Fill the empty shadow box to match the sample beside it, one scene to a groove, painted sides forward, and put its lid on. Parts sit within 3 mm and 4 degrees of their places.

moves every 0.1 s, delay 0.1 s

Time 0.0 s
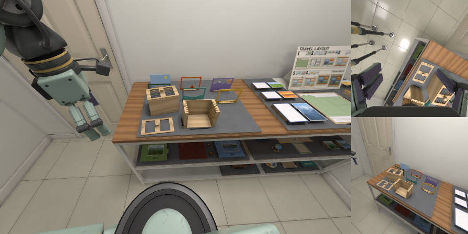C546 R445560305503600505449497586120e414546230

hold
B504500500
B513498500
B526497500
B539495500
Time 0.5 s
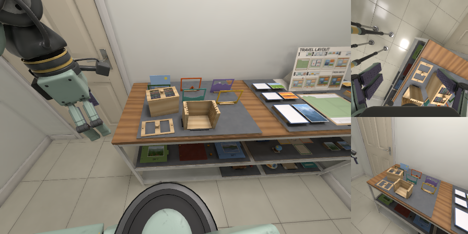C546 R445560305503600506449497586120e414546229

B550494500
B556493500
B560493500
B562492500
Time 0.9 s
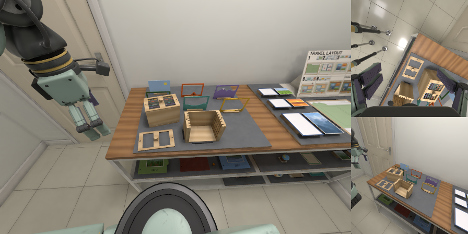C546 R445560305503600506449497586120e414546227

B560492500
B556493500
B547495501
B537496501
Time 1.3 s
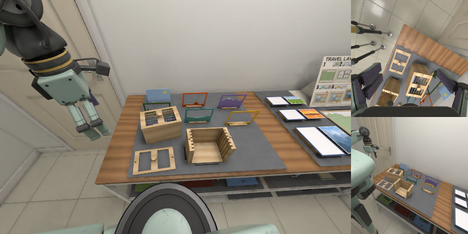C546 R445560305503600505449497586120e414545227

B525497500
B513498500
hold
hold
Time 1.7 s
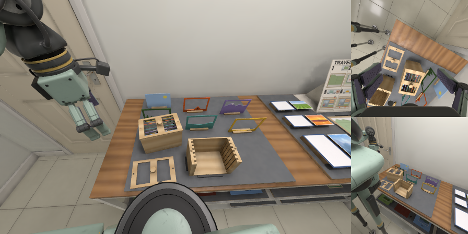C546 R445560305503600505449497586120e414545229

hold
hold
hold
hold
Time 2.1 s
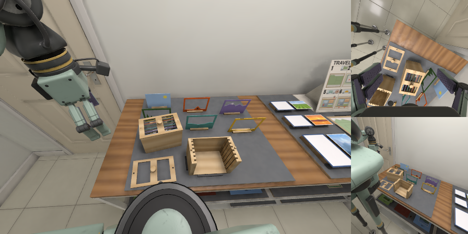C546 R445560305503600505449497586120e414546230

R501501504500505500460e502495500
R503502509500511500460e505488500
R505504515500517500460e506485505
R506505519500522501460e501491515
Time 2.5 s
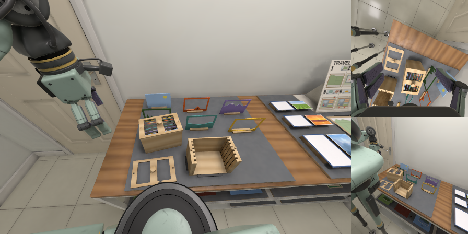C546 R446561308504600505459497591112e415543230

R507505521500525501460e495502525
R507505521500526500460e494506528
R507506521500526500460e499499524
R506505521500525501460e501496521
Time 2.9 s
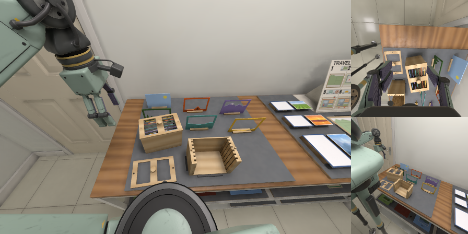C546 R449563317505600502496498600077e414542239

R507505521501526501460e499502526
R507505522501526500460e498506528
R507506522500525500466e502499523
R507505521500525501500e504495520
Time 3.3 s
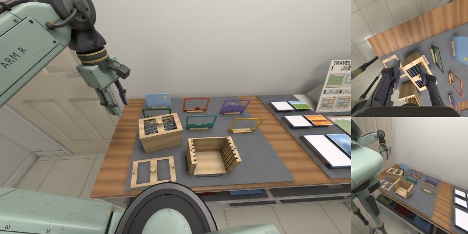C546 R452565326505600501535498594041e414542250

R507505521501526501500e502502524
R506505521501526501500e501507526
R506506521500526500500e504499521
R507505521500526500500e506495519
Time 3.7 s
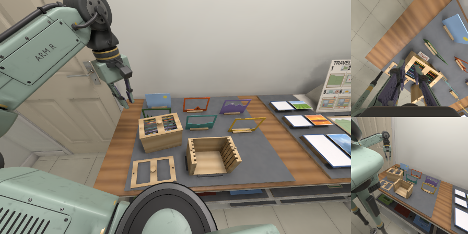C546 R455568337504600498572498570020e416542263

R508505521501525501500e505502522
R507506521501525501500e503509524
R506506522501525500500e505505523
R507505522501526500500e508496518
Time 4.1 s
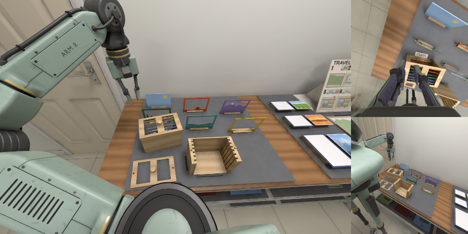C546 R458570345503600498591498542020e417543271

R507505521501526501500e508497518
R507505521501526501500e507504521
R506505522501526500500e506508522
R506505521501526500500e507507521
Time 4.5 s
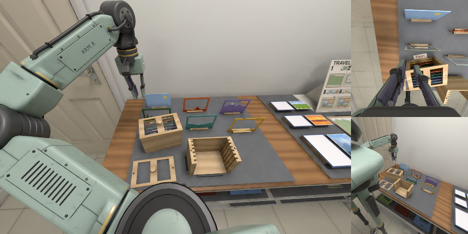C546 R461572356502600497600498499020e421544283

R507506521501526500500e509499516
R508506522501526500500e511495515
R507505521501525501500e510500517
R507505522501526501500e510505519
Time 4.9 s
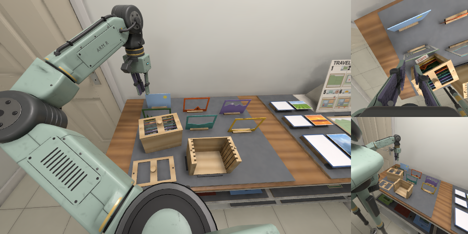C546 R464574364501600497594498465020e425544288

R506506522501526500500
R507505522501526500500
R507505521501526500500
R507505521501526500500
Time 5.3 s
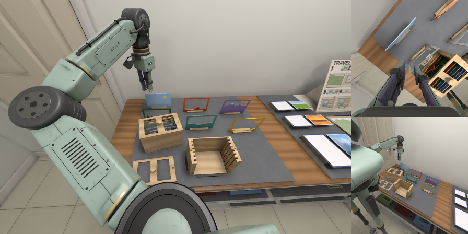C546 R467577373500600498573499432020e429547297

R507506521501526500500e511502513
R507507521501525500500e513492510
R507507521501525500500e513496511
R507511521502526500500e511505514
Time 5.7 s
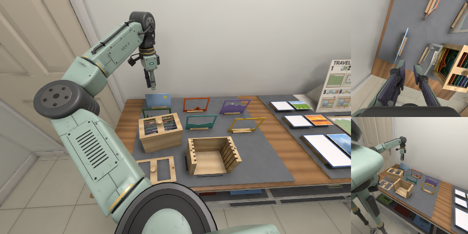C546 R470579383500600498541499409020e435548304

R506519520501524499500e508511513
R505524517501521500500
R503521511501513500500
R502516505
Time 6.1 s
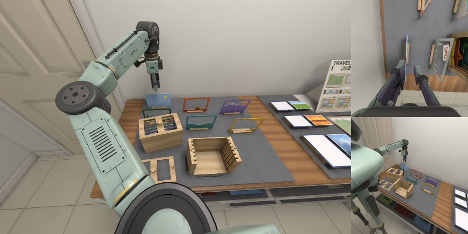C546 R472588391500600500509500400020e439551310

R500508501501501500500
R500503500
hold
hold
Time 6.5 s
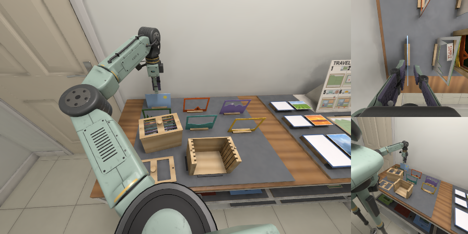C546 R472591391500600500506500400020e439554311

hold
R500503501500500500504
R500507503
R500512505
R500515506500500500497
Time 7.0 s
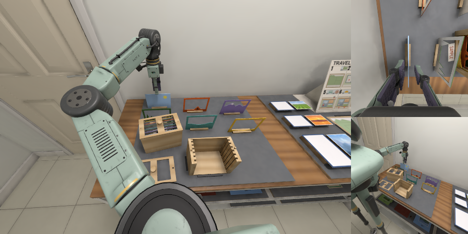C546 R472593392500600500506500400024e439555311

R500513505
R500509503
R500505502
hold
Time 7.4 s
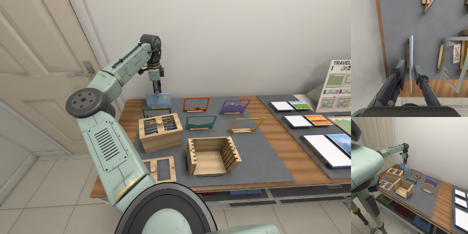C546 R472598394500600500506500400021e439558313

R500500500
R500499500500500500479
hold
R500500500
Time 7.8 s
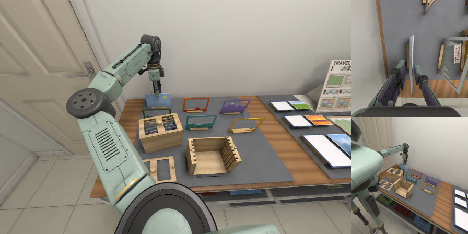C546 R472598394500600500506500400015e439558313

hold
hold
hold
hold
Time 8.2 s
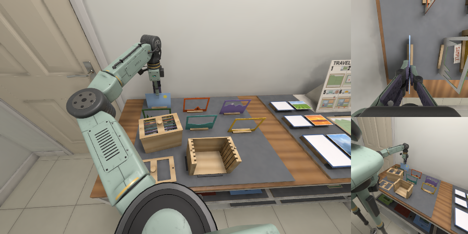C546 R472598394500600500506500400001e439558313

hold
hold
hold
R500494500
R500485500e504490500
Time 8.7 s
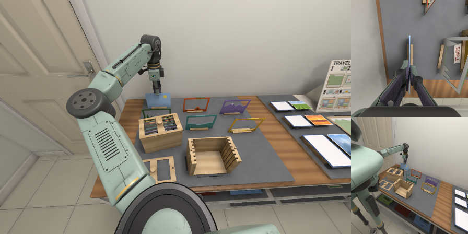C546 R472598394500600500506500400001e439558313

R501472499e507483500
R501462498e509480500
R505454494e510477499
R508452488e509476497
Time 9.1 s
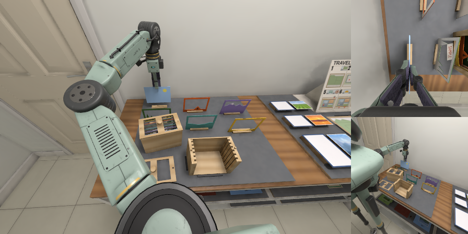C546 R473584394500600500506500400001e442552313

R514456480e506476494
R519462474
R524470468
R528479462e493488487
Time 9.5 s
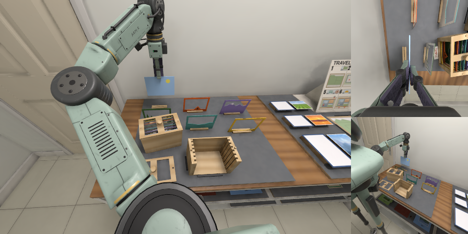C546 R480566384500600501506501400001e444542310

R530488460e491490486
R531494458e491493487
R531498458e492495489
R531500458e494496491
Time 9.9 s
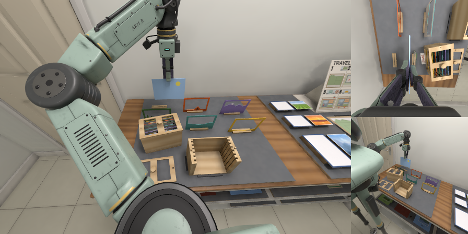C546 R493561367499600501506501400001e440538304

R531500457e496495492
R531501457e498494493
R532501457e501492494
R532500457e503491495
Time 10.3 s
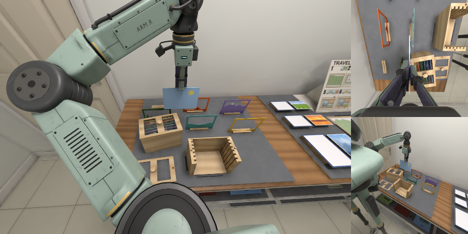C546 R508561346499600501506501400001e439534299

R532500457e505490496
R532500457e507496505
R532500458e510501512
R532501459e513499512
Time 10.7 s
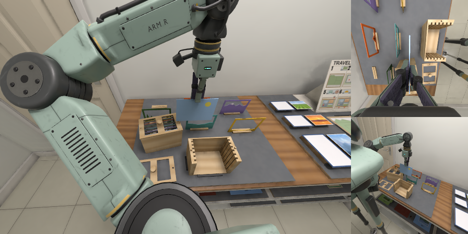C546 R520561330499600501506501400001e440531299

R530504461e515503516
R526506465e514503515
R517509477
R509510488
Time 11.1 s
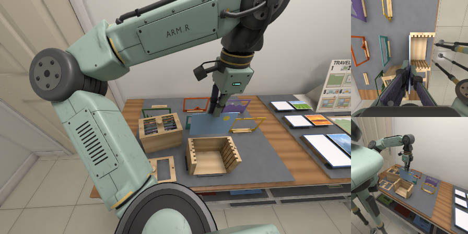C546 R532563314499600501506501400001e446531305

R503507496
hold
hold
hold
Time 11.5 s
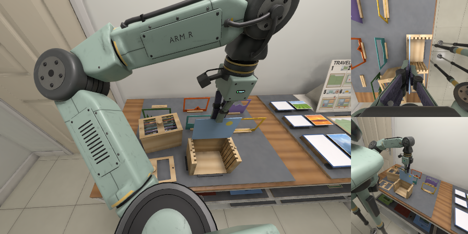C546 R533565312500600500506500400001e447531306

hold
R501500499
R501501497
R501503498
R500504499
R500505500
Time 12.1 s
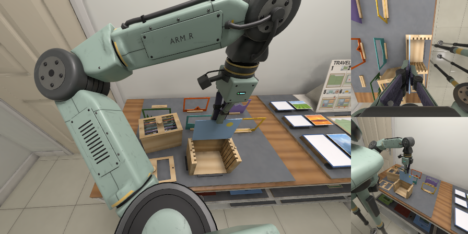C546 R534566312500600500506500400001e447532306

R500507500
R500508500
R500510500
R500518500
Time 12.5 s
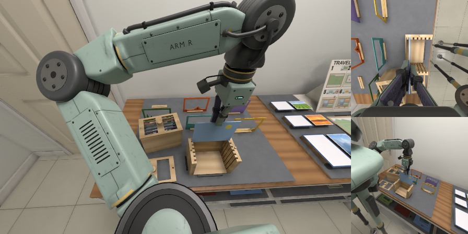C546 R534569312500600500506500400001e447533306

R500527500e495508502
R500535500e494511503
R500538500e494514505
R500535500e495513505
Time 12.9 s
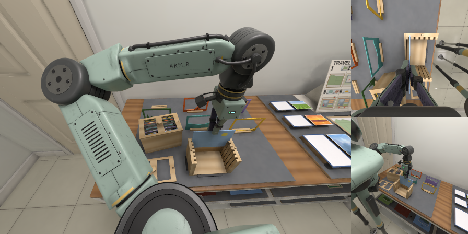C546 R534582312500600500506500400001e445536308

R500526500e497510503
R500518500e498507502
R500512500e499505502
R500505500e499502501
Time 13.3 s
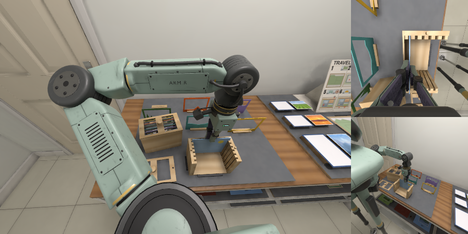C546 R534593312500600500506500400001e444541309

Re499501500
R500500500
hold
R500500500500500500514
R500500500500500500503
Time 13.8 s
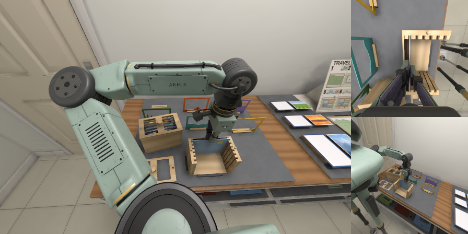C546 R534594312500600500506500400001e444542309

hold
hold
hold
hold
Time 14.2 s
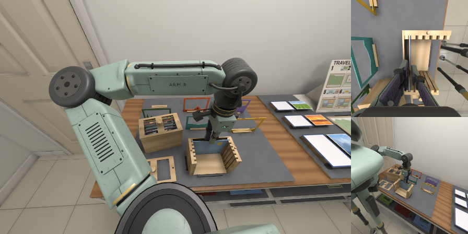C546 R534594312500600500506500400008e444542309

hold
R501494501500500500520
R503487503
R509482512e512504512
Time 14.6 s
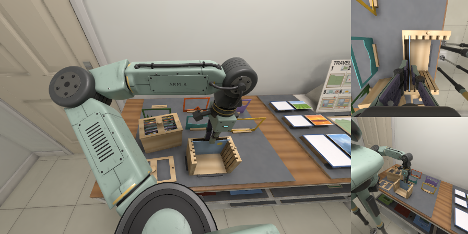C546 R534593312500600500506500400010e444541309

R517480522e521507520
R525486531e528501520
R530492537e532496518
R532497540e534496517
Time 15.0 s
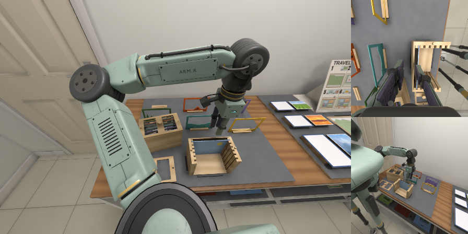C546 R541586320500600500506500400028e452542316

R531500540e533500516
R532501540e534501515
R532501541e535502514
R532500541501501499500e537503513
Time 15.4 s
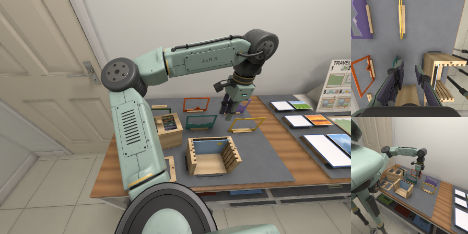C546 R554585338499600499506499400028e467542324

R532501540e538503511
R532501541
R532501541
R532502540501500500500
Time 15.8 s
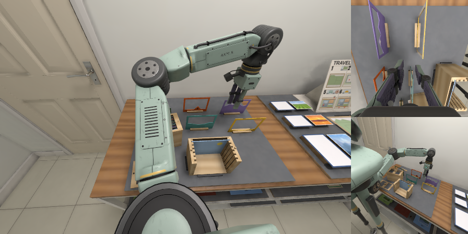C546 R568585356500600499506499400028e485544329

R531503539
R528507536e543506500
R524511531e537506498
R516513521
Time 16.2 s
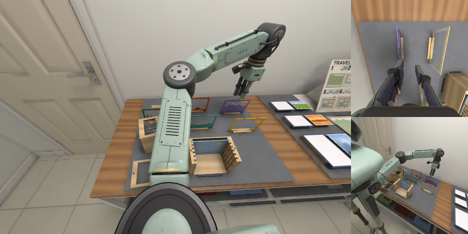C546 R581586372499600498505498400028e505547331

R508512510
R503507504
hold
hold
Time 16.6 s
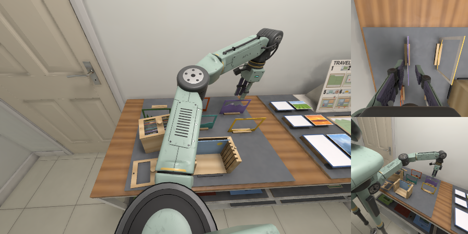C546 R586591378500600499506499400028e513550330

hold
hold
R500503501500500500493
R500507502
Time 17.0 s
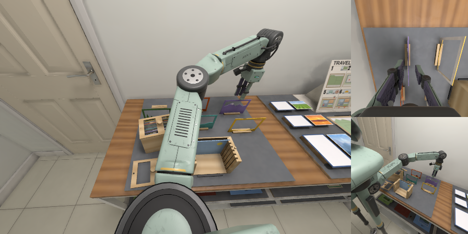C546 R586591378500600500506500400028e512550331

R500512504
R500515505
R500513504
R500509502
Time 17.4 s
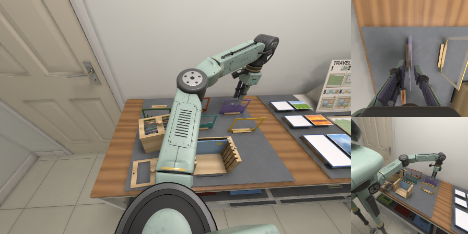C546 R586596380500600500505500400021e512552331

R500504501
hold
R500500500501500500479
R500500500
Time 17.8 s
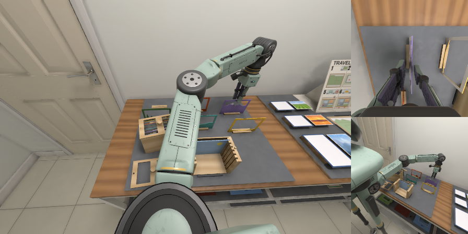C546 R586598380500600500505500400021e512554332

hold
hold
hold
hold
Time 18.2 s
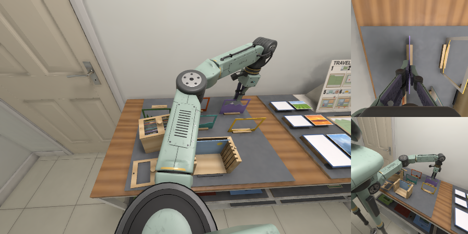C546 R586598380500600500505500400002e512554332

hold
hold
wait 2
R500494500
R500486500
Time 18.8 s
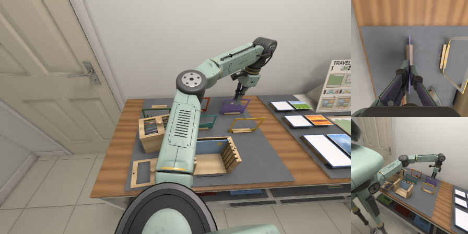C546 R586598380500600500505500400001e512554332

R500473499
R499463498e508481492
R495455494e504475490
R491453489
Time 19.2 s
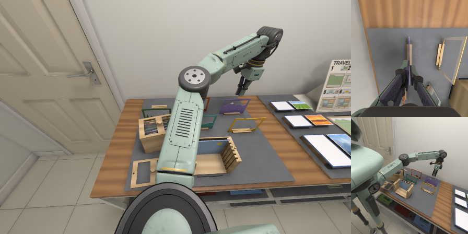C546 R586587380500600500505500400003e514549330

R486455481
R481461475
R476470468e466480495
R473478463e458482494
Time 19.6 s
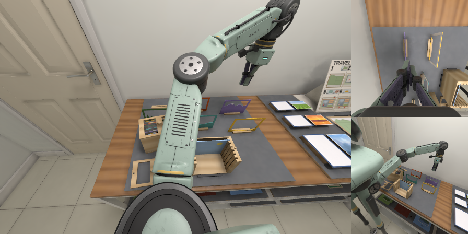C546 R580568372500600501505501400000e509539327

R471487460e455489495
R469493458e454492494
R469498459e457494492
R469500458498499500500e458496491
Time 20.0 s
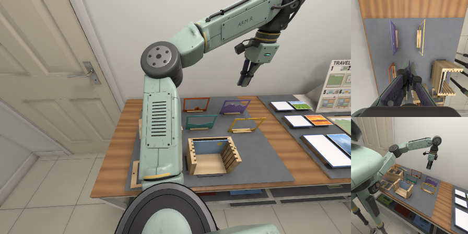C546 R566561353500600502505502400000e484532323

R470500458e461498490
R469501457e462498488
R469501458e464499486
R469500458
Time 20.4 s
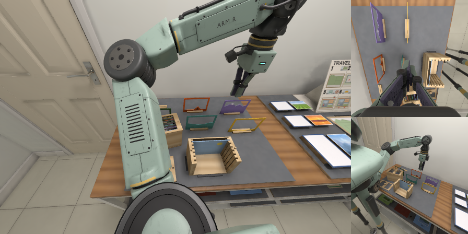C546 R555561337500600501506501400000e471531319

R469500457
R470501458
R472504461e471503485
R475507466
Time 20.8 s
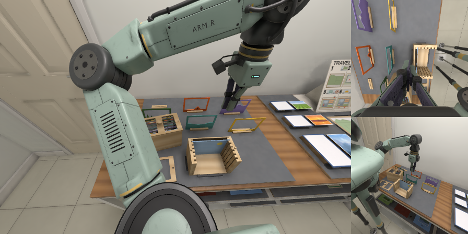C546 R542561319500600501506501400000e457532313

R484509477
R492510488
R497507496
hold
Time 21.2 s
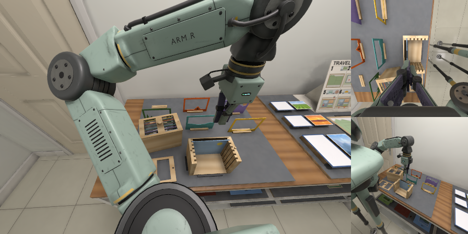C546 R534565308500600501506501400000e449534309

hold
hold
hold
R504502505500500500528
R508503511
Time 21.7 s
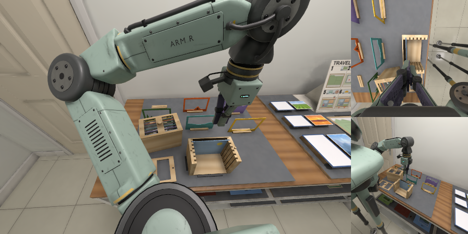C546 R534565308500600500506500400000e448534309

R515506520
R522508529
R527510536e524499514
R529511539
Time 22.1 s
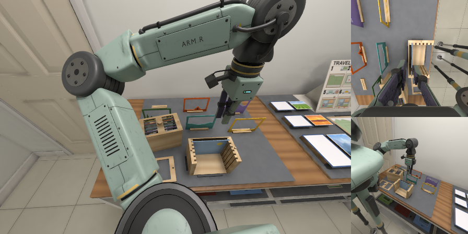C546 R540568316500600499506499400021e454535313

R530511540
R530511541
R530511541e531505515
R531511541e532505513
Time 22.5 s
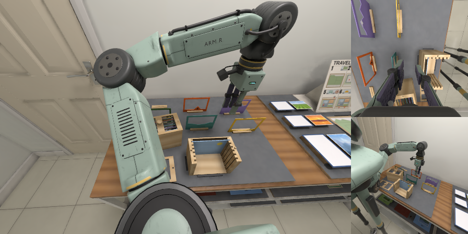C546 R553572334499600499506499400028e467536320

R530511541e533507513
R530512541e535509512
R530512541e536509510
R531511541e539510509
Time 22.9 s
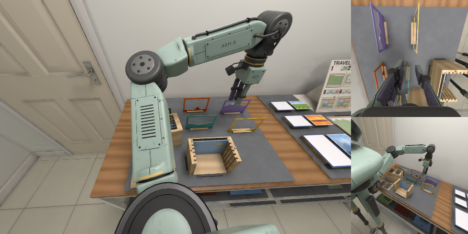C546 R567578354499600499506499400028e487540327

R531512540e541511507
R530515540e543514506
R526518536e538513503
R522521530
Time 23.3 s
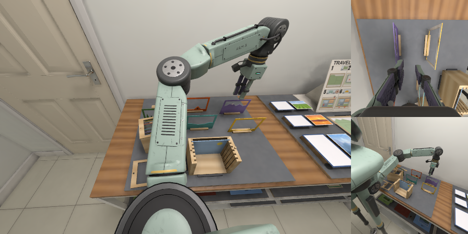C546 R579582369500600499506499400028e501544330

R514519519
R507514509
R502507503
R500502501501501500500
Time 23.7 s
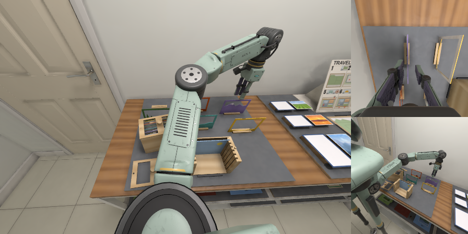C546 R585590378500600499506499400028e511549330

hold
hold
hold
R500503501500500500493
R501507502
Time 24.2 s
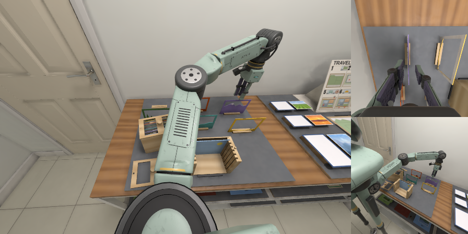C546 R585591378500600500505500400028e511549331

R502512504
R502515505
R501514505
R500509503
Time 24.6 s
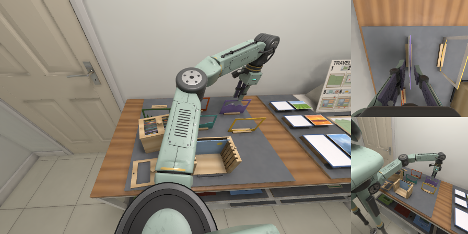C546 R586595380500600500505500400021e512552331

hold
hold
hold
R500500500500500499479
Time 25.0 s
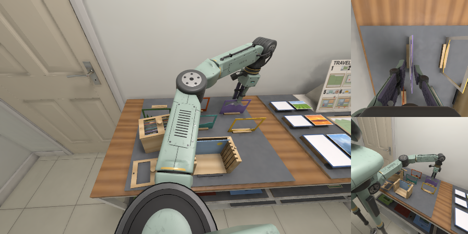C546 R586598380500600500505500400021e512553332

hold
R500500500500500500500
hold
hold
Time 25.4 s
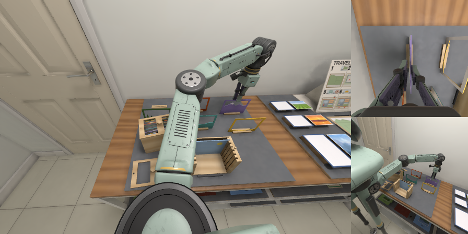C546 R586598380500600500505500400005e511554332

hold
hold
hold
hold
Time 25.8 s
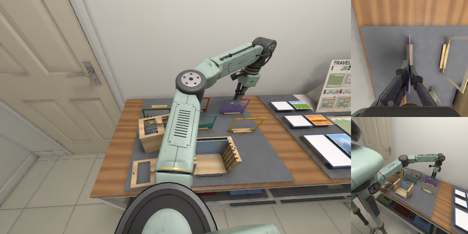C546 R586598380500600500505500400001e511554332

hold
R500494500
R500486500
R500473499e507485494
R499463498e509480492
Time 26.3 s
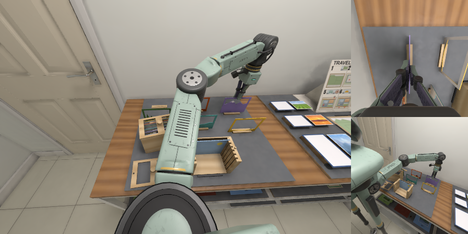C546 R586594380500600500505500400001e512552331

R496454494e506477491
R491452489e499477491
R486456481e488477493
R481461475e477478494
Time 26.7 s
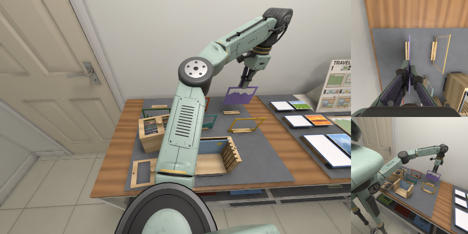C546 R583574377500600500505500400001e513543328

R476469468e466481495
R473479463e460485495
R471488460e456489495
R470493458e455492494
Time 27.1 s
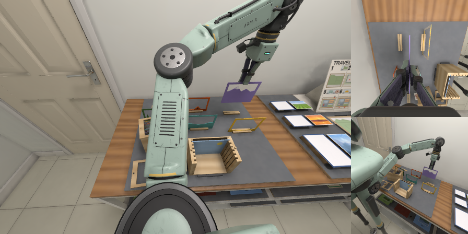C546 R573562362500600501505501400001e499534325

R470498458e457494492
R469500457
R469500458
R470500458
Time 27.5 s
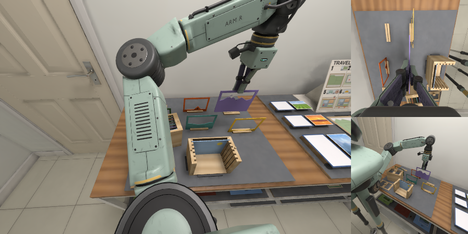C546 R559561344500600501505501400001e479531321

R469500457e464498486
R469500457e465497484
R470500458e467500484
R471501459e469503484
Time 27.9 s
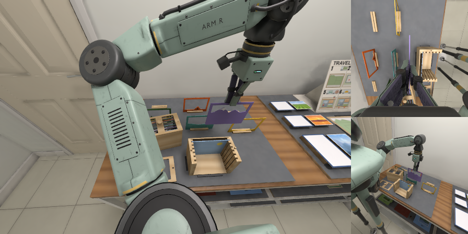C546 R546561325500600501505501400001e463530315

R472504461
R475506466499499500500
R484509478
R492510489
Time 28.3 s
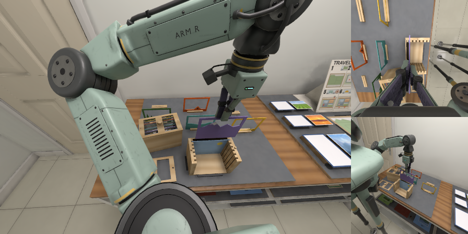C546 R535563310501600501506501400001e451532309

R497507496
hold
hold
hold
hold
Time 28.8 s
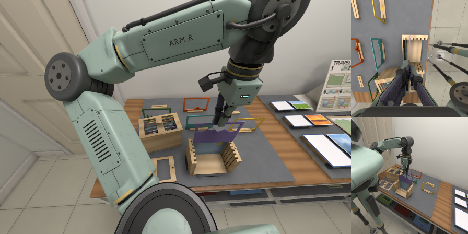C546 R534565308500600500506500400001e448534308

R500503499
R499505498
R499507499
R499507500
R500508500
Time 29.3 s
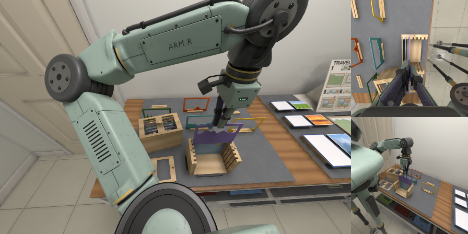C546 R534567308500600500506500400001e447535308

R500510500
R500518500e497505501
R500527500e495508502
R500534500e495513504
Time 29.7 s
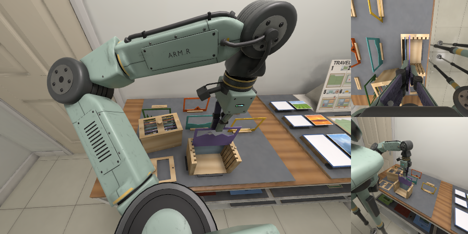C546 R533572308500600500506500400001e446537309

R500539500e495515504
R500535500
R500528499
R500519499
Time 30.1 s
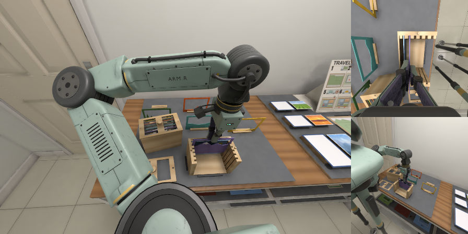C546 R533588308500600500506500400001e444543310

R500512499
R500506500
hold
hold
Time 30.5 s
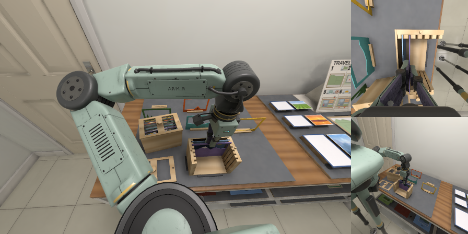C546 R533594308500600501506501400001e444545311

hold
R500499499500500500514
R500500499500500500503
R500500500
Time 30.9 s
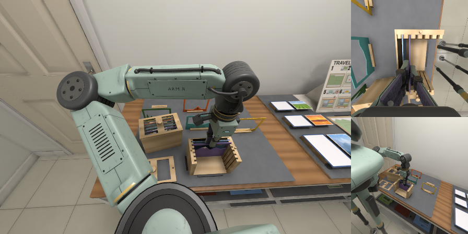C546 R533594308500600500506500400002e444545311

hold
hold
hold
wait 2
R500494501500500500520
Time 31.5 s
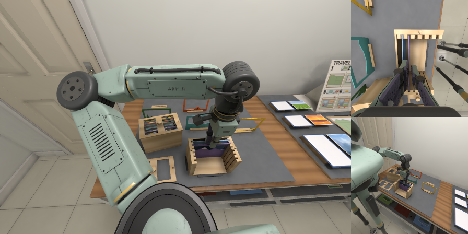C546 R533594308500600500506500400008e444545311

R500488504
R499482515e502494498
R499480527e502495499
R498485539e503501503
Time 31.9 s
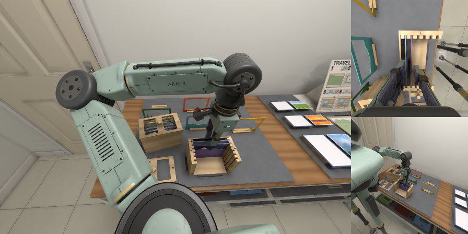C546 R533589311500600500506500400024e444544311

R497492547e505505506
R497498551500501501500e506507508
R497502549e508507509
R498507546e507508509
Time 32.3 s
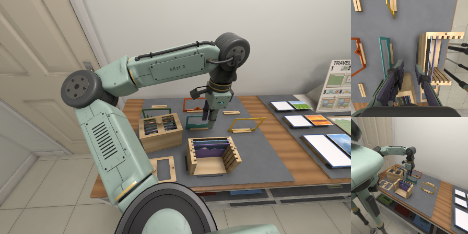C546 R532585329500600499506499400028e446545313

R498511538e505509508
R498512524e502508505
R499512512e499506502
R500507504
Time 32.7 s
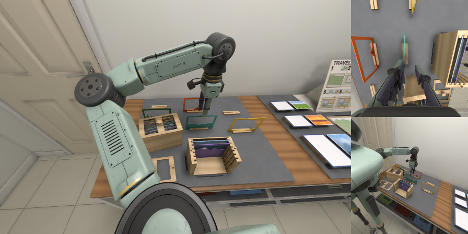C546 R531589346500600499505499400028e448549317

hold
hold
hold
hold
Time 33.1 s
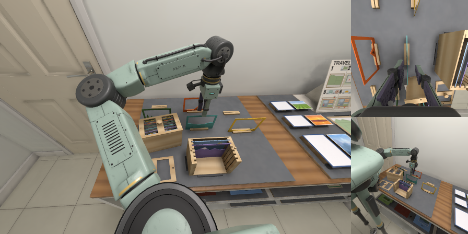C546 R531591347500600500505500400028e448550317

R501504501500500500492
R501508503
R501512505
R501514506
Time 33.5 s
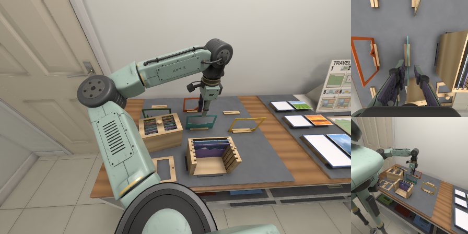C546 R531593348500600500505500400020e448551317

R500513504
R500509503
R500505502
hold
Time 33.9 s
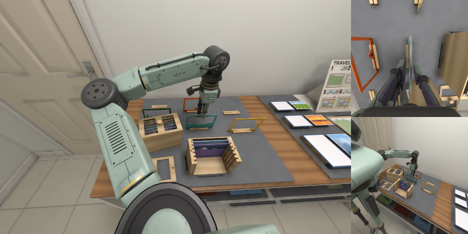C546 R531598349500600500505500400020e448554319

hold
R500499500500500500480
hold
hold
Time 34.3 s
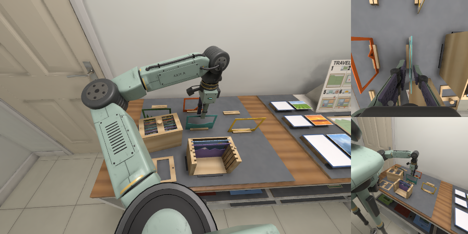C546 R531598350500600500505500400016e448554319

hold
hold
hold
hold
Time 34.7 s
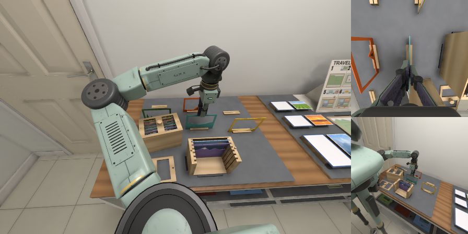C546 R531598350500600500505500400001e448554319

hold
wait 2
R500494500
R500486500
R500473499e503486497
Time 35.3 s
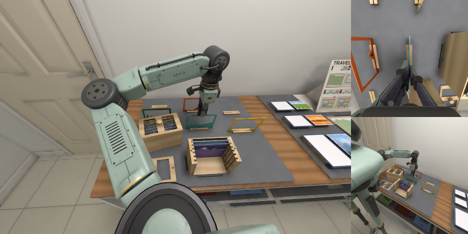C546 R531597349500600500505500400001e449554318

R500461497e505479495
R501454492e506476494
R501453485e506476493
R501456476e503476490
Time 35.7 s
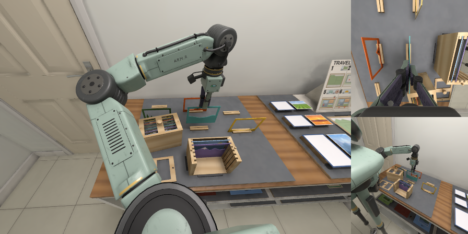C546 R532581348500600500505500400001e451546317

R502462467e501479489
R503470458e498482488
R502480453e496484487
R502489449e494487487
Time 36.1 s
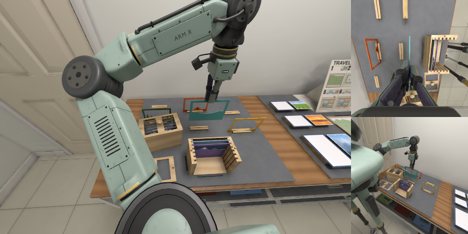C546 R533564334500600501505501400001e451536312

R503495448499499500500e495490489
R503501450e495492491
R503506458e496495494
R502510472e498502500
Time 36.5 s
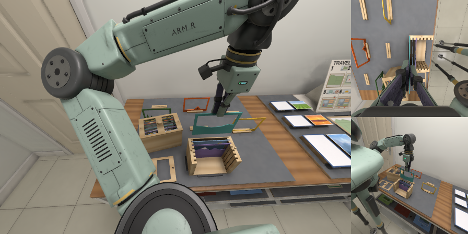C546 R534561312500600501506501400001e449531307

R501511485e499508505
R500507495e500508506
R500503499e499504503
hold
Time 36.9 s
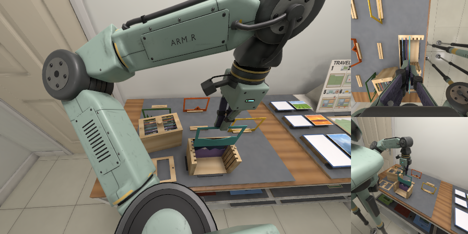C546 R534565304500600500506500400001e449532307

hold
hold
R500503500499500500500
R499506499
R499507499499500500500
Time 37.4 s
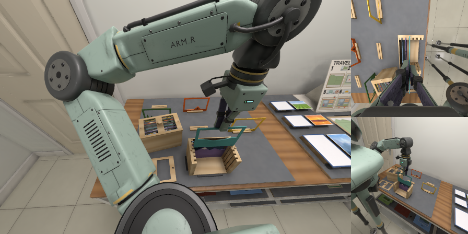C546 R534566304500600499506499400001e449533308

R500507500
R500508500
R500510500
R500518500
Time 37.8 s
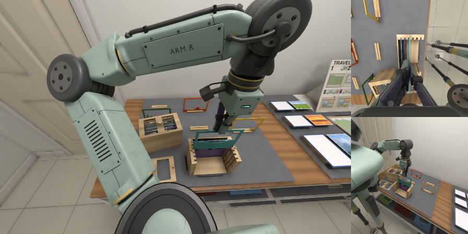C546 R534569304500600499506499400001e448535308

R501527500
R500535500e494512503
R500539500e493513503
R500535500e494512503
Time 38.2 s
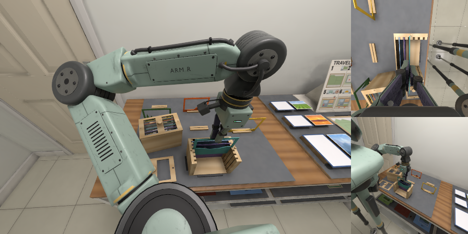C546 R534582304500600499506499400001e446539310

R500527500
R500519499
R500512499
R500506499
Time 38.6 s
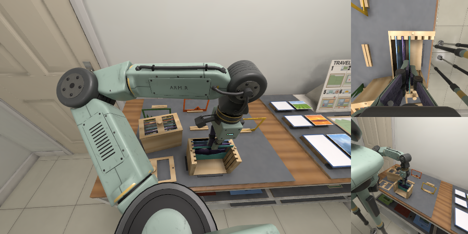C546 R534594304500600499506499400001e445544312

hold
hold
hold
R500500500499500500514
R500500500500500500503
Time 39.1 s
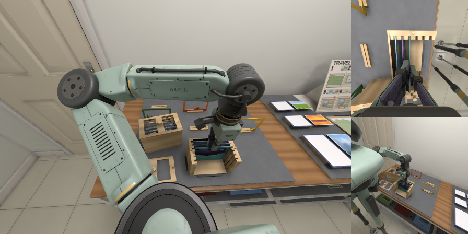C546 R534594304500600499506499400001e445544312

hold
hold
hold
hold
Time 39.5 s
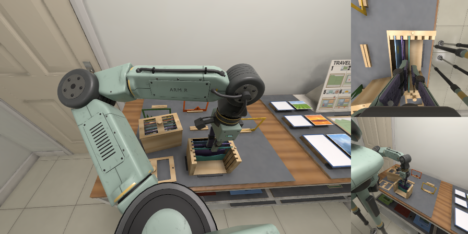C546 R534594304500600499506499400008e445544312

hold
R499493501500500500520
R496486504
R487481513
R476480523
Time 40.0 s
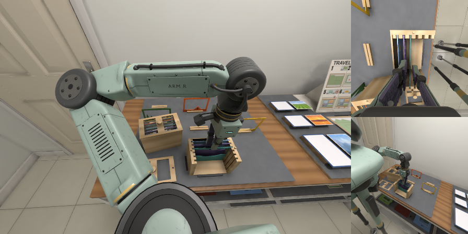C546 R533590305500600499506499400016e444544311

R466486530e473514483
R462494535e471515480
R460498537e473505473
R460500537e477500473
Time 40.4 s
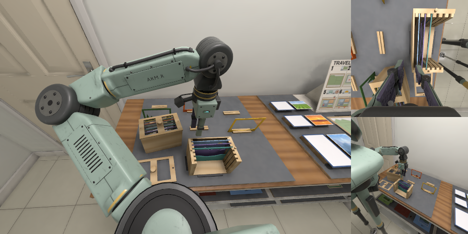C546 R518585319501600498506498400028e434549304

R459500537e481494472
R459500538e484498477
R459500538e488503484
R459501539e491496484
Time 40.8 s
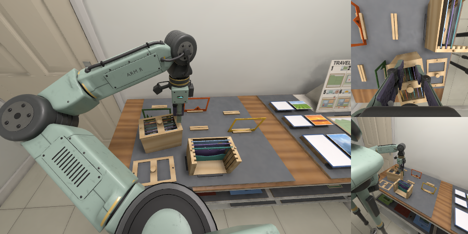C546 R500585335501600498506498400028e425549293

R459501538502501501500e494495487
R460502537e496502494
R462506535e497508500
R468510530e497509501
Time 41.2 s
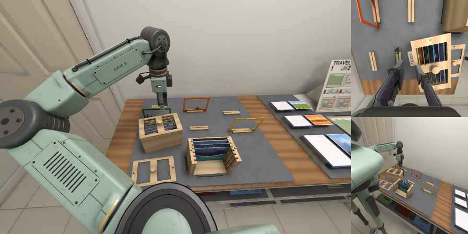C546 R482585351501600499505499400028e422549289

R479513520
R490513511
R497508504
hold
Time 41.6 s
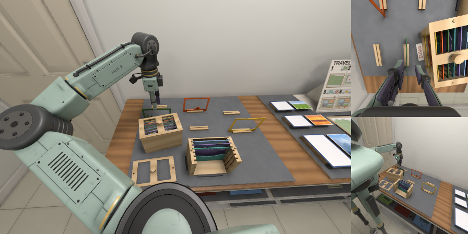C546 R474591358500600499505499400028e421553289

hold
hold
hold
R501503502500500500492
R501507505
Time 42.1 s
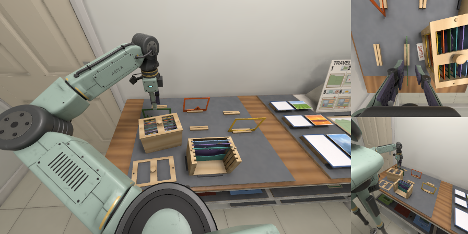C546 R474591359500600500505500400028e421553289

R500512507
R500515507
R500514504
R500510501
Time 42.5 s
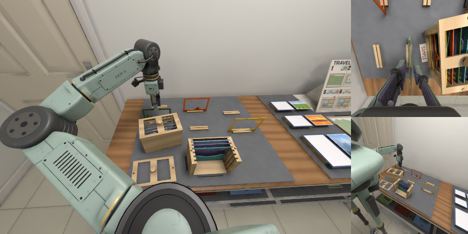C546 R474596361500600500505500400020e422556291

R500505500
hold
hold
R500500499500500500480
hold
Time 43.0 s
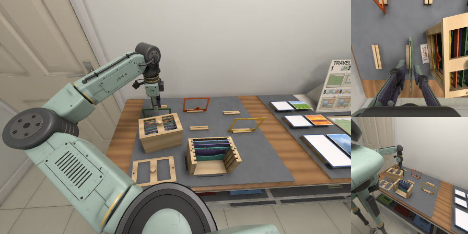C546 R475598361500600500505500400020e421558291

hold
hold
hold
hold
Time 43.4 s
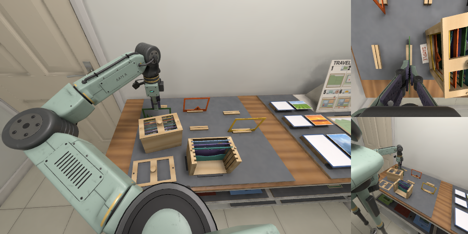C546 R474598361500600500505500400002e421558291

hold
hold
hold
hold
R500494500e501494499
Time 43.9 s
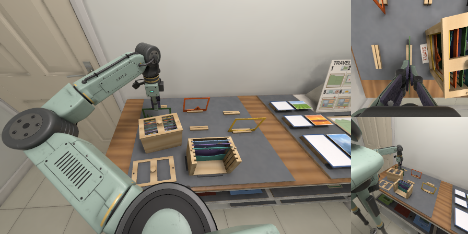C546 R474598361500600500505500400001e421558291

R500486500e502490499
R500474500e504486500
R500464500e507483502
R500456501e509478501
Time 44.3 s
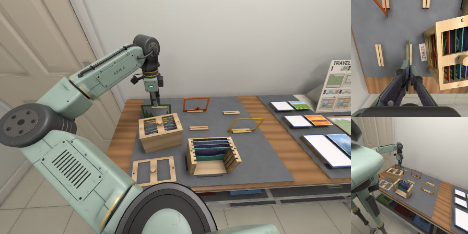C546 R474590361500600500505500400001e422554291

R500451500e511475501
R502450497e513475502
R506451494e513475501
R515460485e511478498
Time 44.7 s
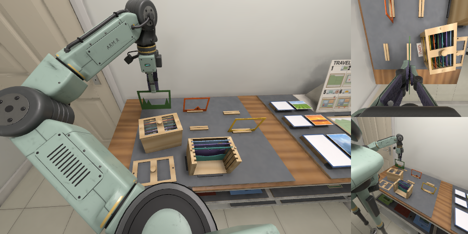C546 R476566360500600500505500400001e428541292

R525471475e507482495
R531484468e503487493
R535493464e502489492
R536499463e502491493
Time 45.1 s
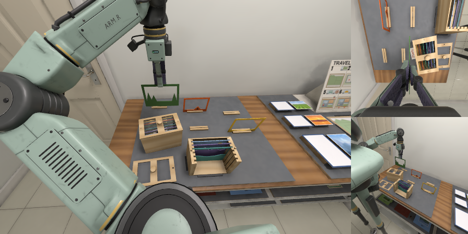C546 R486558349499600501505501400001e430535290

R536501463e503491495
R536501463e504490496
R537501463e506491499
R537500463e507499510
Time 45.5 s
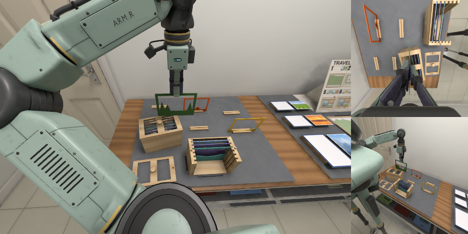C546 R504557331499600501505501400001e433529287

R536500463e509501515
R536501463e513502520
R535501464499499499500e516499519
R536501464e520499523
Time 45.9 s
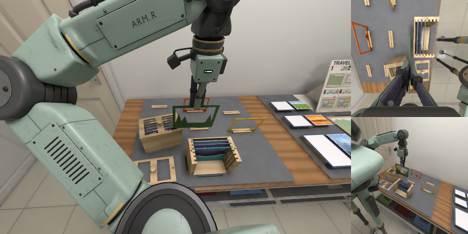C546 R518557317499600501505501400001e436529292

R535503465e524501526
R531511468e523504526
R523518476e518508523
R514518486e512512520
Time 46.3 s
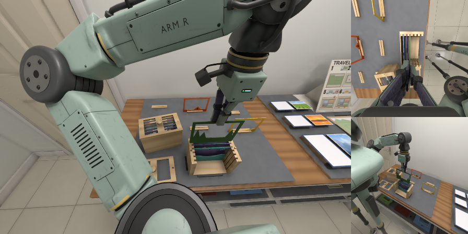C546 R532560303500600501506501400001e446529302

R506514495e505513514
R502508499e501509507
hold
hold
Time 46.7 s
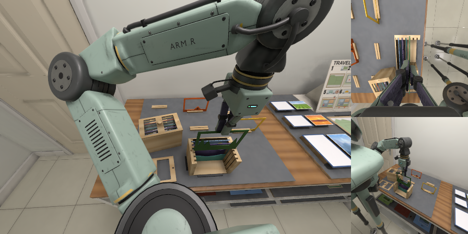C546 R535565300500600500506500400001e449533309

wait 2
R500503499
R500506498
R500507499
R500507500
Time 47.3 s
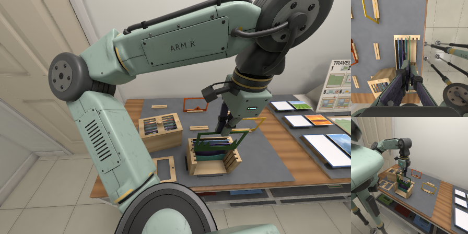C546 R535567300500600500506500400001e449534309

R500508500
R500510500
R500518500
R500527500
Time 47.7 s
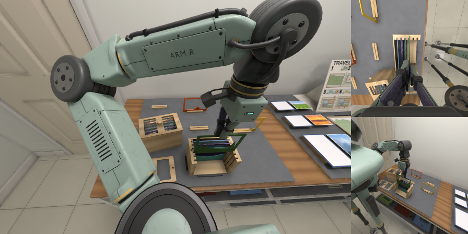C546 R535570300500600500506500400001e448536309

R500535500e494512503
R500538500e494513503
R500534500e496512504
R500527500
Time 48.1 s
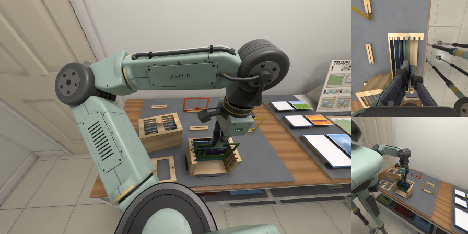C546 R535585300500600500506500400001e446541311

R500518499
R500511499
R500506500
hold
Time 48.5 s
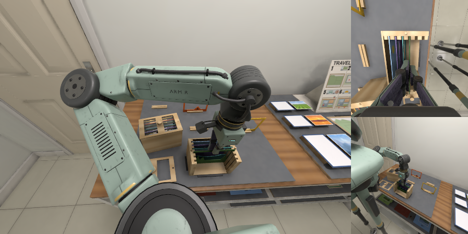C546 R535594300500600500506500400001e445545313

R500500499
hold
R500499499500500500514
R500500500500500500503
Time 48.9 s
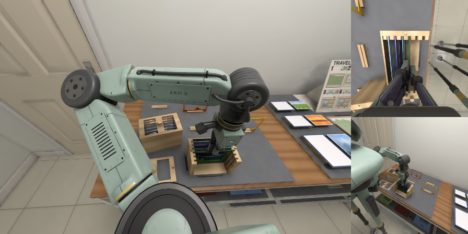C546 R535594300500600500506500400001e445545313

R500500500
hold
hold
hold
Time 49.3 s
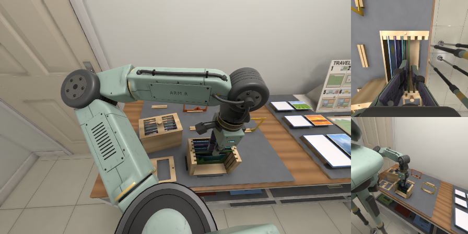C546 R535594300500600500506500400008e445545313

hold
R500494501500500500520
R500488504
R499482514
R498480526
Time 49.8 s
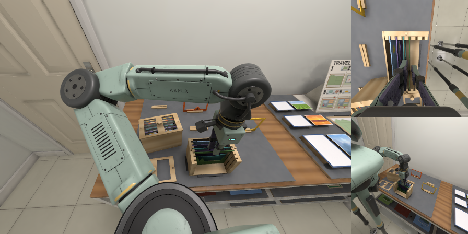C546 R534591302500600500506500400015e445544312

R498485538e499502500
R497492546e500504502
R497497549e502507505
R497499550e504508507
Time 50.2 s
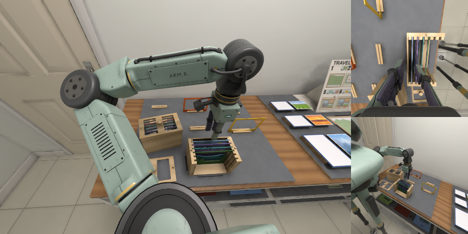C546 R533585316500600499506499400028e445545313

R497501551e506507507
R497501550e508506508
R497500550e510505509
R497500551e512504510
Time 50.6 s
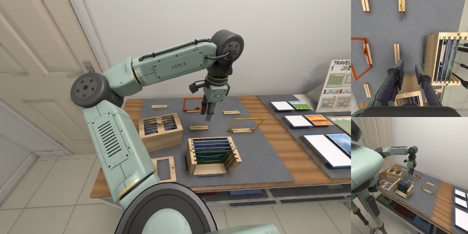C546 R532585338500600499506499400028e448548316

R497501550e514503510
R498501551e516504511
R498502551e518503511
R497503550e519502511
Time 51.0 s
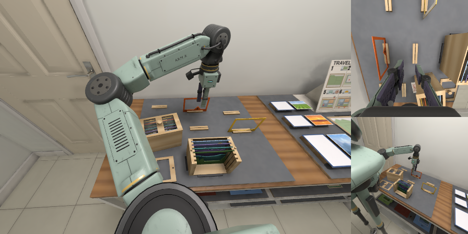C546 R530585362500600499506499400028e456551322

R497507545e518504511
R498511538e516506510
R500513524e509507506
R501511511e503505503
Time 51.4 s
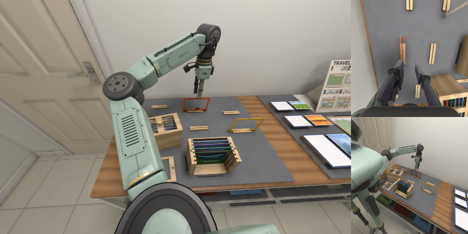C546 R529588379500600499506499400028e462553325

R500507504
hold
R500501500
hold
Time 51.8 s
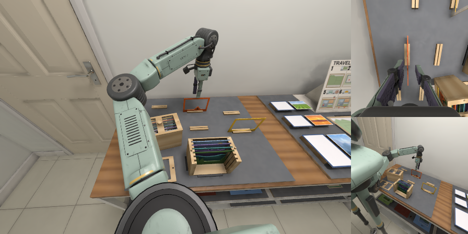C546 R529591382500600500506500400028e462554326

hold
hold
R500503501500501500492
R501507502
R501512504
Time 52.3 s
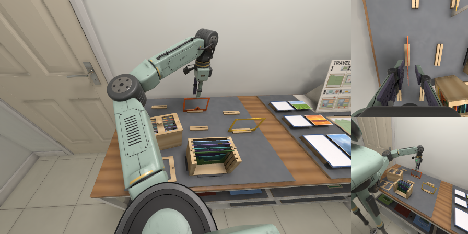C546 R529592382500600500505500400026e462554326

R501515506
R500514505
R500510503
hold
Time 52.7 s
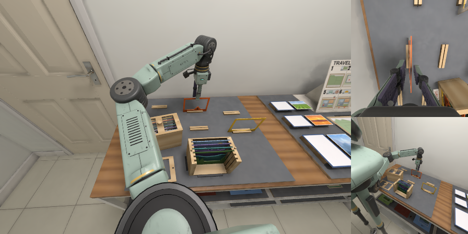C546 R529598384500600500505500400020e463558327

hold
R500500500500500500480
hold
hold
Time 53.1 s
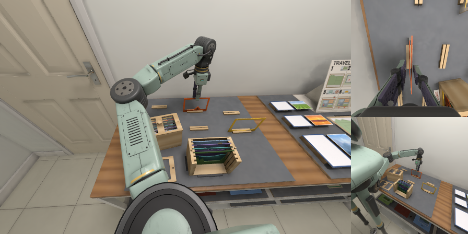C546 R529598385500600500505500400016e462558327

hold
hold
hold
hold
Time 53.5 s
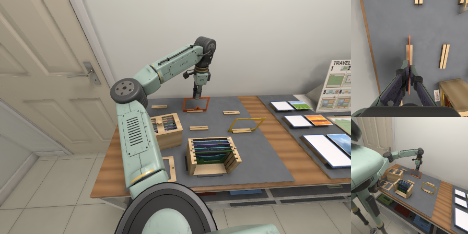C546 R529598385500600500505500400001e462558327

hold
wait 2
R500494500
R500486500
R501473499e506484498
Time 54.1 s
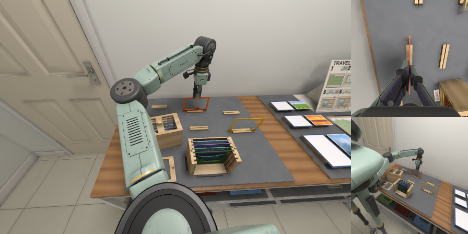C546 R529597385500600500505500400001e463558327

R500463498e509479498
R500456493e508477496
R501453487e505476493
R501456478e501476491
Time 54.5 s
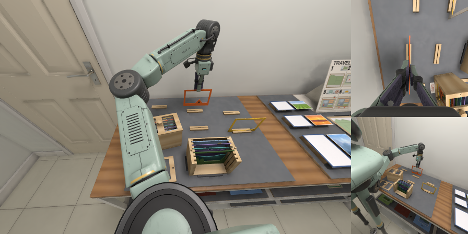C546 R529582383500600500505500400001e465550326

R501461469e495479489
R502470461e490484488
R502479455e486488488
R502487451e484491488
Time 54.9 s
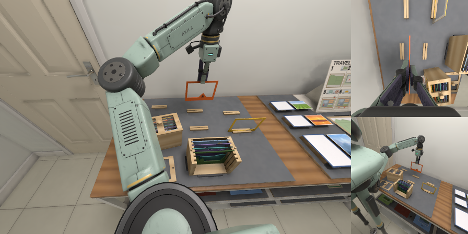C546 R530565370500600501505501400001e463541321

R503493449e483494488
R503498448e484496489
R503500448e485496489
R502500449e488495489
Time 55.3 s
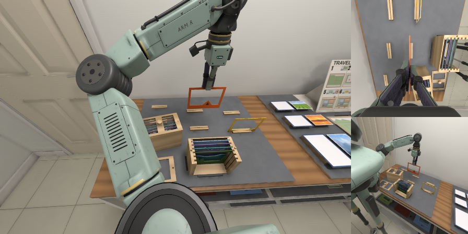C546 R532561348500600501505501400001e456537315

R502500449e489494489
R503501449e491494490
R503501448e493493490
R503501447e495492490
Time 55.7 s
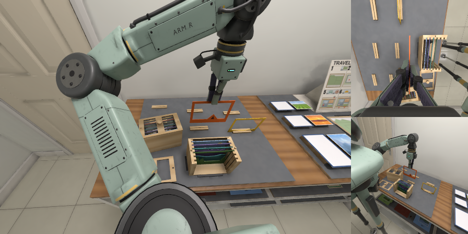C546 R533561326500600501505501400001e450535310

R503501449e497491491
R502503452
R502506459e501499500
R501509473e503507508
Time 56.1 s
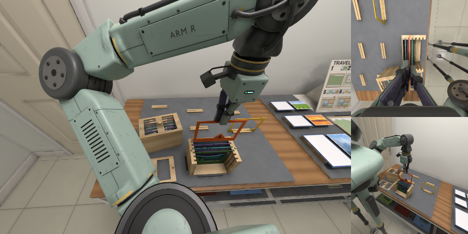C546 R534562304500600501505501400001e449531306

R501510486e504511511
R501508495499499500500e502508507
hold
R500500499
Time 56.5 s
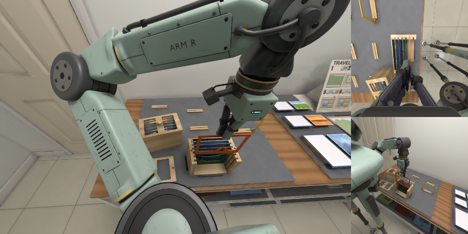C546 R534565297500600500506500400001e450533309

hold
hold
hold
R500503500
R501506499
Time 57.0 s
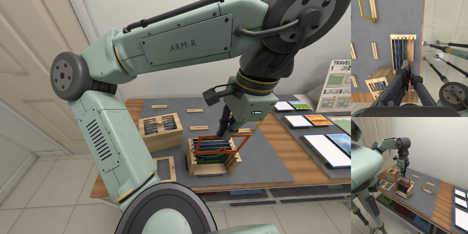C546 R534565296500600500506500400001e450533309

R501507499
R500507500
R500508500
R500510500
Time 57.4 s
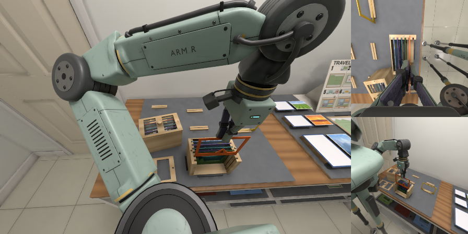C546 R535568296500600500506500400001e449534310

R500517500
R500526500
R500535500
R500539500e494514504
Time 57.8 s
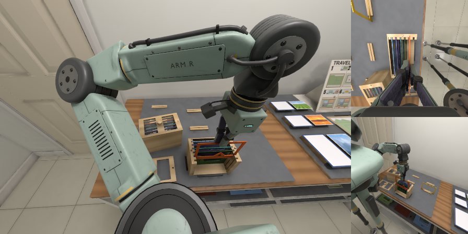C546 R535576296500600500506500400001e448538311

R500534500e495511502
R500527499e496510503
R500519499e498506502
R500512499
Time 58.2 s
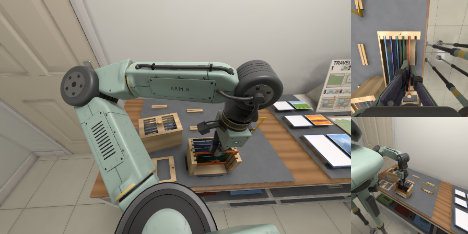C546 R535591296500600501506501400001e447543313

hold
hold
R500500499
hold
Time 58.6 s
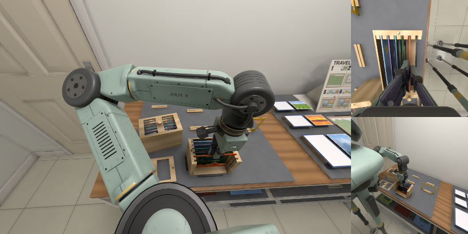C546 R535594296500600500506500400001e446544313

R500500500499501500514
R500500500499501500503
R500500500500500500500
hold
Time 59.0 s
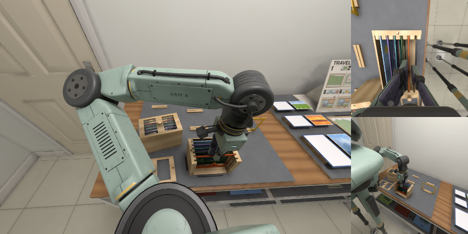C546 R535594296500600500505500400008e446544313

hold
hold
R500494500500500500520
R503488502
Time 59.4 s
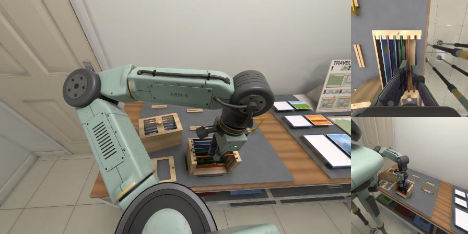C546 R534593296500600500506500400008e446544313

R511483510
R520480518
R529485525
R534492530e531490513
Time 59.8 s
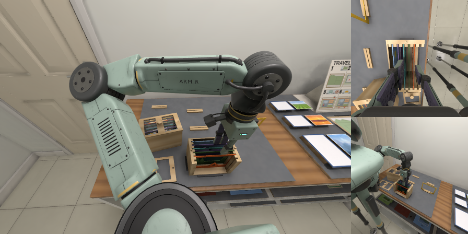C546 R541586302500600500506500400028e451541315

R537497533e536501519
R538499533e538512523
R538501533
R537501533
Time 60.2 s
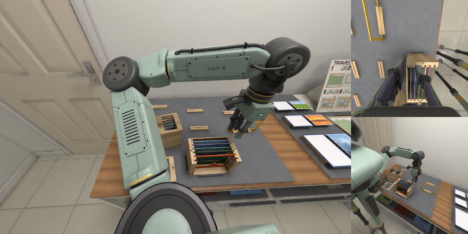C546 R557585316499600499506499400028e467541323

R538500533
R538501533
R539502533e537501507
R537503532e536502505
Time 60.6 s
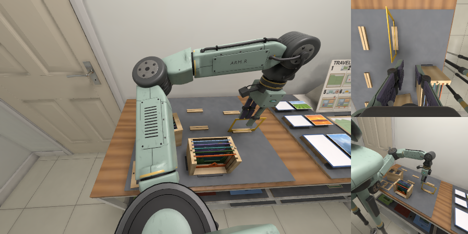C546 R573585330499600499506499400028e483543328

R534507530501501499500e533505504
R528512525
R517513515
R508511507
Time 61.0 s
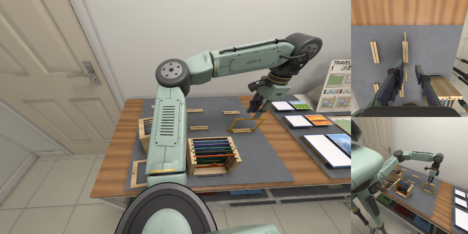C546 R587588342500600499505499400028e498545330

R503507502
R501503501
hold
hold
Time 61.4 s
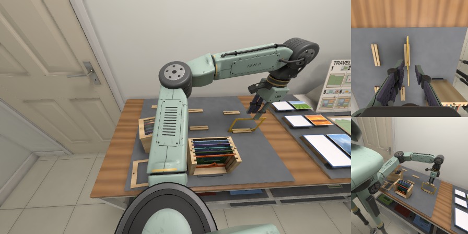C546 R588591343500600500505500400028e500547331

hold
R500503501500500500493
R500507503
R500512504
R500515505500499500500
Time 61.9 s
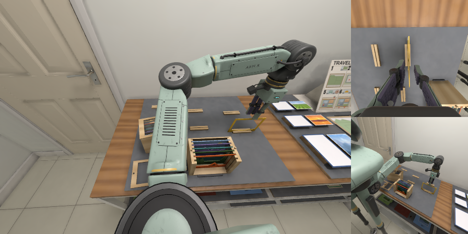C546 R588593344500600500505500400021e500548331

R500514504
R500510503
Re500499500
hold
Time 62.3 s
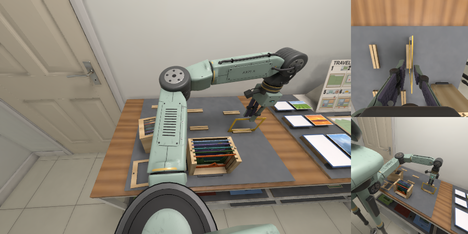C546 R588598345500600500506500400021e500551332

hold
R500500500500500500479
hold
R500500500
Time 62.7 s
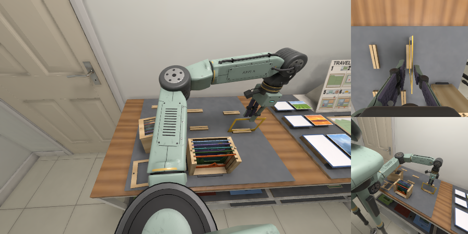C546 R588598345500600500506500400019e500550332

hold
hold
hold
hold
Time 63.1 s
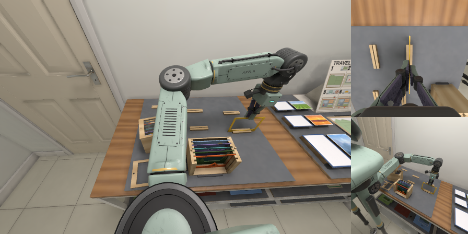C546 R588598345500600500506500400002e500550332

hold
hold
hold
R500494500
R500487500
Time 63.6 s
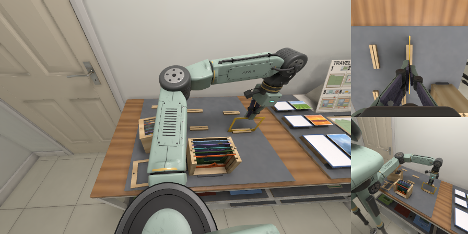C546 R588598345500600500506500400001e500550332

R500475499
R499464499e503482493
R495456496e501477491
R491452491e498477490
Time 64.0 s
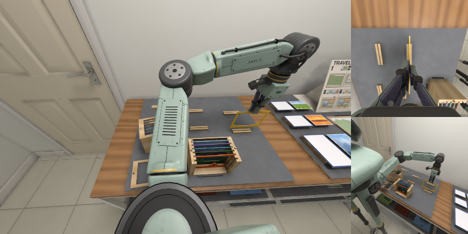C546 R587585345500600500506500400001e500546330

R485457485e491479490
R479461480e484480490
R473469474e477484492
R468477469e471487492
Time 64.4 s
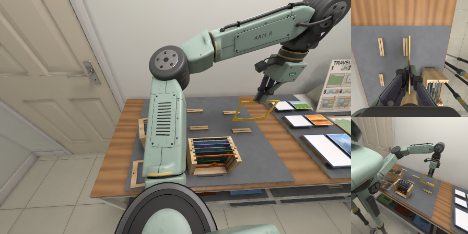C546 R580567338501600500506500400001e496536326

R466486467e467491492
R464493466e466495492
R464498465e466499492
R464500465e466501492
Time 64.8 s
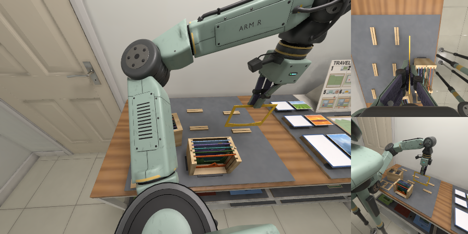C546 R565561323501600501506501400001e482532322

R464500464e467501491
R464500465e468502490
R463501464
R463502464
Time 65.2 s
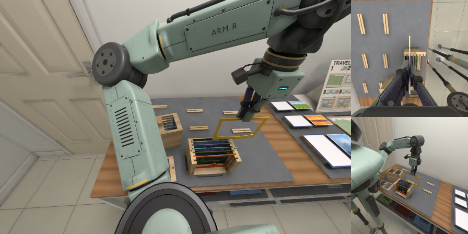C546 R549561307501600501506501400001e467532318

R467504468499500501500
R472507473
R482509482
R491510491
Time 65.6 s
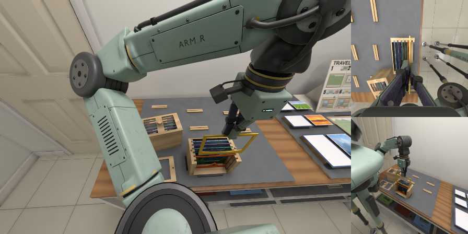C546 R536563294500600501506501400001e455535314

R497507497
hold
R500500500
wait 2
R500503499
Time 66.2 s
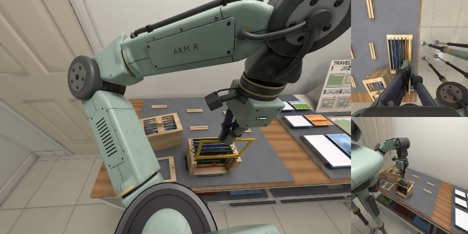C546 R535565293500600500506500400001e453537313

R500506499
R500507500
R500507500e497501498
R500508500
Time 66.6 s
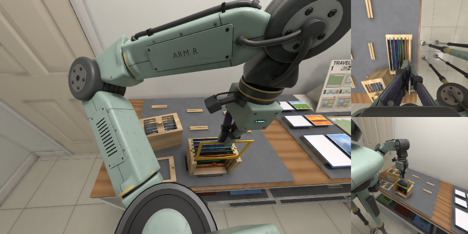C546 R535567293500600500506500400001e453537314

R500510500
R500518500
R500526500
R500535500
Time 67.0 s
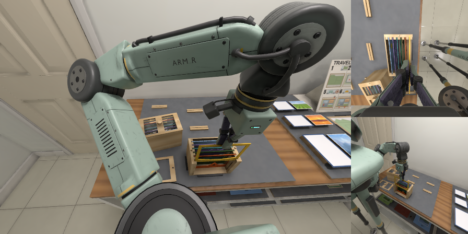C546 R535572293500600500506500400001e451539314

R500539500
R500535500e494513503
R500527499
R500518499
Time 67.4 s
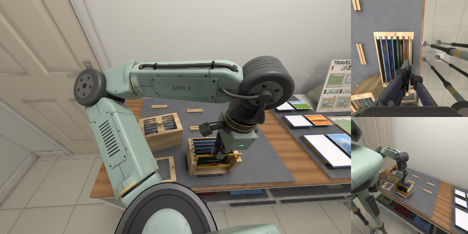C546 R535588293499600500506500400001e450546316

R500512500
R500506500
hold
hold
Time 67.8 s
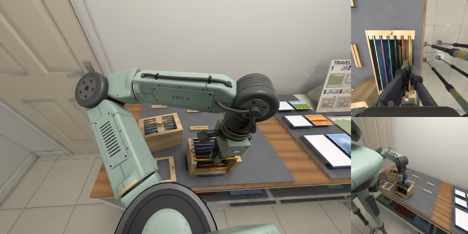C546 R535594293500600500506500400001e449548317

R500500499500500500514
R500500499500500500503
R500498500500500500527
R500493501
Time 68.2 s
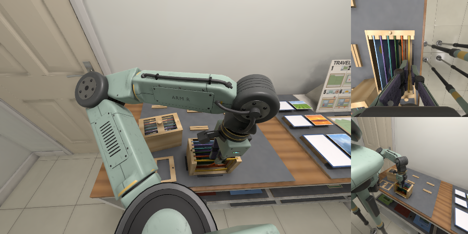C546 R535594293500600500506500400008e449548317

R500488500
R500486500
R500486500
R500491500
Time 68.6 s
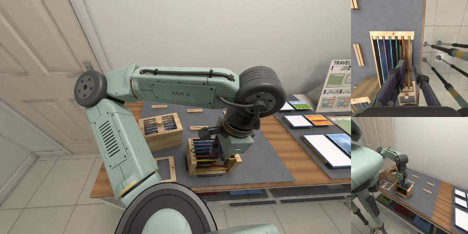C546 R535590293500600500506500400027e449546316

hold
hold
B499500500
B493499500
B483496500
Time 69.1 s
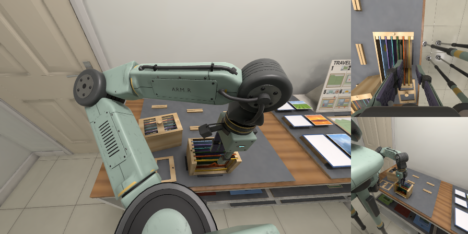C546 R535587293500600500506500400030e450545316

B471493500
B459490500
B450488500
B444487500
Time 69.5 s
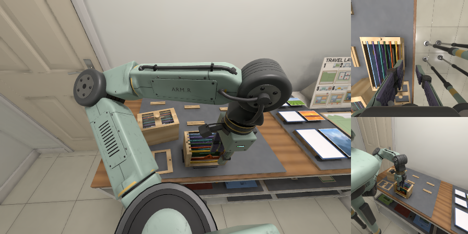C546 R535588292500600500506500400030e451545313

B440486500
R500500500 B439486499
B439486499
B443486500
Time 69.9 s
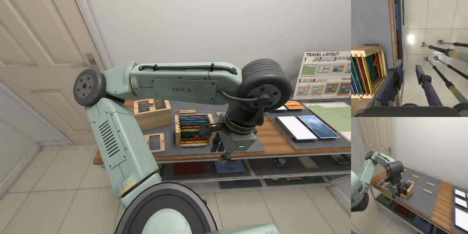C546 R535588293500600500506500400030e450545316

B449488500
B456490500
B465492500
B477494500
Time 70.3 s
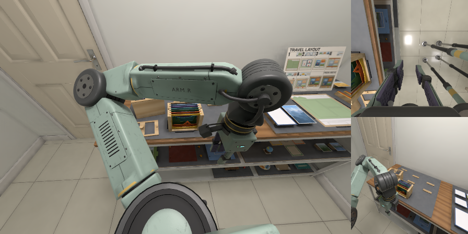C546 R535588293500600500506500400030e449545316

B489497500
hold
hold
R494500505501502501514 B499500500
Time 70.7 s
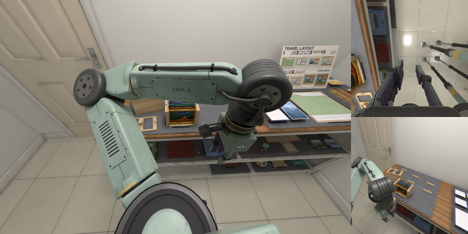C546 R535588293500600500506500400030e450545316

R487499509502505503500
R476498517504509505500e484509493
R467498525506512506500e473499478
R461498530506514507500e464490464
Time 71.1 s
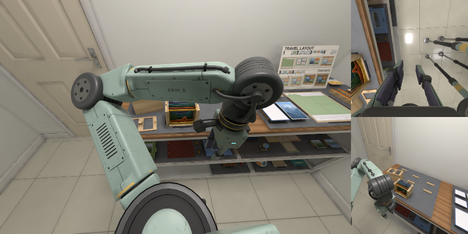C546 R529587297496600504499503400030e446548315

R458497530507515509500e465486458
R457497531507516509500e468490458
R457497532507516509500e471491456
R456497533508516509500e473494456
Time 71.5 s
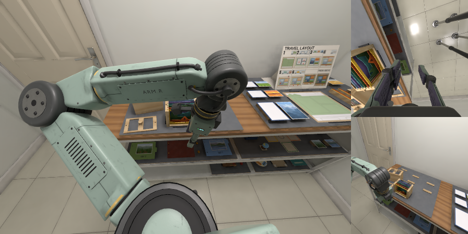C546 R511586310487598514476511404044e431544298

R457497531508516509500e477497457
R457497532508516509500e478505461
R458497532508516509500e481505461
R458497532508516509500e483510464
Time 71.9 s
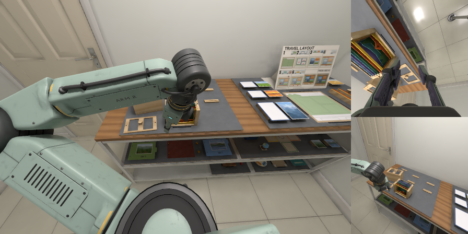C546 R492585324480594528452516414044e420545280

R457497532508516509500e484517468
R459498531507516509500e487511465
R460500531508516509500e489511465
R463503528508516509500e489521472
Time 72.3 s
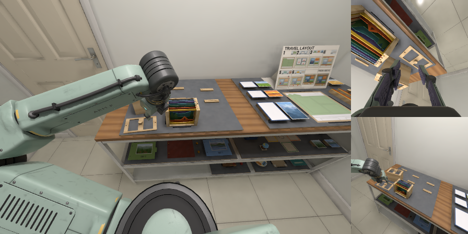C546 R474584337477588542431516430044e413549264

R467507526508516509500e489528477
R471513523508516508500e491531477
R475517520508516508500
R479523517508516509500
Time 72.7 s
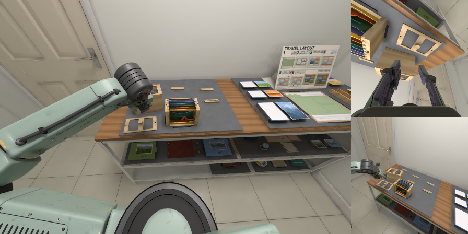C546 R459587349478579557414512450044e408560253

R482529515508516509500
R487534511507516508500
R493535507507514507500
R498530504506511505500
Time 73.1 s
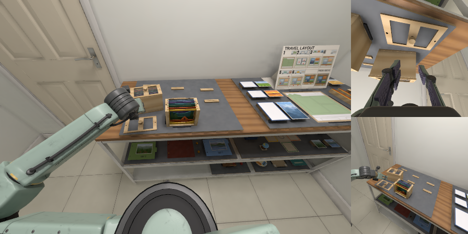C546 R451599355484571569404504472044e406576243

R501519502503507503500
R501510500
R500503500501501501500
hold
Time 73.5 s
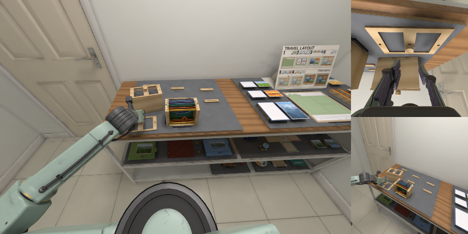C546 R450609356488566574401500484044e407585237

hold
hold
hold
R500505500
R500511499
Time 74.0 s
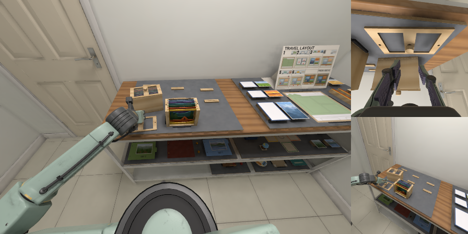C546 R450609356488565575401500484044e407585237

R500517499
R501520499
R501518499500500499500
R500513499
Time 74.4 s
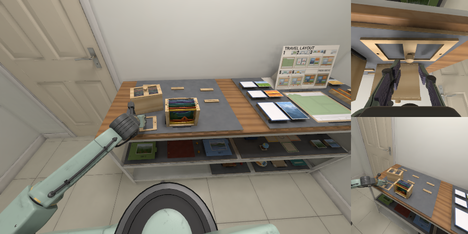C546 R450616356488565575401500484044e408590236

R500507500
R500502500
hold
R500500500500500500460
R500500500500500500460
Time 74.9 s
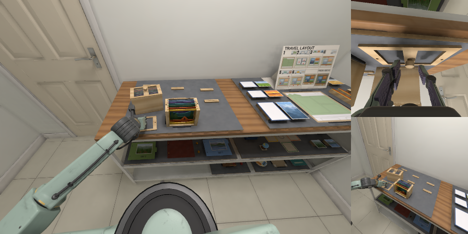C546 R450619356488566575401500484044e408592235

R500500500499500500460
R500500500500500500460
R500500500500500500500
hold
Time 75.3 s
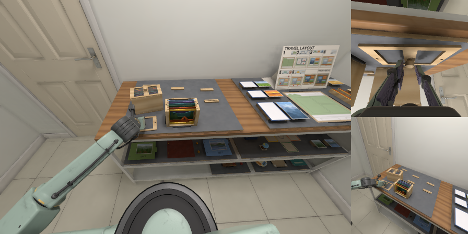C546 R450619356488566574401500484025e408592235

hold
hold
hold
hold
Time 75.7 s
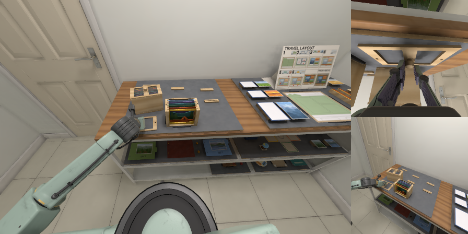C546 R450619356488566574401500484021e408592235

R500493500
R500485500
R500474500
R501465500500501500500
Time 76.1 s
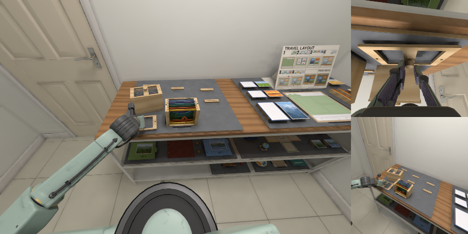C546 R450616356488566574401500484021e408590236

R506456501
R512451502500502500500
R521453504500502500500
R530459505500502500500e501465528
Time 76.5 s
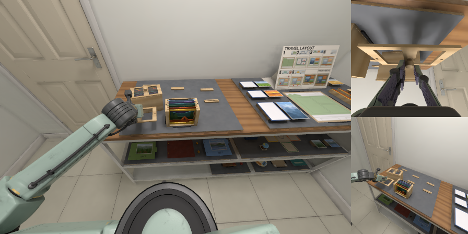C546 R453598356489566574401500486021e407578239

R539469506500502500500e504465535
R546478507
R550488508501502500500
R552495508
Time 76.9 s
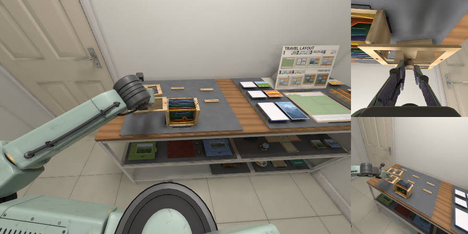C546 R469583358491566574401500488021e408563255

R552499508500501500500
R553500508500502500500e522476550
R549501508e525477545
R543501506500502499500e526482539
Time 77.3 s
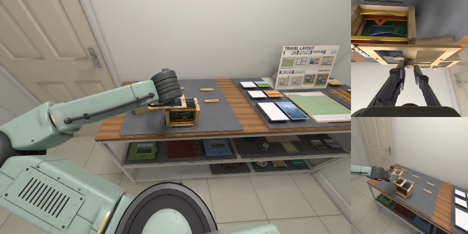C546 R492582362493566575400500490021e416553277

R531500504
R519500503
R509500501
hold
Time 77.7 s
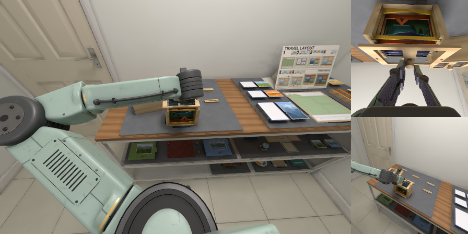C546 R506582364494566575400501492021e424547290

R500500500
hold
hold
hold
R500503500
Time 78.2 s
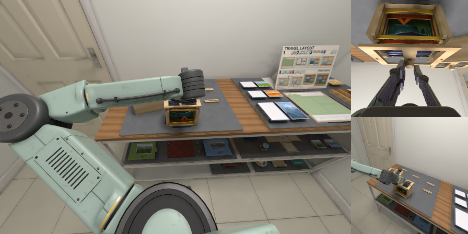C546 R507582364495566575400501492021e424547290

R501506501
R501507502
R501507501
R500505500
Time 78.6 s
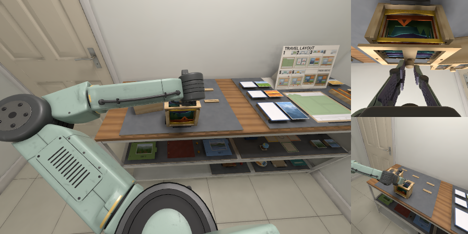C546 R507585365494566575400501492021e424548291

R500504500
R500504500
R500504500
R500504500
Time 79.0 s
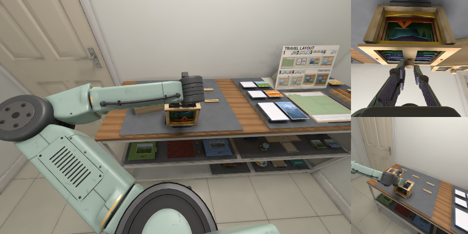C546 R507587365495566575400501492021e424549292

R500504500
R500504500
R500503500
hold
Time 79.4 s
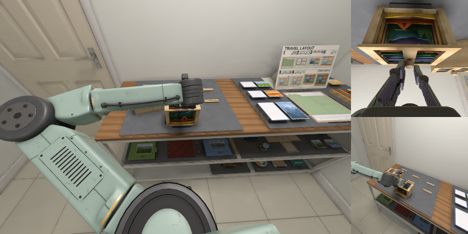C546 R507588365495566575400501492021e424549292

R500502500
hold
hold
R499501500499500500515
hold
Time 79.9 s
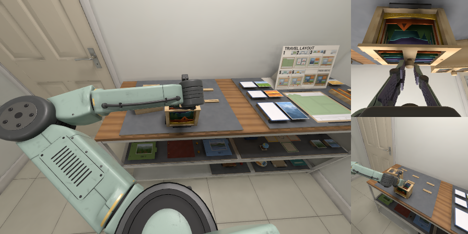C546 R507589365494566575400501492021e424549292

hold
hold
hold
hold
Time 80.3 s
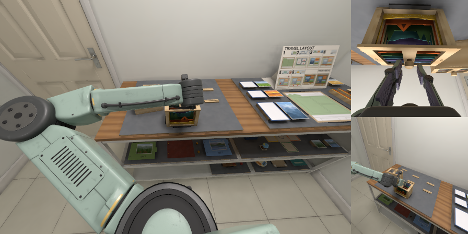C546 R507589365494566575400500492036e424549292

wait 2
R500495499500500500540
R501489497500500500540
R501479493501500500540
R501472487500500500540
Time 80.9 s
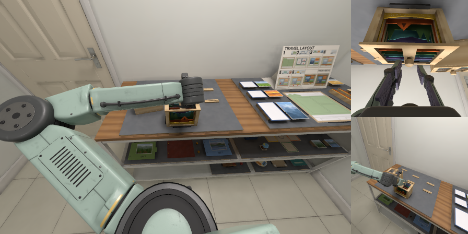C546 R507587364494566575400501492041e424549291

R501467479500500500540e500493494
R502466474500500500540e500500499
R501470475500499500540e501497499
R501474478500499500540
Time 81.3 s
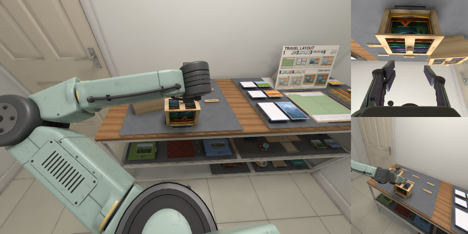C546 R508573356495566575400501492075e424546289

R501481484500500501537
R501488490
R500495496
R500499499
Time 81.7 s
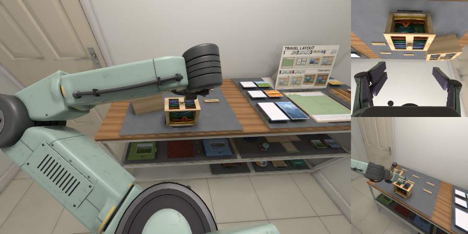C546 R508564348494566575400500492110e425543288

hold
hold
hold
hold
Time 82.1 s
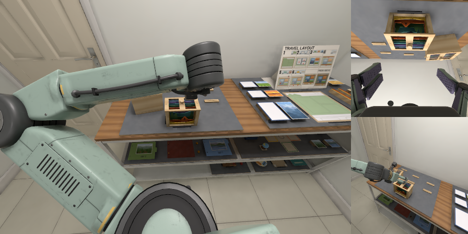C546 R508564348494566575400500492120e425543288

hold
hold
hold
hold
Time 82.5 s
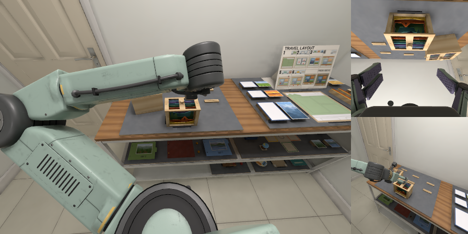C546 R508564348494566575400500492120e425543288

hold
hold
hold
hold
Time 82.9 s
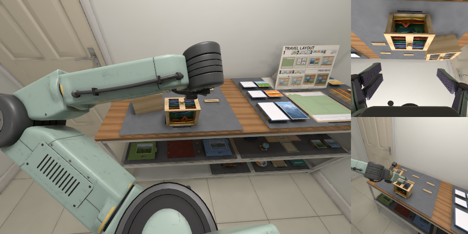C546 R508564348494566575400500492120e425543288

done
